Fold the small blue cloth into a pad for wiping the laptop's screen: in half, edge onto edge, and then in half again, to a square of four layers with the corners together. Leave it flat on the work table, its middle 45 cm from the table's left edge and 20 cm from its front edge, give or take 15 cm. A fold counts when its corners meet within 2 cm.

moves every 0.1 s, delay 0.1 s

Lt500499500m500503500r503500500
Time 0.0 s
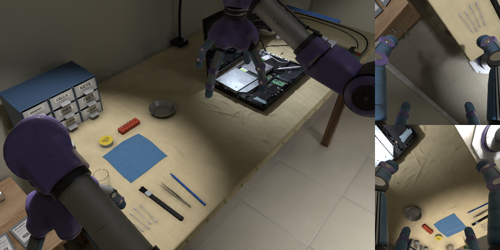C542 R533627453500600500441500419195t500390679i609500679m500609679r391500679 L449646330500600500559500581195t500610679i610500679m500390679r390500679

Lt500497501m500507502r507500502
Lt500480506m500513504r513500504
Lt500480506m500513504r513500504
Lt500483504m500513503r513500503
Lt500491502m500513503r513500503
Lt500494500m500513502r513500502
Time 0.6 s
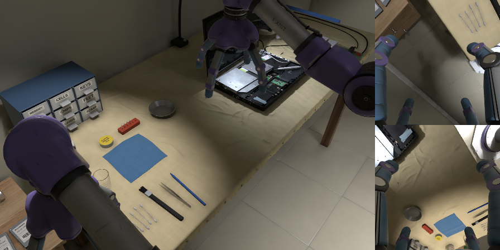C542 R533627453500600500441500419195t500390679i609500679m500609679r391500679 L449646330500600500559500581165t500589685i610500679m500405683r405500683

Lt500494500m500513502r513500502
Lt500495500m500510501r513500501
Lt500493500m500508500r513500501
Lt500494500m500506500r511500501
Lt500495499m500505499r510500501
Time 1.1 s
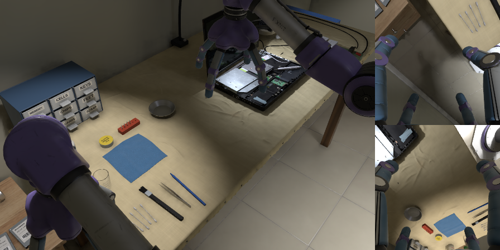C542 R533627453500600500441500419195t500390679i609500679m500609679r391500679 L449646330500600500559500581138t500580685i610500679m500422685r425500686

Lt500495499m500504499r510500501
Rt500501500i498500500m500498500r496500498 Lt500495498m500504499r510500500
Rt500503501i493500502m500493502r490500496 Lt500493498m500504499r510500500
Rt500520506i487500504m500487504r490500495 Lt500493498m500504499r510500500
Rt500520506i487500504m500487504r491500495 Lt500492498m500504499r509500500
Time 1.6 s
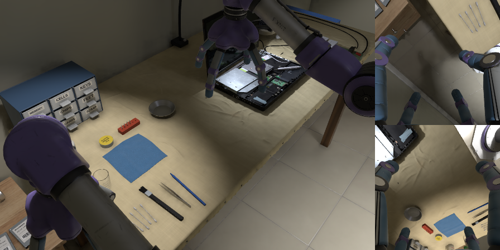C542 R533627453500600500441500419195t500392679i607500679m500607679r387500677 L449646330500600500559500581121t500570683i610500679m500429684r440500686

Rt500516504i487500503m500487503r493500495 Lt500492497m500504499r509500500
Rt500508502i487500503m500487503r494500497 Lt500492497m500504499r509500500
Rt500506500i487500502m500487502r496500498 Lm500504499r509500499
Rt500505500i487500502m500487502 Lm500504499r510500499
Rt500504500i487500502m500490501 Lm500504498r510500498
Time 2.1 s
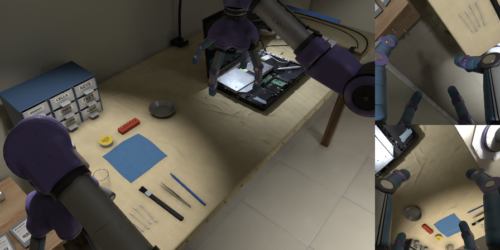C542 R533627453500600500441500419153t500414686i587500685m500587685r375500671 L449646330500600500559500581103t500558679i610500679m500435682r453500686

Rt500506500i487500501m500493500 Lr509500498
Rt500506500i487500501m500495500 Lm500503498r509500498
Rt500505499i488500500m500496499 Lm500504498r508500499
Rt500505499i489500500m500496499 Lr508500499
Rt500505499i490500500m500496499 Lr508500498
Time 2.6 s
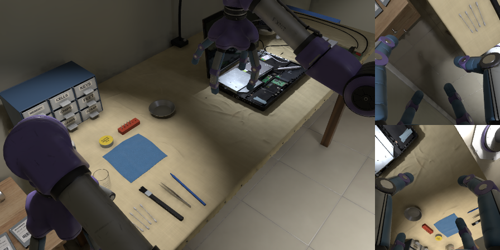C542 R533627453500600500441500419133t500423685i568500686m500575685r375500671 L449646330500600500559500581097t500558679i610500679m500441680r467500684

Rt500506499i491500500m500496499 L499502512501503500500r509500498
Rt500506499i491500500m500496499 L498505529502508501500r509500497
Rt500506498i491500500m500496499 L499505542502511501500r509500497
Rt500506498i491500500m500496499 L500504544502511502500r509500497
Rt500507498i491500500m500496499 L501503544503510502500r508500497
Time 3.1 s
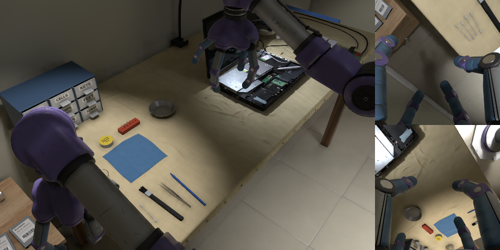C542 R533627453500600500441500419117t500432683i554500686m500569684r375500671 L449647341500600502566499575095t500558679i610500679m500443679r480500681

Rt500507497i491500499m500496499 L503503545504510503500r508500497
Rt500507498i490500499m500496499 L505502548504511503500r508500497
Rt500504498i490500498m500496498 L507501550504511503500r508500497
Ri491500498 L509500549505510504500r508500497
Ri491500498m500497498 L509500545505509504500
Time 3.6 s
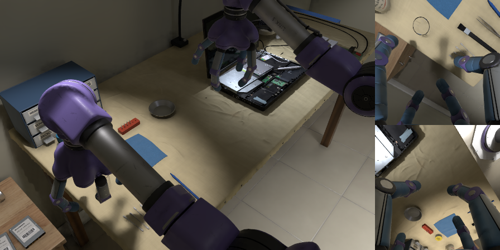C542 R533627453500600500441500419101t500442679i540500685m500563682r375500671 L450649365498600508580497560095t500558679i610500679m500443679r492500676

Ri492500498m500496498 L510501543505509503500
Ri492500499 L511500544505509503500
Ri492500498 L514500545505509504500
Ri492500498 L515499545505508504500
Ri491500498 L515499543505508504500
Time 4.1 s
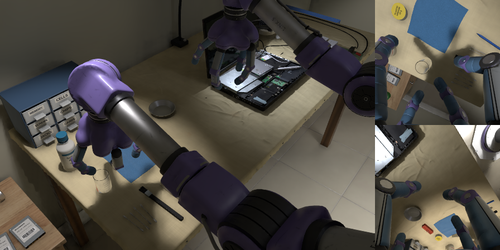C542 R533627453500600500441500419096t500443679i528500683m500558679r375500671 L456649389494599516589498546095t500557679i610500679m500443679r497500674

Ri492500498 L514499539505507503500
Ri491500497 L516499538506507503500
Ri491500496 L519498542506508504500
Ri491500496 L516499533505506503500
Ri491500497 L508499516
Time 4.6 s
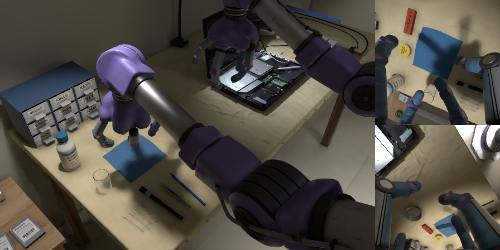C542 R533627453500600500441500419096t500443679i515500679m500558679r375500671 L464648411492596525594500533095t500557679i610500679m500443679r497500674

Ri492500497
Ri493500497 L500500500
Li503500499
Li510500495
hold
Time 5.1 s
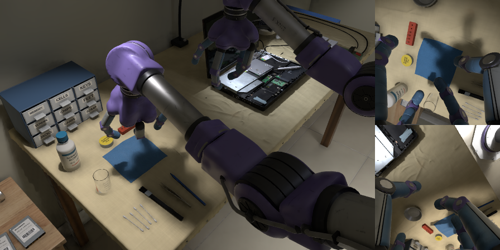C542 R533627453500600500441500419096t500443679i504500675m500558679r375500671 L466648416491596528595500531095t500557679i610500679m500443679r497500674

Li509500495
Li508500496
Li506500497
hold
hold
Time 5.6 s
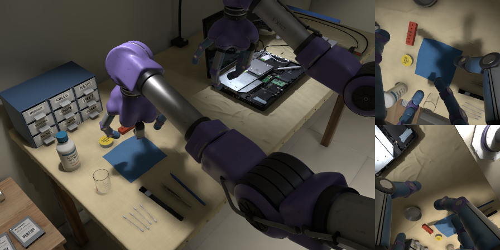C542 R533627453500600500441500419096t500443679i503500674m500558679r375500671 L466648416491596528595500531095t500558679i624500672m500443679r497500674

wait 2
L498516500
L497532501500501500500
L497540501
L498538502
L498538502
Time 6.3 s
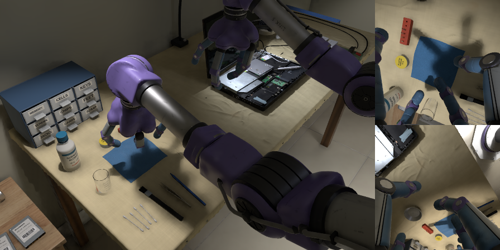C542 R533627453500600500441500419096t500443679i503500674m500558679r375500671 L465659416492596527595500530095t500558679i625500671m500443679r497500674

L498536502
L499527501
L499517500
L499512500
L500511501
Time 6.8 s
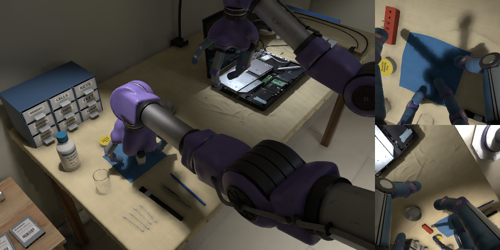C542 R533627453500600500441500419096t500443679i503500674m500558679r375500671 L465674416491596528595500530095t500558679i625500671m500443679r497500674

L500506501
hold
hold
L500502500
L500503500m500499501
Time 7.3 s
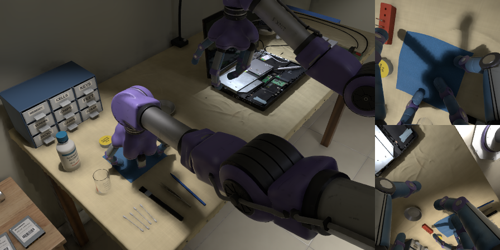C542 R533627453500600500441500419096t500443679i503500674m500558679r375500671 L465677416491596528595500530095t500558679i625500671m500443679r497500674

hold
hold
Lt500499500m501497502
Lm501496502
Lm502494502
Lm503493501
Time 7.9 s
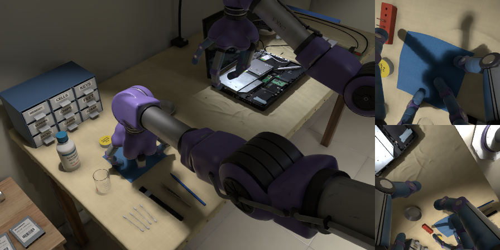C542 R533627453500600500441500419096t500443679i503500674m500558679r375500671 L464677417490596528595501531093t500557679i625500671m499444679r497500674

L502503500m503492501
L506503501500500499500m503492500
L510502504t500502500m501494500
L515502507t500503500m499498499
L520502510499499499500t500504501m496506499
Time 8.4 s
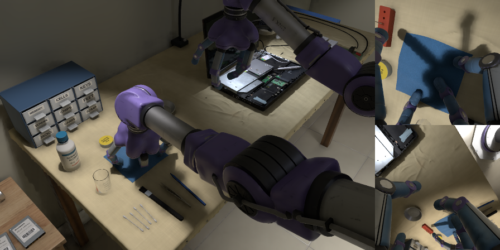C542 R533627453500600500441500419096t500443679i503500674m500558679r375500671 L467677418491596528595500531101t500556679i625500671m503436679r497500674

L525502512t500504501m494512499
L527502513499499500500
L526502512
L523503511499499499500t500498500m503499501
L518503509t500497500m506495501
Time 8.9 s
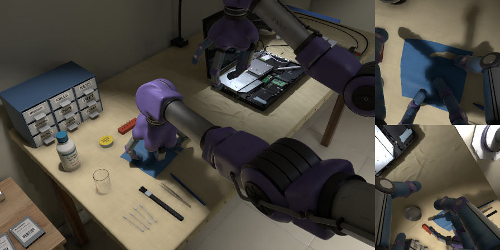C542 R533627453500600500441500419096t500443679i503500674m500558679r375500671 L478677424490596527595501532093t500559679i625500671m497446678r497500674

L513502506t500496499m508493501
L508502503m506495501
Lt500502500m502498501
L501502500500499500500t500505501m497502501
Lt500508501m492505499
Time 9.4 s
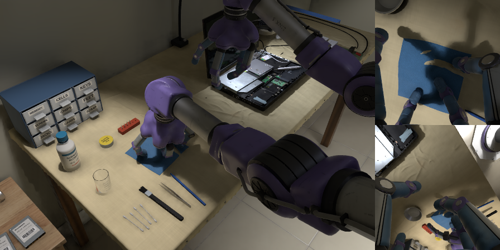C542 R533627453500600500441500419096t500443679i503500674m500558679r375500671 L483677426491596526594500533096t500555678i625500671m505439680r497500674

Lt500509501m491508498
Lm491509498
Lt500504502m493508498
Lt500499501m496504499
Lt500494501m501498501
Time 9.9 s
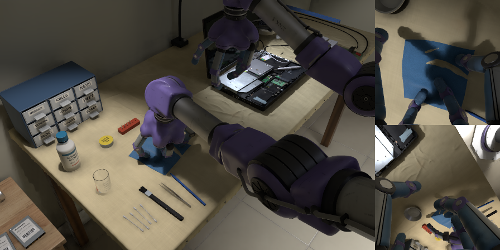C542 R533627453500600500441500419096t500443679i503500674m500558679r375500671 L483677426490596526594500534093t500561680i625500671m495449677r497500674

Lt500491500m506494502
L500501499t500489498m509490502
L499490497t500489497m509488502
L497477495t500496497m508488501
L494463489t500505500m501498500
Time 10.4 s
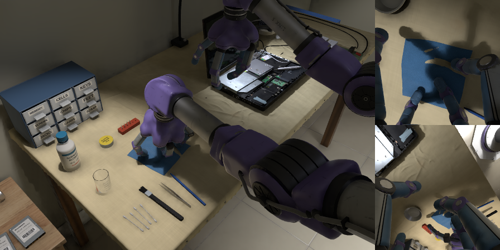C542 R533627453500600500441500419096t500443679i503500674m500558679r375500671 L483674425491596526594500534090t500549678i625500671m504439680r497500674

L489458482499499499500t500508502m496504500
R499502499500499500500 L484458472498497499500t500507502m495507500
R497504499500497499500 L480462465498496498500m496505500
R496506498501496499500 L477469459497494498500m498503499
R494508498501494500500 L475476455496493498500
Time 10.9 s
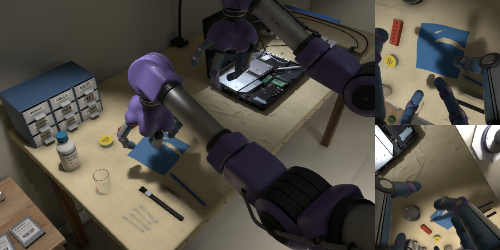C542 R532628453501600500443500418096t500443679i503500674m500558679r375500671 L475654412491596525593499538095t500557679i625500671m500442680r497500674

R492511497501493500500 L478485455496492497500
R489513496501492500500 L480491456496491497500
R485515494502490501500 L481494456495490496500
R483516494502489502500 L482494456495490496500
R480518493502488503500 L482494455495491497500
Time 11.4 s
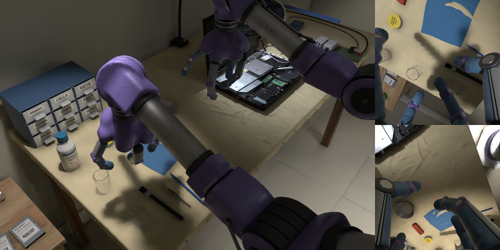C542 R527635450500600502456502410096t500443679i503500674m500558679r375500671 L465647388492598517585498552094t500557679i625500671m500443679r497500674

R477518492502488504500 L483496455496491497500
R474518490502489506500 L484496454496490497500
R472518489502490507500 L484497453496490497500
R471518487502490508500 L486498452495491497500
R469517486502490508500 L487499452495491496500
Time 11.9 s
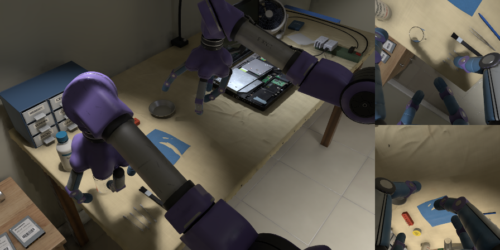C542 R513644446491600504476502403096t500443679i503500674m500558679r375500671 L456645364494599510575498566094t500557679i625500671m500443679r497500674

R468516485502492509500 L488500451496490496500
R467515483501493510500 L488501451496490497500
R468513482501493511500 L489501454496492497500
R470511484501494510500 L492501459497493497500
R474508485500496509500 L494501467497494498500
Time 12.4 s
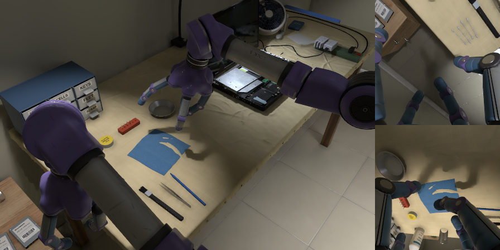C542 R496652437475597503490501401096t500443679i503500674m500558679r375500671 L451645339498600503563499577094t500557679i625500671m500443679r497500674

R479505487500497508500 L495502476498495498500
R489503493 L497501488
L499500496
R500500500 L500500500499500500500
hold
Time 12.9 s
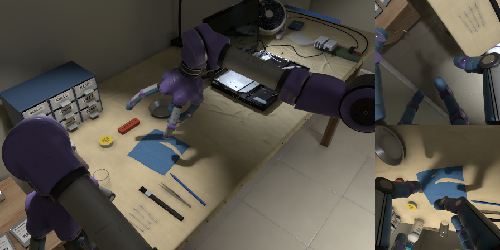C542 R488654433467594502494500400096t500443679i503500674m500558679r375500671 L449646330500600501559499581094t500557679i625500671m500443679r497500674

hold
R496519495
R491537489500501500500
R489546486
R490541487500501501500
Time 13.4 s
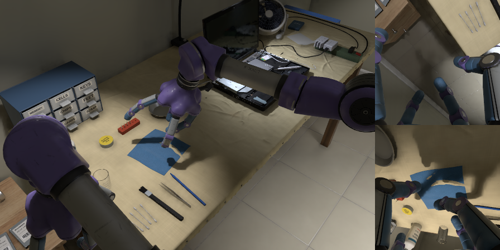C542 R486664430468595502493500400096t500443679i503500674m500558679r375500671 L449646330500600500559500581094t500557679i625500671m500443679r497500674

R494530492500501501500
R498519497
R500512500
R500511500
hold
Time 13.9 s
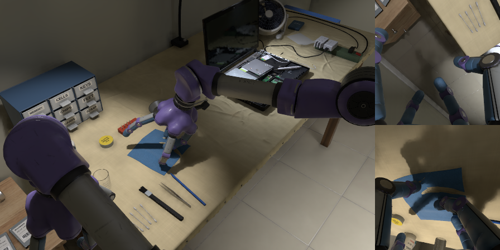C542 R484677427467594502492500400096t500443679i503500674m500558679r375500671 L449646330500600500559500581094t500557679i625500671m500443679r497500674

R500502500
Rm500499500
hold
Rm500498500
R500502500501500500500
R501502501m501498500
R503502503501501500500
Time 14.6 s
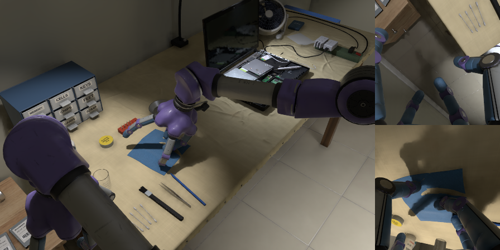C542 R484677427467594503492500400095t500443679i503500674m500557679r375500671 L449646330500600500559500581094t500557679i625500671m500443679r497500674

R505502506m501498501
R509502510501501499500m502497501
R513502513501502499500m504497501
R519503516m505496500
R523503517501502499500m506497499
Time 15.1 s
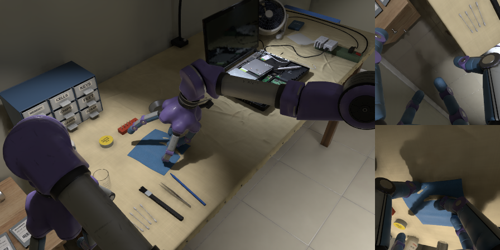C542 R488677432467594504489500401095t500443679i503500674m499557680r375500671 L449646330500600500559500581094t500557679i625500671m500443679r497500674

R527503518501503499500m507497498
R529503516500503499500m507499498
R530503515500503498500m505502498
R530503514m501505500
R531502512501502498500m497506501
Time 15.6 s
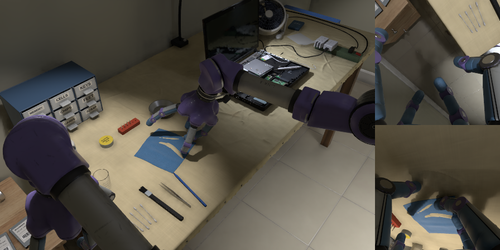C542 R502677440468595505485500401094t500443679i503500674m504556677r375500671 L449646330500600500559500581094t500557679i625500671m500443679r497500674

R533502510500503498500m494504502
R532502508500503498500m493500502
R532502508500503497500m495495502
R532502506500503497500m500494502
R533502505499503497500m507492501
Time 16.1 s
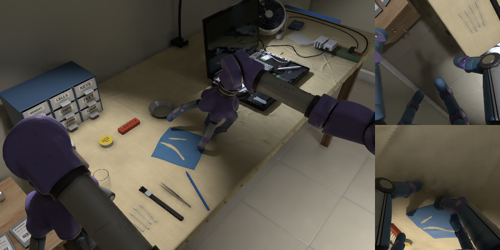C542 R518677445471595507480500402096t500443679i503500674m493559680r375500671 L449646330500600500559500581094t500557679i625500671m500443679r497500674

R534502504499502497500m509493499
R533502504500501496500m509497498
R533502503500501496500m509504498
R533502501499500496500m509505498
R534502500499500496500m507507499
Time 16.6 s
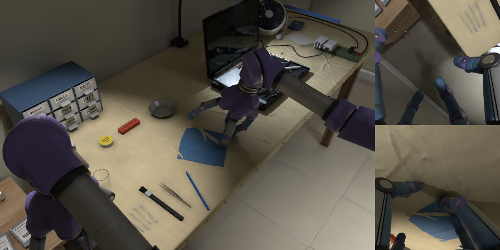C542 R535677446475597506476500403091t500443679i503500674m502554678r375500671 L449646330500600500559500581094t500557679i625500671m500443679r497500674

R533502499500500496500m503509500
R533502497499500496500m497509502
R532502496499499496500m492503502
R527502496499499496500m491497502
R520502497500500496500m493495502
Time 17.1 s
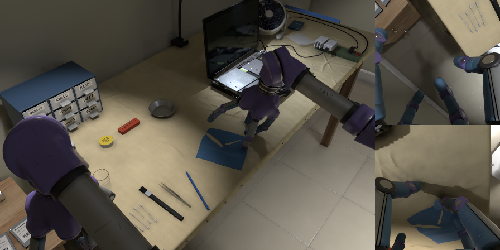C542 R552677445480598505477500403100t500443679i503500674m497563679r375500671 L449646330500600500559500581094t500557679i625500671m500443679r497500674

R513501498500500497500m500494502
R509502498m508492501
R505502499m509491499
Rm509494498
R502503500500500499500m509500498
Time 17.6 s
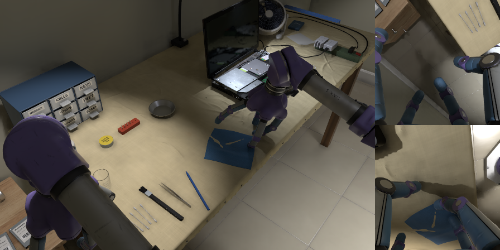C542 R557677444482598504476500403091t500443679i503500674m497553680r375500671 L449646330500600500559500581094t500557679i625500671m500443679r497500674

Rm509505498
Rm508507499
Rm504509500
Rm498510502
Rt500499501m492507502
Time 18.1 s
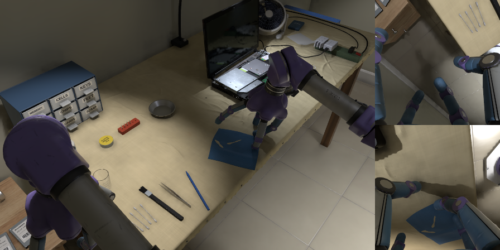C542 R557677444483598504477500403095t500443679i503500674m506557677r375500671 L449646330500600500559500581094t500557679i625500671m500443679r497500674

Rm491503502
Rm491499502
Rm492495502
R500502500t500500499m496494502
Rm500493501 L500500500
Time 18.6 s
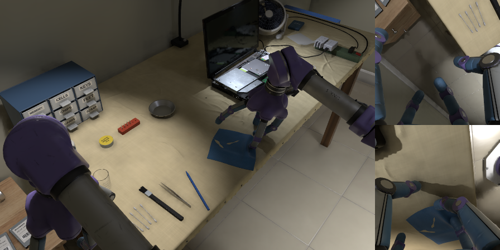C542 R557677444483598504477500403097t500442680i503500674m495559680r375500671 L449646330500600500559500581094t500557679i625500671m500443679r497500674

Rm506493499
R500498501m509494498
R500488501m509498498
R498480497501498500500
R492484489501494501500m499504500
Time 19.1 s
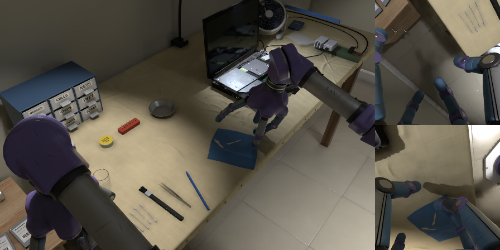C542 R557674444483598504477500403091t500443678i503500674m504553679r375500671 L449646330500600500559500581094t500557679i625500671m500443679r497500674

R487492482500491503500m496503500
R485495479500490503500
R486496481500490503500
R485499484500489503500
R486502486500489503500
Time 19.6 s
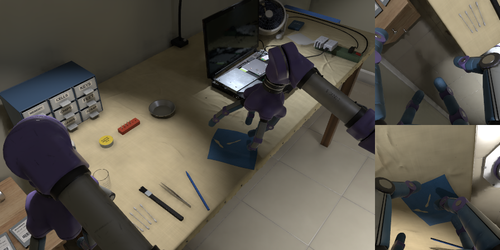C542 R551670435478597502493500400094t500443678i503500674m500557678r375500671 L449646330500600500559500581094t500557679i625500671m500443679r497500674

R487503486500490503500
R490502488500492502500
R494501494
hold
hold
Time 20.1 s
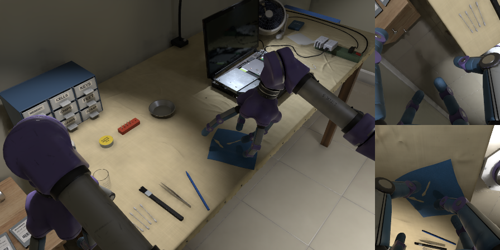C542 R545671430475597499507500400094t500443678i503500674m500557678r375500671 L449646330500600500559500581094t500557679i625500671m500443679r497500674

R500507501500499500500
R500514502500498500500
R501518502500498500500
R500516502500498501500
R500510501
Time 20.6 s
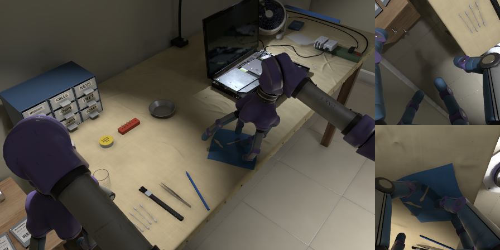C542 R545677430475597498509500400094t500443678i503500674m500557678r375500671 L449646330500600500559500581094t500557679i625500671m500443679r497500674

hold
Rt500500501m500501502
hold
Rt500500502m499500502
R501503501501501499500
R503503503501503499500t500499501
R505504506500506499500t500497500m499500501
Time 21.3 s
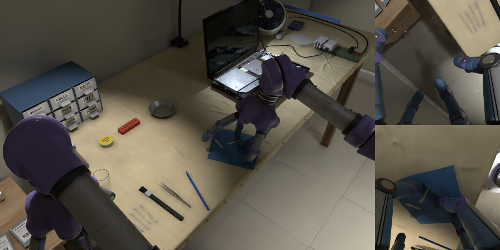C542 R545677431474597497510500401094t500444680i503500674m500557679r375500671 L449646330500600500559500581094t500557679i625500671m500443679r497500674

R508504509500508498500
R509504511501510497500
R510503512501511497500
R511503513501512497500
R511503514501512497500t500500499m505496498
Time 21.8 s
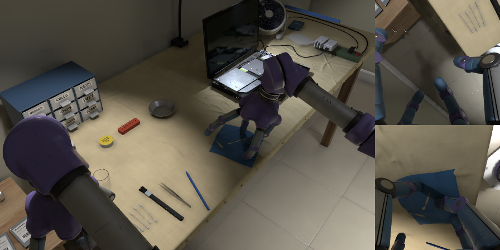C542 R549677435477597500496499400098t500443679i503500674m497561680r375500671 L449646330500600500559500581094t500557679i625500671m500443679r497500674

R511503513500511497500m508496498
R510503513500511497500t500501498m509496498
R509503512501510498500m508495498
R509502511501509498500t500499500m504495499
R508502509501507498500t500499501m499494500
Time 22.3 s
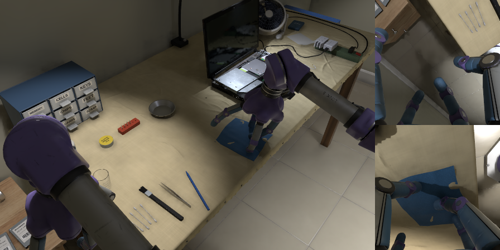C542 R554677441481598504476499403095t500444678i503500674m504558678r375500671 L449646330500600500559500581094t500557679i625500671m500443679r497500674

R505502506501505498500m493495501
Rm491497502
R501502502t500500501m491499502
Rm492502502
Rm493506502
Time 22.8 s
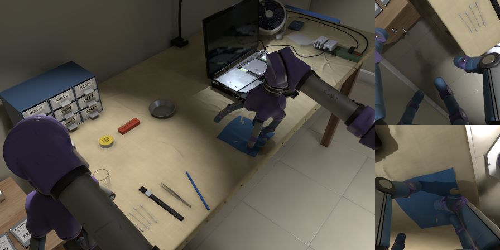C542 R556677444483598505469500405091t500443679i503500674m499553679r375500671 L449646330500600500559500581094t500557679i625500671m500443679r497500674

Rm497509501
R500503499500501500500t500499500m502509500
Rt500498500m507508500
Rm509507499
Rt500497500m509504499
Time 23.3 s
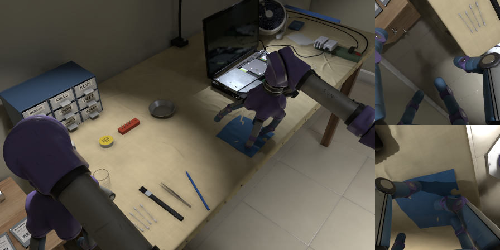C542 R556677445483598505468500405096t500443679i503500674m496559679r375500671 L449646330500600500559500581094t500557679i625500671m500443679r497500674

R504502497m509501500
R509502492m506497500
R514502489t500499500m502494501
R516502487500499499500t500502500m498495502
R516502487m494495502
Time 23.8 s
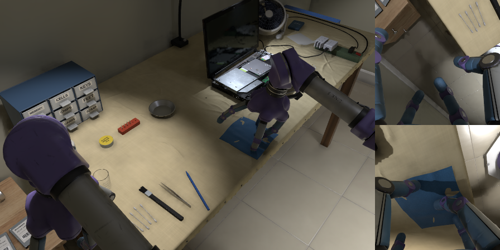C542 R559677442483598505468500405098t500440679i503500674m504558678r375500671 L449646330500600500559500581094t500557679i625500671m500443679r497500674

R516503488t500503500m493497502
R513503491t500501500m496501501
R507502495m502507501
R503496498m509508500
R501485499500499500500m509507499
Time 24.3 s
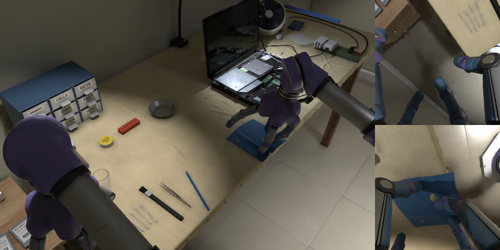C542 R565677437483598505469500405090t500443679i503500674m493553679r375500671 L449646330500600500559500581094t500557679i625500671m500443679r497500674

R504482495500504500500m507505499
R510490489500512500500m501500499
R515499483500517499500m498498500
R517501481500519499500
R517501481500519500500
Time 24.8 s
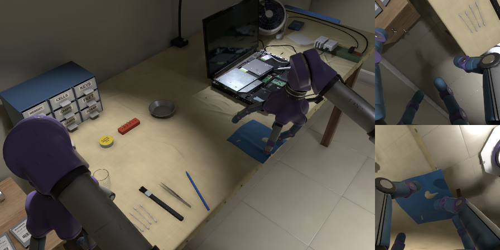C542 R569672433484598508455500410096t500443679i503500674m502559679r375500671 L449646330500600500559500581094t500557679i625500671m500443679r497500674

R517502481500519500500
R517510483501515501500
R516523484503507504500
R512533489506502507500
R504536496509500509500
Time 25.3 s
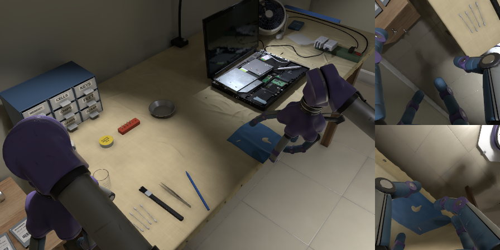C542 R578677424484598514432500426095t500443679i503500674m500557679r375500671 L449646330500600500559500581094t500557679i625500671m500443679r497500674

R496528503509500509500
R490513508506500507500
R487502511504499505500
R486500512503499504500
R490500510503500503500
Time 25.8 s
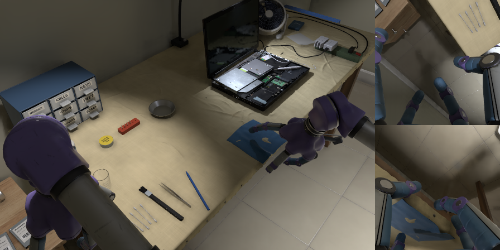C542 R576688426473593525432500426095t500443679i503500674m500557679r375500671 L449646330500600500559500581094t500557679i625500671m500443679r497500674

hold
R499500501m499500500
Rm496500500
Rm495500501
R500496500t500499501m493500501
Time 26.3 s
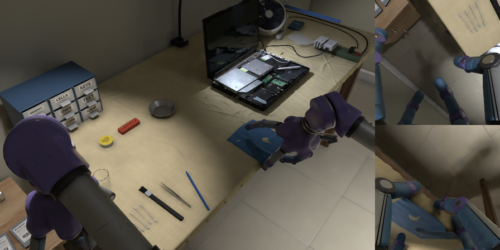C542 R573688428470591527432500426095t500443679i503500674m501557679r375500671 L449646330500600500559500581094t500557679i625500671m500443679r497500674

R500490499m492500501
R500483499m492500500
R500478500m492500499
R498478501t500501499m492500498
R496483503m494501498
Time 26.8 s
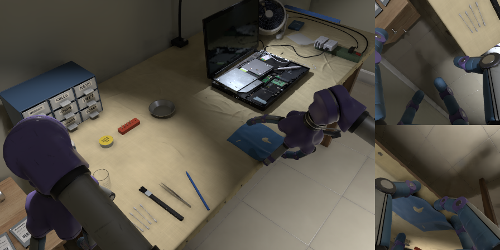C542 R574681428470591528433501426096t500442680i503500674m499557679r375500671 L449646330500600500559500581094t500557679i625500671m500443679r497500674

R496489504m494501498
R497494504
Rm503500501
Rm506500501
hold
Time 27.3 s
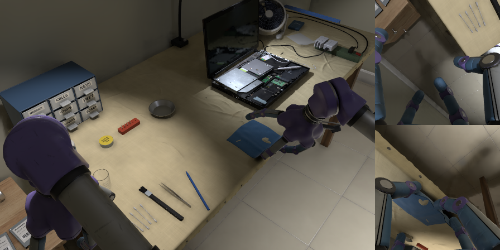C542 R573677429470591528432500426095t500443679i503500674m496558678r375500671 L449646330500600500559500581094t500557679i625500671m500443679r497500674

Rm503499501
hold
Rr512500506
hold
Rr513500506
Rr513500505
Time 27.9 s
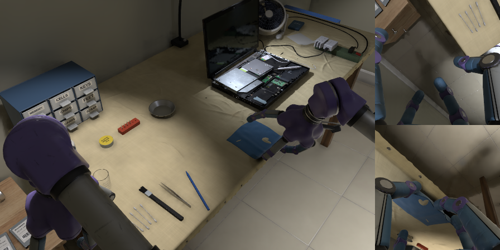C542 R573677429470591528432500426094t500443679i503500674m500557679r385500676 L449646330500600500559500581094t500557679i625500671m500443679r497500674

Rr513500505
Rr513500504
Rr513500504
Rr513500503
Rr511500503
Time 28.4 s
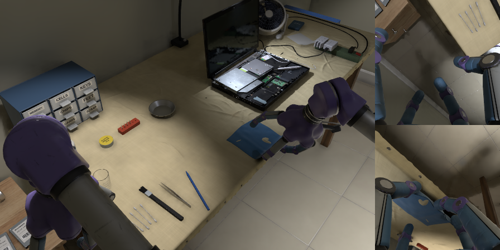C542 R573677429470591528432500426094t500443679i503500674m500557679r403500682 L449646330500600500559500581094t500557679i625500671m500443679r497500674

Rr510500502
Rr509500502
Rr509500502
Rr509500502
Rr509500502
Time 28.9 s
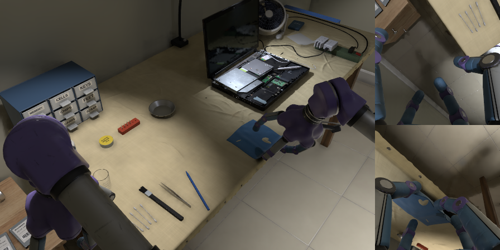C542 R573677429470591528432500426094t500443679i503500674m500557679r418500686 L449646330500600500559500581094t500557679i625500671m500443679r497500674

Rr509500501
Rr510500501
Rr510500501
Rr509500501
Rr509500501
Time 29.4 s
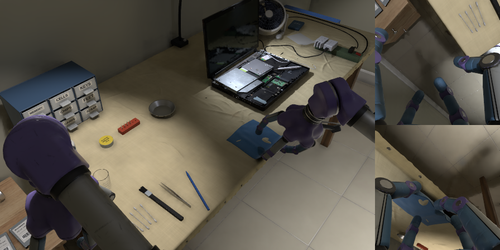C542 R573677429470591528432500426094t500443679i503500674m500557679r432500688 L449646330500600500559500581094t500557679i625500671m500443679r497500674

Rr509500500
Rr510500500
Rr510500500
Rr509500500
Rr509500499
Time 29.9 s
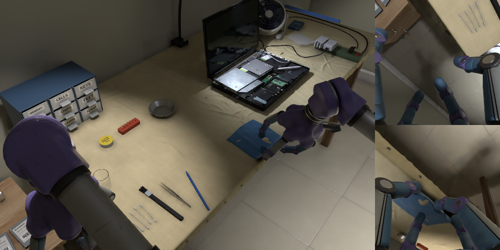C542 R573677429470591528432500426094t500443679i503500674m500557679r446500688 L449646330500600500559500581094t500557679i625500671m500443679r497500674

Rr510500499
Rr510500499
Rr509500499
Rr509500499
Rr509500499
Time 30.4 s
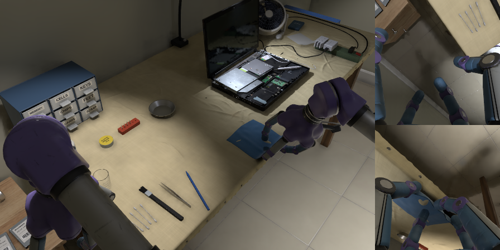C542 R573677429470591528432500426094t500443679i503500674m500557679r460500687 L449646330500600500559500581094t500557679i625500671m500443679r497500674

Rr509500498
Rr510500498
Rr510500497
Rr509500498
Rr509500497
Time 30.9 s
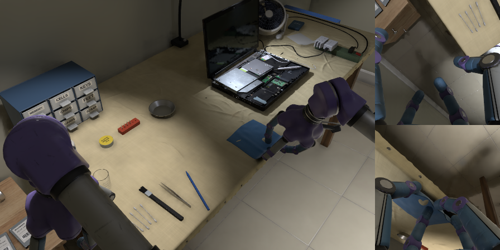C542 R573677429470591528432500426094t500443679i503500674m500557679r474500684 L449646330500600500559500581094t500557679i625500671m500443679r497500674

Rr509500497
Rr509500497
Rr508500497
R498498501r507500498
R496495504
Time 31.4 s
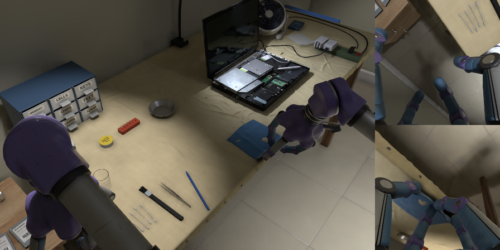C542 R573677429470591528432500426094t500443679i503500674m500557679r485500681 L449646330500600500559500581094t500557679i625500671m500443679r497500674

R493492507501500501500r505500498
R493492507
R491493509501501501500
R487494513
R485496515500501500500
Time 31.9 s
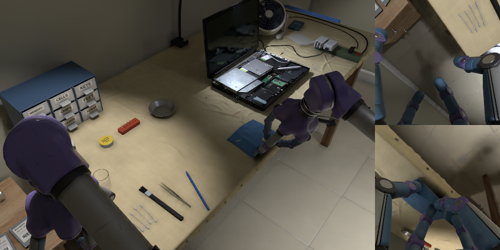C542 R568673433469591529432500427094t500443679i504500675m500557679r486500681 L449646330500600500559500581094t500557679i625500671m500443679r497500674

R484496515
R485498515500501500500
R485499515499501499500
R485501515498501499500
R485501516499501498500
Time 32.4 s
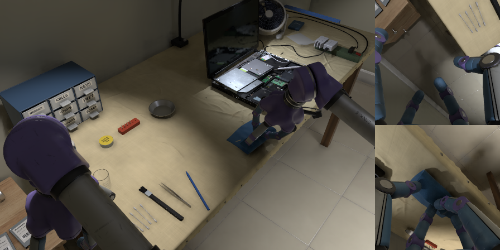C542 R560672441471591528431500428094t500443679i504500675m500557679r486500681 L449646330500600500559500581094t500557679i625500671m500443679r497500674

R486503515499501498500
R486504514498501498500
R486506514498501498500
R486506514498501498500
R489505510498501498500
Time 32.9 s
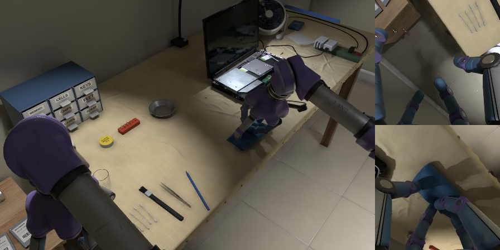C542 R553675448475593526429500429094t500443679i504500675m500557679r486500681 L449646330500600500559500581094t500557679i625500671m500443679r497500674

R495502505
hold
R500500500
hold
hold
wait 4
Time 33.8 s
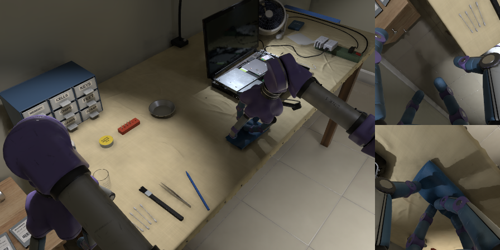C542 R551676450476594524429500430094t500443679i504500675m500557679r486500681 L449646330500600500559500581094t500557679i625500671m500443679r497500674

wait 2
Rr495500501
hold
Rr495500501
Rr495500501
Rr495500500
Rr495500500
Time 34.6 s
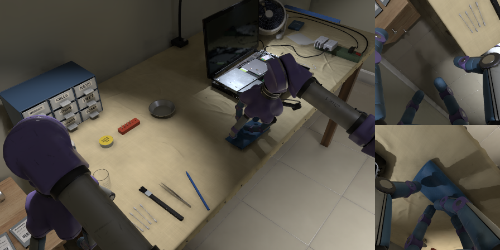C542 R551676450476594524429500430094t500443679i503500674m500557679r480500682 L449646330500600500559500581094t500557679i625500671m500443679r497500674

Rr495500500
Rr495500500
Rr495500500
Rr495500500
Rr495500500
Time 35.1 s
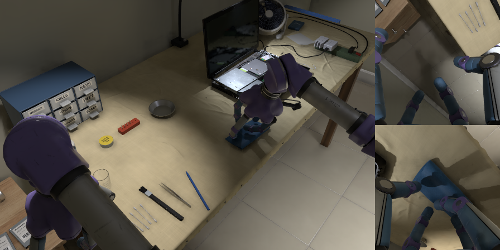C542 R551676450476594524429500430094t500443679i503500674m500557679r473500682 L449646330500600500559500581094t500557679i625500671m500443679r497500674

Rr495500500
R499500501r495500500
R492499507r495500500
R486498513r495500499
R487492512499500499500r495500499
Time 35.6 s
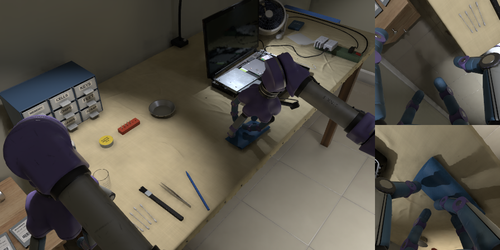C542 R548675452476594524429500430094t500443679i503500674m500557679r466500682 L449646330500600500559500581094t500557679i625500671m500443679r497500674

R493485507497500498500r495500499
R496481504497500497500r495500499
R497482504496500496500r495500499
R498485501495499495500r495500499
R501487499494497494500r495500499
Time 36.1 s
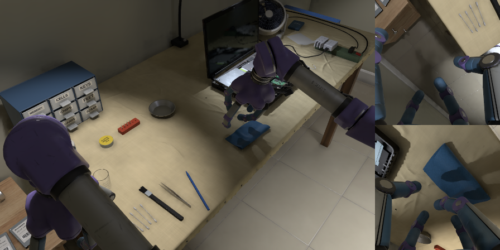C542 R545668456481596519429500430094t500443679i503500674m500557679r459500680 L449646330500600500559500581094t500557679i625500671m500443679r497500674

R503488497493497493500r495500499
R503488498494497493500
R501492499496498496500
hold
hold
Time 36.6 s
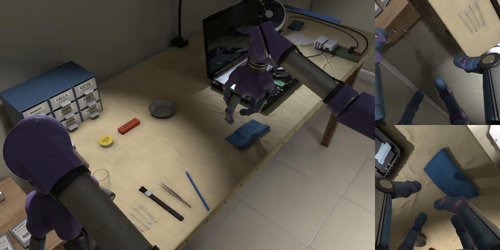C542 R547663454489599510432500426094t500443679i503500674m500557679r453500679 L449646330500600500559500581094t500557679i625500671m500443679r497500674

hold
Rt500512500i505500501m500492500r505500501
hold
Ri505500501m500492500r505500501
Ri505500501m500493500r505500501
Ri505500501r505500501
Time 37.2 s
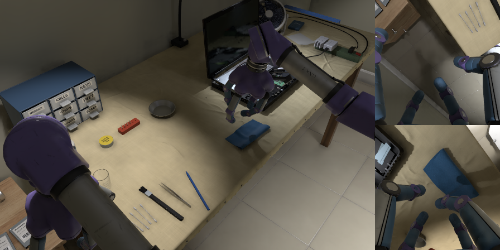C542 R547663454489599510432500426076t500454679i507500675m500550679r458500680 L449646330500600500559500581094t500557679i625500671m500443679r497500674

Ri505500501r505500501
Ri506500501r505500501
Ri506500501r506500500
Ri507500502r508500499
Ri508500502r509500498
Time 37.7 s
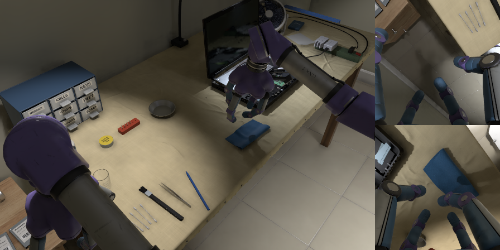C542 R547663454489599510432500426070t500455679i515500676m500545679r465500681 L449646330500600500559500581094t500557679i625500671m500443679r497500674

Ri508500502r508500498
hold
R501502498500500499500i503500501
R506509492499500498500
R510517484497501497500
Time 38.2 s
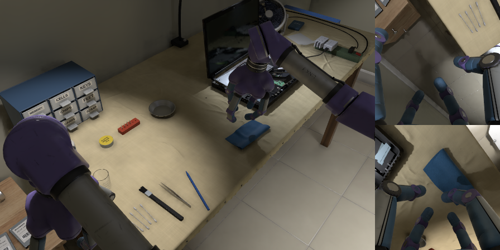C542 R547663454490599510432500426070t500455679i524500679m500545679r474500679 L449646330500600500559500581094t500557679i625500671m500443679r497500674

R513521481497502497500
R512521482497502497500
R507519488496501496500
R502515496496500496500
R499514500497500496500
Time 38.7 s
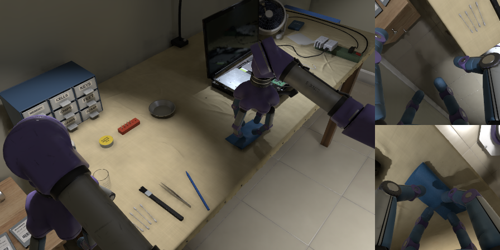C542 R552673446495600504430500428070t500455679i525500679m500545679r475500679 L449646330500600500559500581094t500557679i625500671m500443679r497500674

R500513501497500497500
R499508501
hold
R501502500
hold
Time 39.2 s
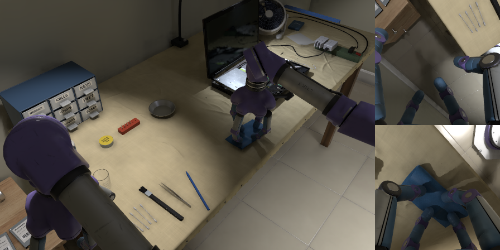C542 R552677446499600500431500428070t500455679i525500679m501545679r475500679 L449646330500600500559500581094t500557679i625500671m500443679r497500674

R501502500500501499500
R501503500500505499500
R501503500500509500500
R501502500500514500500
R502502500500518500500
R502502500500519499500
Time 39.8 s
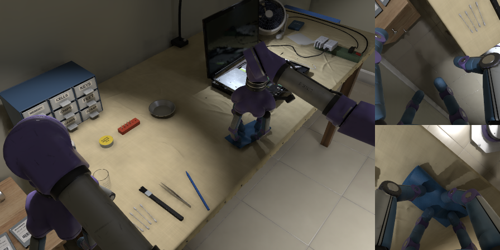C542 R552677446500600500420500440070t500455679i524500679m501544679r476501678 L449646330500600500559500581094t500557679i625500671m500443679r497500674

R502502500500519499500
R501502500500519500500
R502502500500520500500
R502502500500520500500
R502502500500519500500
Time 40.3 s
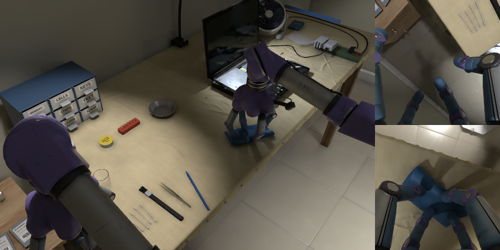C542 R553677446500600500404500471070t500455679i524500679m501544679r476501678 L449646330500600500559500581094t500557679i625500671m500443679r497500674

R502502500500519499500
R502502500500519499500
R501502500500519500500
R502503500500520500500
R502502500500520500500
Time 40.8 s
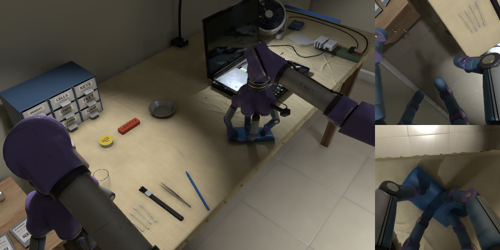C542 R553677446500600500400500504070t500455679i524500679m501544679r476501678 L449646330500600500559500581094t500557679i625500671m500443679r497500674

R502502500500519499500
R502502500500519499500
R502502500500519500500
R502503500500519500500
R502502500500520500500
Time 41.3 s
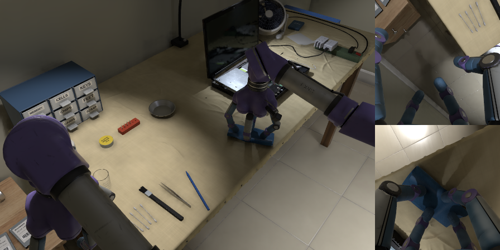C542 R553677446500600500408500538070t500455679i524500679m501544679r476501678 L449646330500600500559500581094t500557679i625500671m500443679r497500674

R502502500500520500500
R502502500500519500500
R502502500500515499500
R501502500500511499500
R501502500500506500500
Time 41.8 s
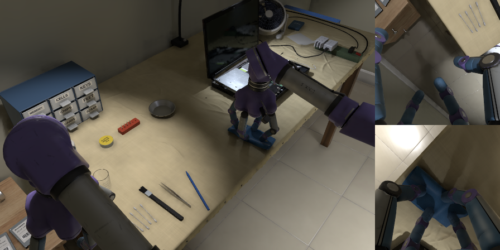C542 R554677446500600500424500565069t500455679i524500679m501544679r476501678 L449646330500600500559500581094t500557679i625500671m500443679r497500674

hold
hold
hold
R505502496
R509502491500501500500
R511502489
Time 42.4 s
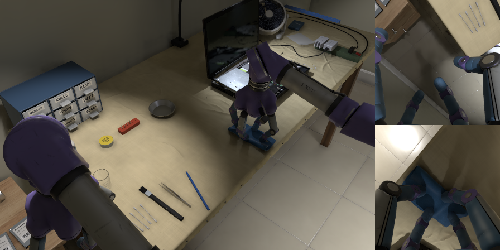C542 R554677445500600500426500567070t500455679i524500679m501545679r476501678 L449646330500600500559500581094t500557679i625500671m500443679r497500674

R511502490
R507502493
R503500497
R501489499
R500478500
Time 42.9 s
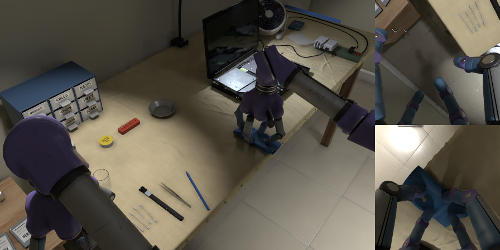C542 R558677441500600500427499568070t500456678i524500679m500545679r476501678 L449646330500600500559500581094t500557679i625500671m500443679r497500674

R500481500
hold
R500500500
hold
Rt500508502i505500500m500507500r495500500
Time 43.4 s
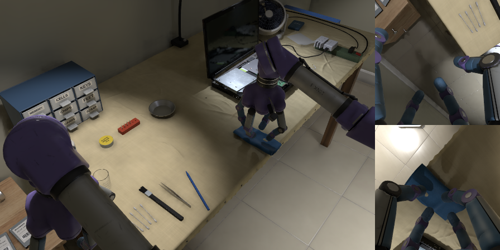C542 R558671441500600500427500568070t500455679i524500679m500545679r475500679 L449646330500600500559500581094t500557679i625500671m500443679r497500674

Rm500513502
Rt500508501
Rt500508501m500513502
Rt500509501m500513501
Rt500509500m500513501
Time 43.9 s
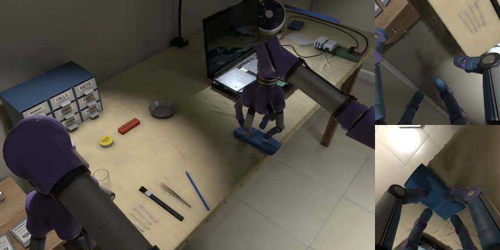C542 R558671441500600500427500568073t500465681i529500679m500558681r471500679 L449646330500600500559500581094t500557679i625500671m500443679r497500674

Rt500509500m500513500
Rt500509500m500513500
Rt500509499m500513499
Rt500511497m500513499
Rt500513495m500513498
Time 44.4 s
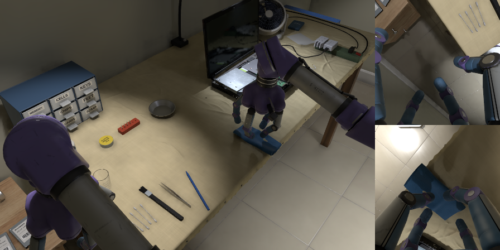C542 R558671441500600500427500568079t500480681i529500679m500578682r470500679 L449646330500600500559500581094t500557679i625500671m500443679r497500674

Rt500513495m500513498
Rt500510496m500513497
R502500498t500505498m500513497
R512501490502500502500m500513496
R523502480504500504500m500513496
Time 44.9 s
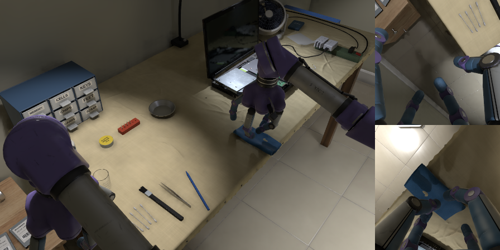C542 R559671441500600500427500568081t500497675i529500679m500597678r470500679 L449646330500600500559500581094t500557679i625500671m500443679r497500674

R528503475505500506500t500501498m500510497
R528504474505500506500m500507498
R528504474505500506500m500505499
R527506475505500505500t500501498m500504499
R523517479506499505500t500501498m500504499
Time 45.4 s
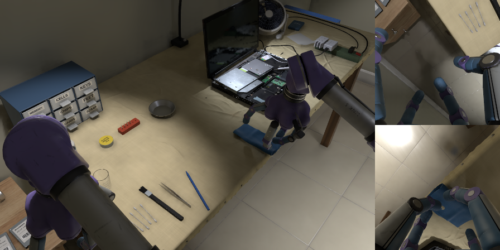C542 R572672429490599509427486567094t500498673i529500679m500612674r470500679 L449646330500600500559500581094t500557679i625500671m500443679r497500674

R518530484506499506500t500502498m500504499
R509536492507500509500t500503497m500504499
R500533500509500510500m500503499
R493521506507500508500t500502498m500503499
R489507509505500506500t500502497m500503499
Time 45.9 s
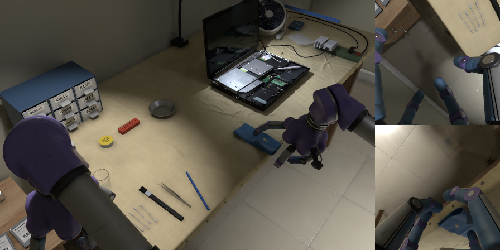C542 R579686423477595522430468564096t500501669i529500679m500617673r470500679 L449646330500600500559500581094t500557679i625500671m500443679r497500674

R488501512504500504500
R489500510503500503500m500503499
R492500507
Rm500503499
Ri501501500
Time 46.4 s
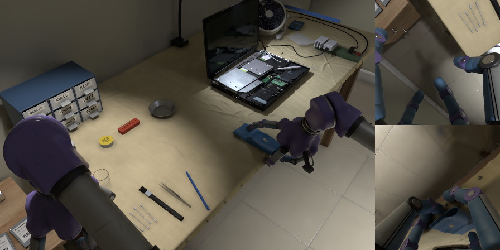C542 R573688428471592527432460562098t500503666i529499679m500621672r471499679 L449646330500600500559500581094t500557679i625500671m500443679r497500674

Rt500500501i502503501m500503500r499502501
R500499500i503504501m500502499r499503501
R501494499i503506502r499504501
R501487499t500499502i503506502
R500480499i502506501m500501500
R499477500
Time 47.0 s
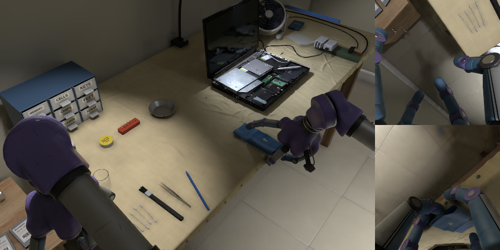C542 R574685428471592527432460562102t500503668i532500680m500624671r470501680 L449646330500600500559500581094t500557679i625500671m500443679r497500674

R497481503
R496486504
R496491504t500500499i497500498r501499499
Ri495501497r501500498
Rt500501499i496498498r501498499
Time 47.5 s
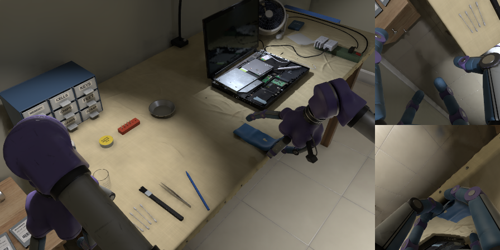C542 R573677428470592527432460562104t500502669i532502680m500625671r470502679 L449646330500600500559500581094t500557679i625500671m500443679r497500674

Rt500501498i499499500
Rt500502498i501500501
Rm500492505
Rm500488506
Rm500488506
Rm500487505
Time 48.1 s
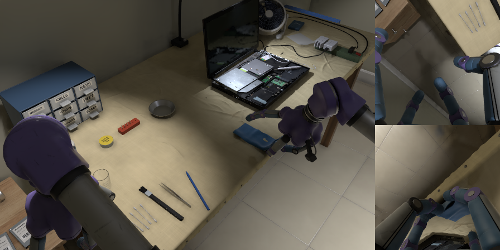C542 R572677428470592527432460562096t500504666i529500679m500619674r471500678 L449646330500600500559500581094t500557679i625500671m500443679r497500674

Rt500499501m500487505
Rm500487504
Rm500487504
Rt500499501m500487503
Rm500489503
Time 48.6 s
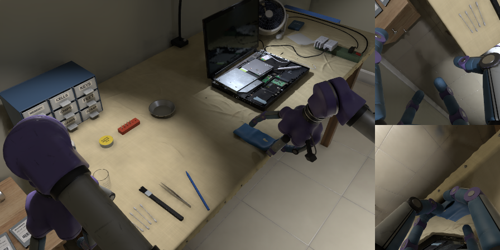C542 R572677428470592527432460562077t500503667i529500679m500600681r471500678 L449646330500600500559500581094t500557679i625500671m500443679r497500674

Rt500499502m500490503
Rt500499502m500491502
Rm500490502
Rt500501498m500490502
Rt500500499m500491502
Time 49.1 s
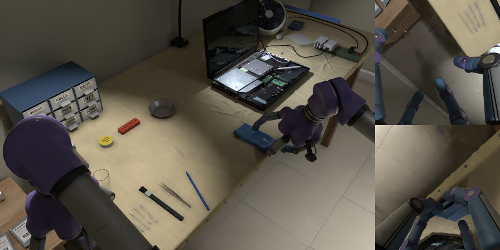C542 R572677428470592527432460562063t500502670i529500679m500585685r471500678 L449646330500600500559500581094t500557679i625500671m500443679r497500674

Rt500500499m500491502
Rt500501498m500490501
Rm500489501
Rm500489500
Rm500490500
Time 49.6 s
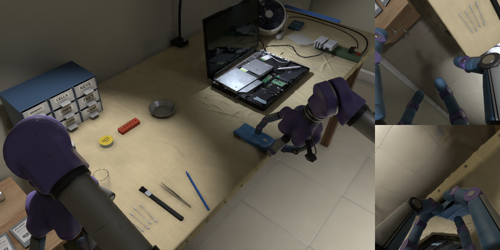C542 R572677428470592527432460562047t500503666i529500679m500570688r471500678 L449646330500600500559500581094t500557679i625500671m500443679r497500674

Rm500491501
Rm500492500
Rm500491500
Rm500490500
Rt500500501m500491500
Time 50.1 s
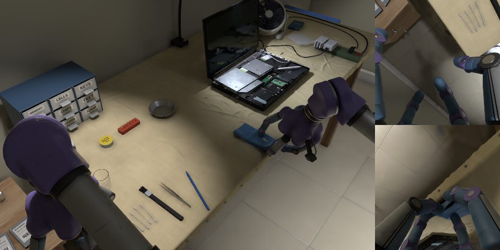C542 R572677428470592527432460562033t500504666i529500679m500556688r471500678 L449646330500600500559500581094t500557679i625500671m500443679r497500674

Rm500491499
Rt500499501m500490499
Rt500499502m500490499
Rm500491499
Rt500499502m500491498
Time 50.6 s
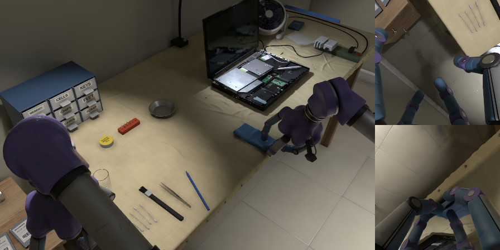C542 R572677428470592527432460562019t500503668i529500679m500542687r471500678 L449646330500600500559500581094t500557679i625500671m500443679r497500674

Rm500490498
Rt500501498m500491498
Rt500500499m500491498
Rt500500499m500491498
Rt500501499m500491498
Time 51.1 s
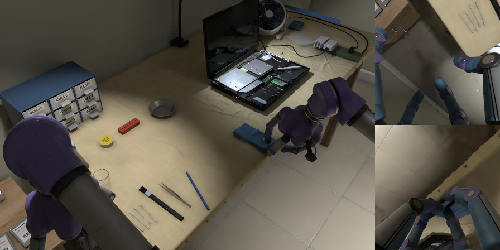C542 R572677428470592527432460562006t500503668i529500679m500528685r471500678 L449646330500600500559500581094t500557679i625500671m500443679r497500674

Rt500501498m500491497
Rt500501498m500491497
Rm500491497
Rm500491497
hold
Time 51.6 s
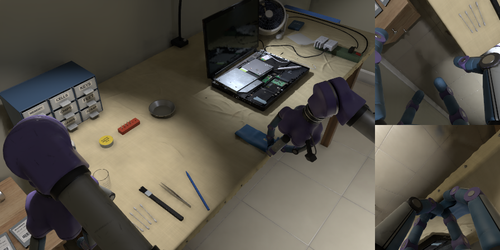C542 R572677428470592527432460562000t500503667i529500679m500518682r471500678 L449646330500600500559500581094t500557679i625500671m500443679r497500674

R500499501
R497496503500500501500t500502499
R494493505501501501500t500501500
R493491506501501501500
R493491507
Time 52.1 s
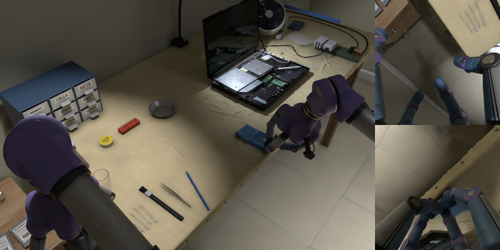C542 R571675430470591528433459562000t500502667i529500679m500517682r471500678 L449646330500600500559500581094t500557679i625500671m500443679r497500674

R491491510501501501500t500500501
R488493512
R486493513500502500500t500499502
R486493514
R487496513499502499500t500501498
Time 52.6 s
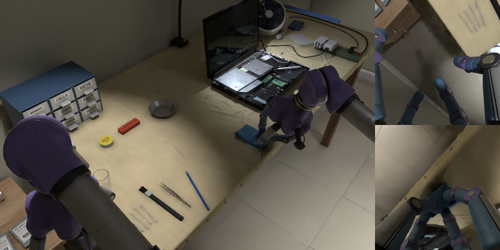C542 R565671436470591529435458563000t500502668i529500679m500517683r471500678 L449646330500600500559500581094t500557679i625500671m500443679r497500674

R489500511t500501498
R490501511499501498500
R490501511498501498500t500503497
R487503513498502498500
R486506514498502498500t500503498
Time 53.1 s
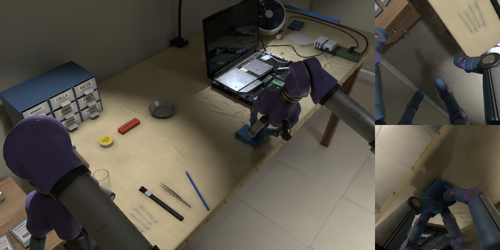C542 R559671442473592527435462566000t500501668i529500679m500517682r471500678 L449646330500600500559500581094t500557679i625500671m500443679r497500674

R485507515498502498500
R487506514498502498500
R492504509
R497501503t500502499
hold
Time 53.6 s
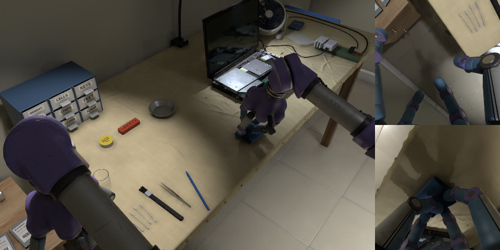C542 R553674448477594525436466569000t500502668i529500679m500517682r471500678 L449646330500600500559500581094t500557679i625500671m500443679r497500674

hold
Rt500501500
hold
Rt500500501
hold
Rt500499502
hold
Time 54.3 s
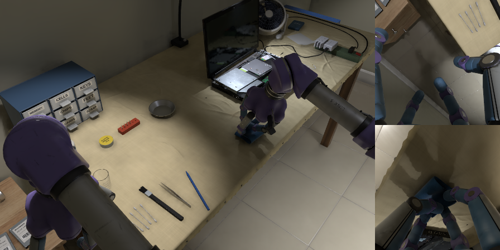C542 R553674448477594526436465569000t500503668i529500679m500517683r471500678 L449646330500600500559500581094t500557679i625500671m500443679r497500674

Rt500501498
Rt500500499
Rt500501499m500505501
Rt500502498m500505501
Rm500505501
Rt500501498m500505500
Rm500505500
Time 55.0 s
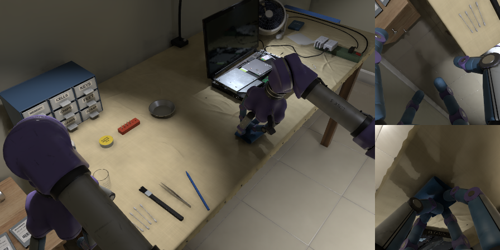C542 R553674448477594526436465569000t500503667i529500679m500521683r471500678 L449646330500600500559500581094t500557679i625500671m500443679r497500674

Rm500505500
Rm500505500
Rm500505500
Rt500500501m500505500
Rm500505500
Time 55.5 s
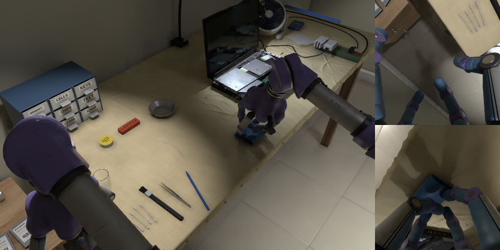C542 R553674448477594526436465569004t500504666i529500679m500528683r471500678 L449646330500600500559500581094t500557679i625500671m500443679r497500674

Rm500505500
Rt500499501m500505499
Rt500499502m500505500
R499500501m500505499
R495500504t500499502m500505499
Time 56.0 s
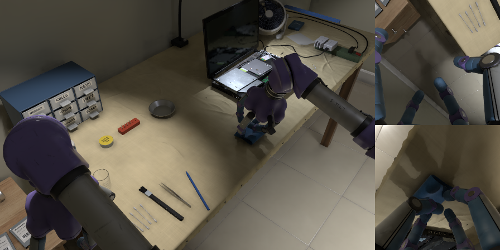C542 R553674448477594526436465569012t500503668i529500679m500535682r471500678 L449646330500600500559500581094t500557679i625500671m500443679r497500674

R491500507m500505499
R490499509t500501498m500505499
R490497510499500499500t500500499m500505499
R491488509496500497500t500500499m500505499
R492477507494499495500t500501499m500505499
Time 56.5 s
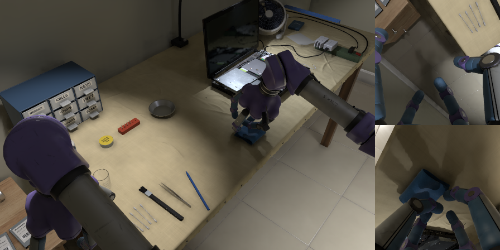C542 R549673452477594525436466569019t500503668i529500679m500542681r471500678 L449646330500600500559500581094t500557679i625500671m500443679r497500674

R496466504492495492500t500501498m500505498
R499464502492492491500t500501498m500503498
R499477501494494494500m500501499
R500492500
hold
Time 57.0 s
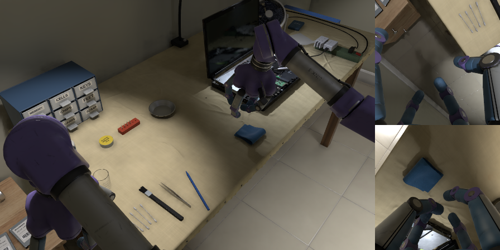C542 R547659453487598513428482566024t500504666i529500679m500547679r471500678 L449646330500600500559500581094t500557679i625500671m500443679r497500674

hold
Rt500491503i498500500m500495501r502500500
hold
Rt500491503m500495501
Rt500491503m500495501
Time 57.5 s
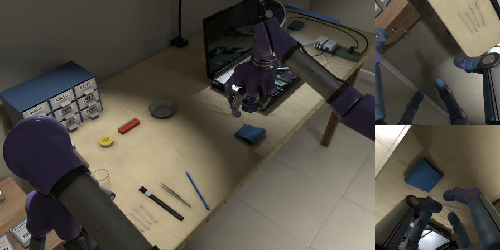C542 R547659453487598512427483566027t500497668i528500679m500544679r472500678 L449646330500600500559500581094t500557679i625500671m500443679r497500674

Rt500491502m500495501
Rt500491502m500495501
Rt500491502m500493500
Rt500492503m500492499
Rt500489507m500491498
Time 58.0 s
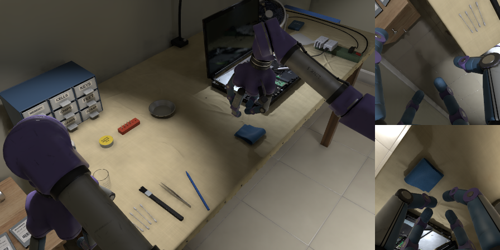C542 R547659453487598512427483566033t500484672i528500679m500537681r472500678 L449646330500600500559500581094t500557679i625500671m500443679r497500674

Rm500493498
hold
hold
R506511492498500498500m500499500
R512522484495500495500
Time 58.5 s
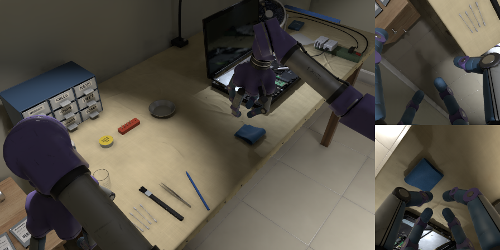C542 R547659453487598512427483566035t500473679i528500679m500528679r472500678 L449646330500600500559500581094t500557679i625500671m500443679r497500674

R516527480494499494500
R514525481495499494500
R509522488496500495500
R503518496497500496500
R500515501497500497500
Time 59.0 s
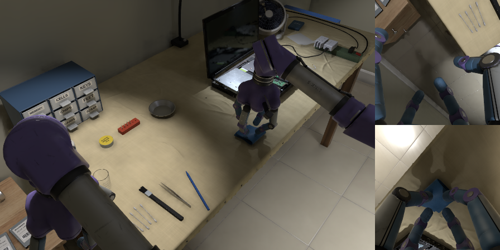C542 R554671444496600503426495567034t500473679i527500679m500527679r473500678 L449646330500600500559500581094t500557679i625500671m500443679r497500674

R499514501497500498500
R500509500
R500503500
hold
hold
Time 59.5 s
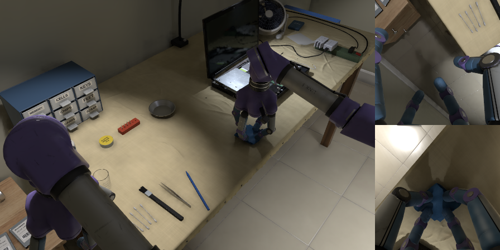C542 R554677444500600500426500567034t500473679i527500679m500527679r473500678 L449646330500600500559500581094t500557679i625500671m500443679r497500674

hold
R494501501
R487501501500500499500
R480500502
R476500502
R473500503
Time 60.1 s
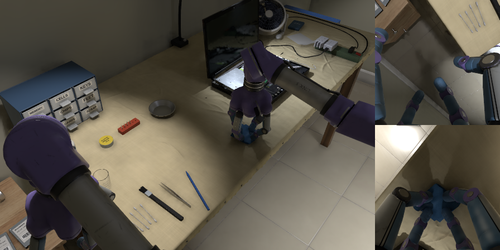C542 R549677445501600500426501567033t500473679i527500679m500526678r473499678 L449646330500600500559500581094t500557679i625500671m500443679r497500674

R473500503
R473500503
R473500503
R473500503
R476500503
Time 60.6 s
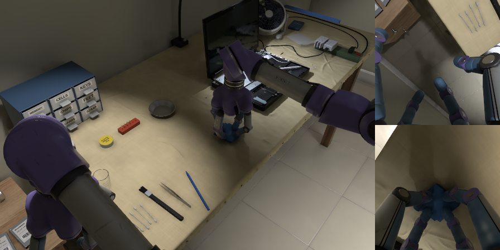C542 R535677447501600500426501567033t500473679i527500679m500526678r473499678 L449646330500600500559500581094t500557679i625500671m500443679r497500674

R485500502
hold
hold
hold
hold
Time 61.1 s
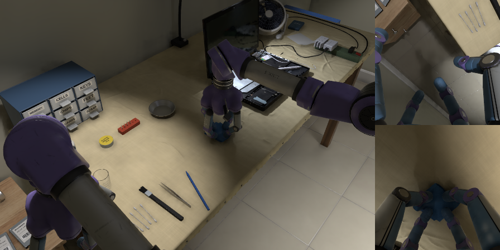C542 R529677447501600500426501567033t500473679i527500679m500526678r473499678 L449646330500600500559500581094t500557679i625500671m500443679r497500674

hold
R499485500
R499470501500500501500
R499459507502500502500
R501457513503500503500
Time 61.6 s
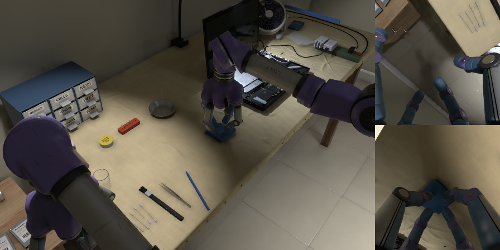C542 R528669448499600500426499567034t500473679i527500679m500527679r473500678 L449646330500600500559500581094t500557679i625500671m500443679r497500674

R500455516504500504500
R500459515503500504500
R499474509502500502500
R500491504
hold
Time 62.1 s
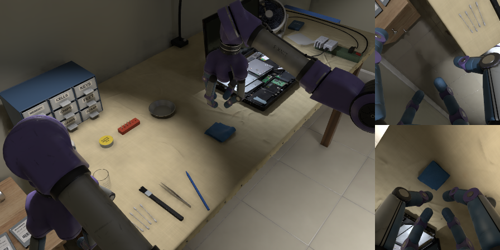C542 R528650454493600506426491567034t500473679i527500679m500527679r473500678 L449646330500600500559500581094t500557679i625500671m500443679r497500674

hold
R500500500t500493500i506500500m500507500r494500500
Rt500488499i518500500m500518500r482500500
Rt500474500i523500500m500529500r474500500
Rt500470501i536500500m500534500r470500501
Rt500466501i540500500m500537500r467500501
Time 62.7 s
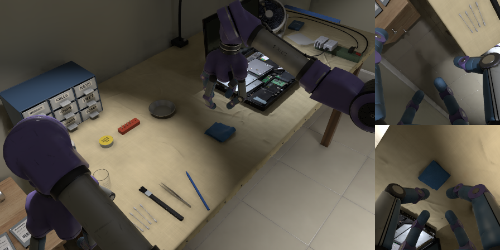C542 R528650454494600506426491567063t500460678i541500679m500542679r458500678 L449646330500600500559500581094t500557679i625500671m500443679r497500674

Rt500462500i536500501m500535501r460500500
Rt500458500i535500500m500540500r456500500
Rt500468500i533500499m500530500r467500500
Rt500480499
Rt500492499m500510499r491500499
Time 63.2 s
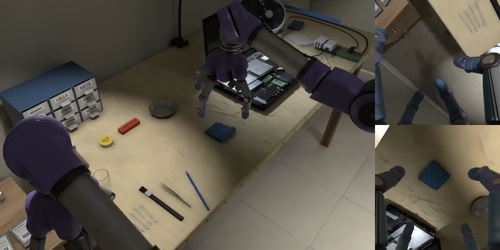C542 R528650454494600506426491567181t500399680i597500680m500599680r400500680 L449646330500600500559500581094t500557679i625500671m500443679r497500674

hold
hold
Rt500498500
Rt500499500
R494510507501500501500
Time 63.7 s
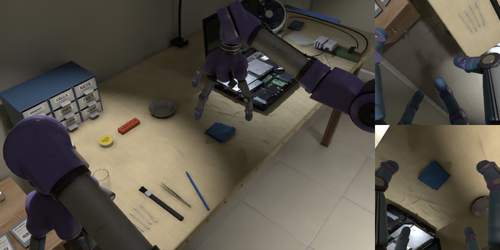C542 R528650454494600506426491567195t500390679i609500679m500609679r391500679 L449646330500600500559500581094t500557679i625500671m500443679r497500674

R486523517503500503500
R482531524504501504500
R481532526504501505500
R486526518503500505500
R493516508
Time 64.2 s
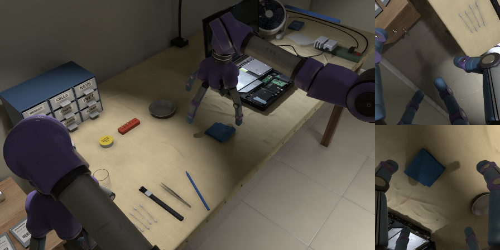C542 R521662463490599510427486567195t500390679i609500679m500609679r391500679 L449646330500600500559500581094t500557679i625500671m500443679r497500674

R498510502
R499509501501500501500
R500510501
R500509501
R499507501
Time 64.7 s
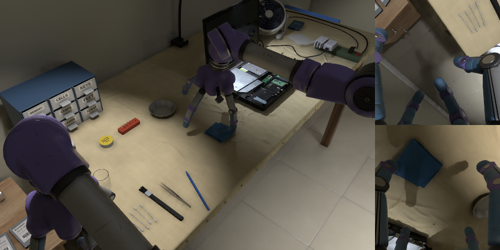C542 R519668465487599511427483567195t500390679i609500679m500609679r391500679 L449646330500600500559500581094t500557679i625500671m500443679r497500674

R496503502
R495500503
R496499503
R497499503
R496500502
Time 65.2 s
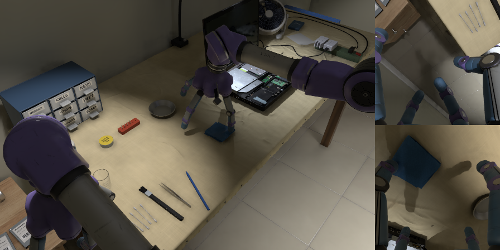C542 R518670466487599512427483567195t500390679i609500679m500609679r391500679 L449646330500600500559500581094t500557679i625500671m500443679r497500674

R497500502
hold
hold
hold
R499501500
R497501501
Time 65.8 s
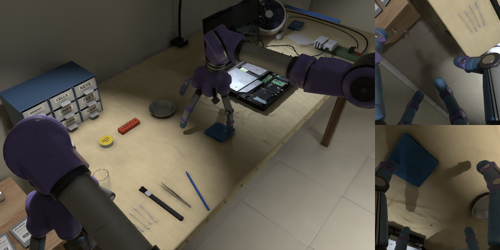C542 R517670467487598512427483567195t500390679i609500679m500609679r391500679 L449646330500600500559500581094t500557679i625500671m500443679r497500674

R496501502
R497500502
R498500502
R498500501
R498500501
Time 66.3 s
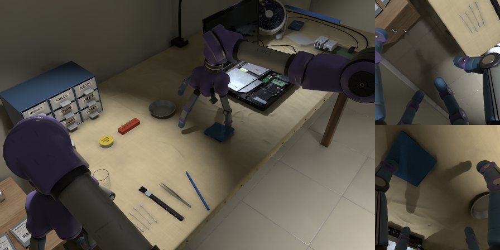C542 R515671468487598512427483567195t500390679i609500679m500609679r391500679 L449646330500600500559500581094t500557679i625500671m500443679r497500674

hold
hold
hold
R500490500
R501480500
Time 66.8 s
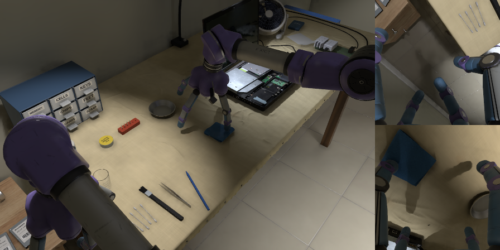C542 R515670468487599512427483567195t500390679i609500679m500609679r391500679 L449646330500600500559500581094t500557679i625500671m500443679r497500674

R506472495499500499500
R513471489498500498500
R516469487498500497500
R517469487498500497500
R516469487497500497500
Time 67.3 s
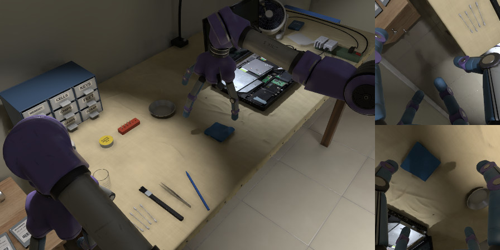C542 R520655464489599510427485567195t500390679i609500679m500609679r391500679 L449646330500600500559500581094t500557679i625500671m500443679r497500674

R515471488497500497500
R509481493
R504494497
R501500499
R500500500
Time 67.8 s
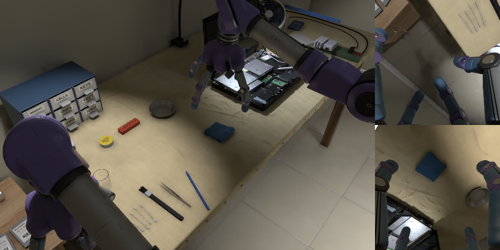C542 R526645460491599508427489567195t500390679i609500679m500609679r391500679 L449646330500600500559500581094t500557679i625500671m500443679r497500674

hold
hold
hold
hold
hold
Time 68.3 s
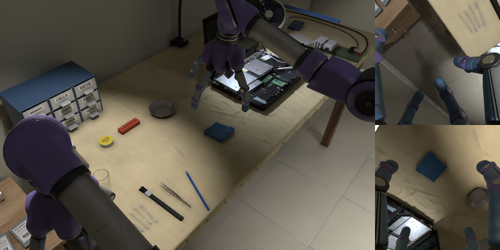C542 R526645460492599507427489567195t500390679i609500679m500609679r391500679 L449646330500600500559500581094t500557679i625500671m500443679r497500674

hold
hold
hold
hold
hold
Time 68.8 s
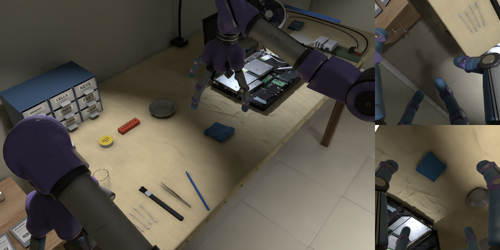C542 R526645460492599507427489567195t500390679i609500679m500609679r391500679 L449646330500600500559500581094t500557679i625500671m500443679r497500674

done
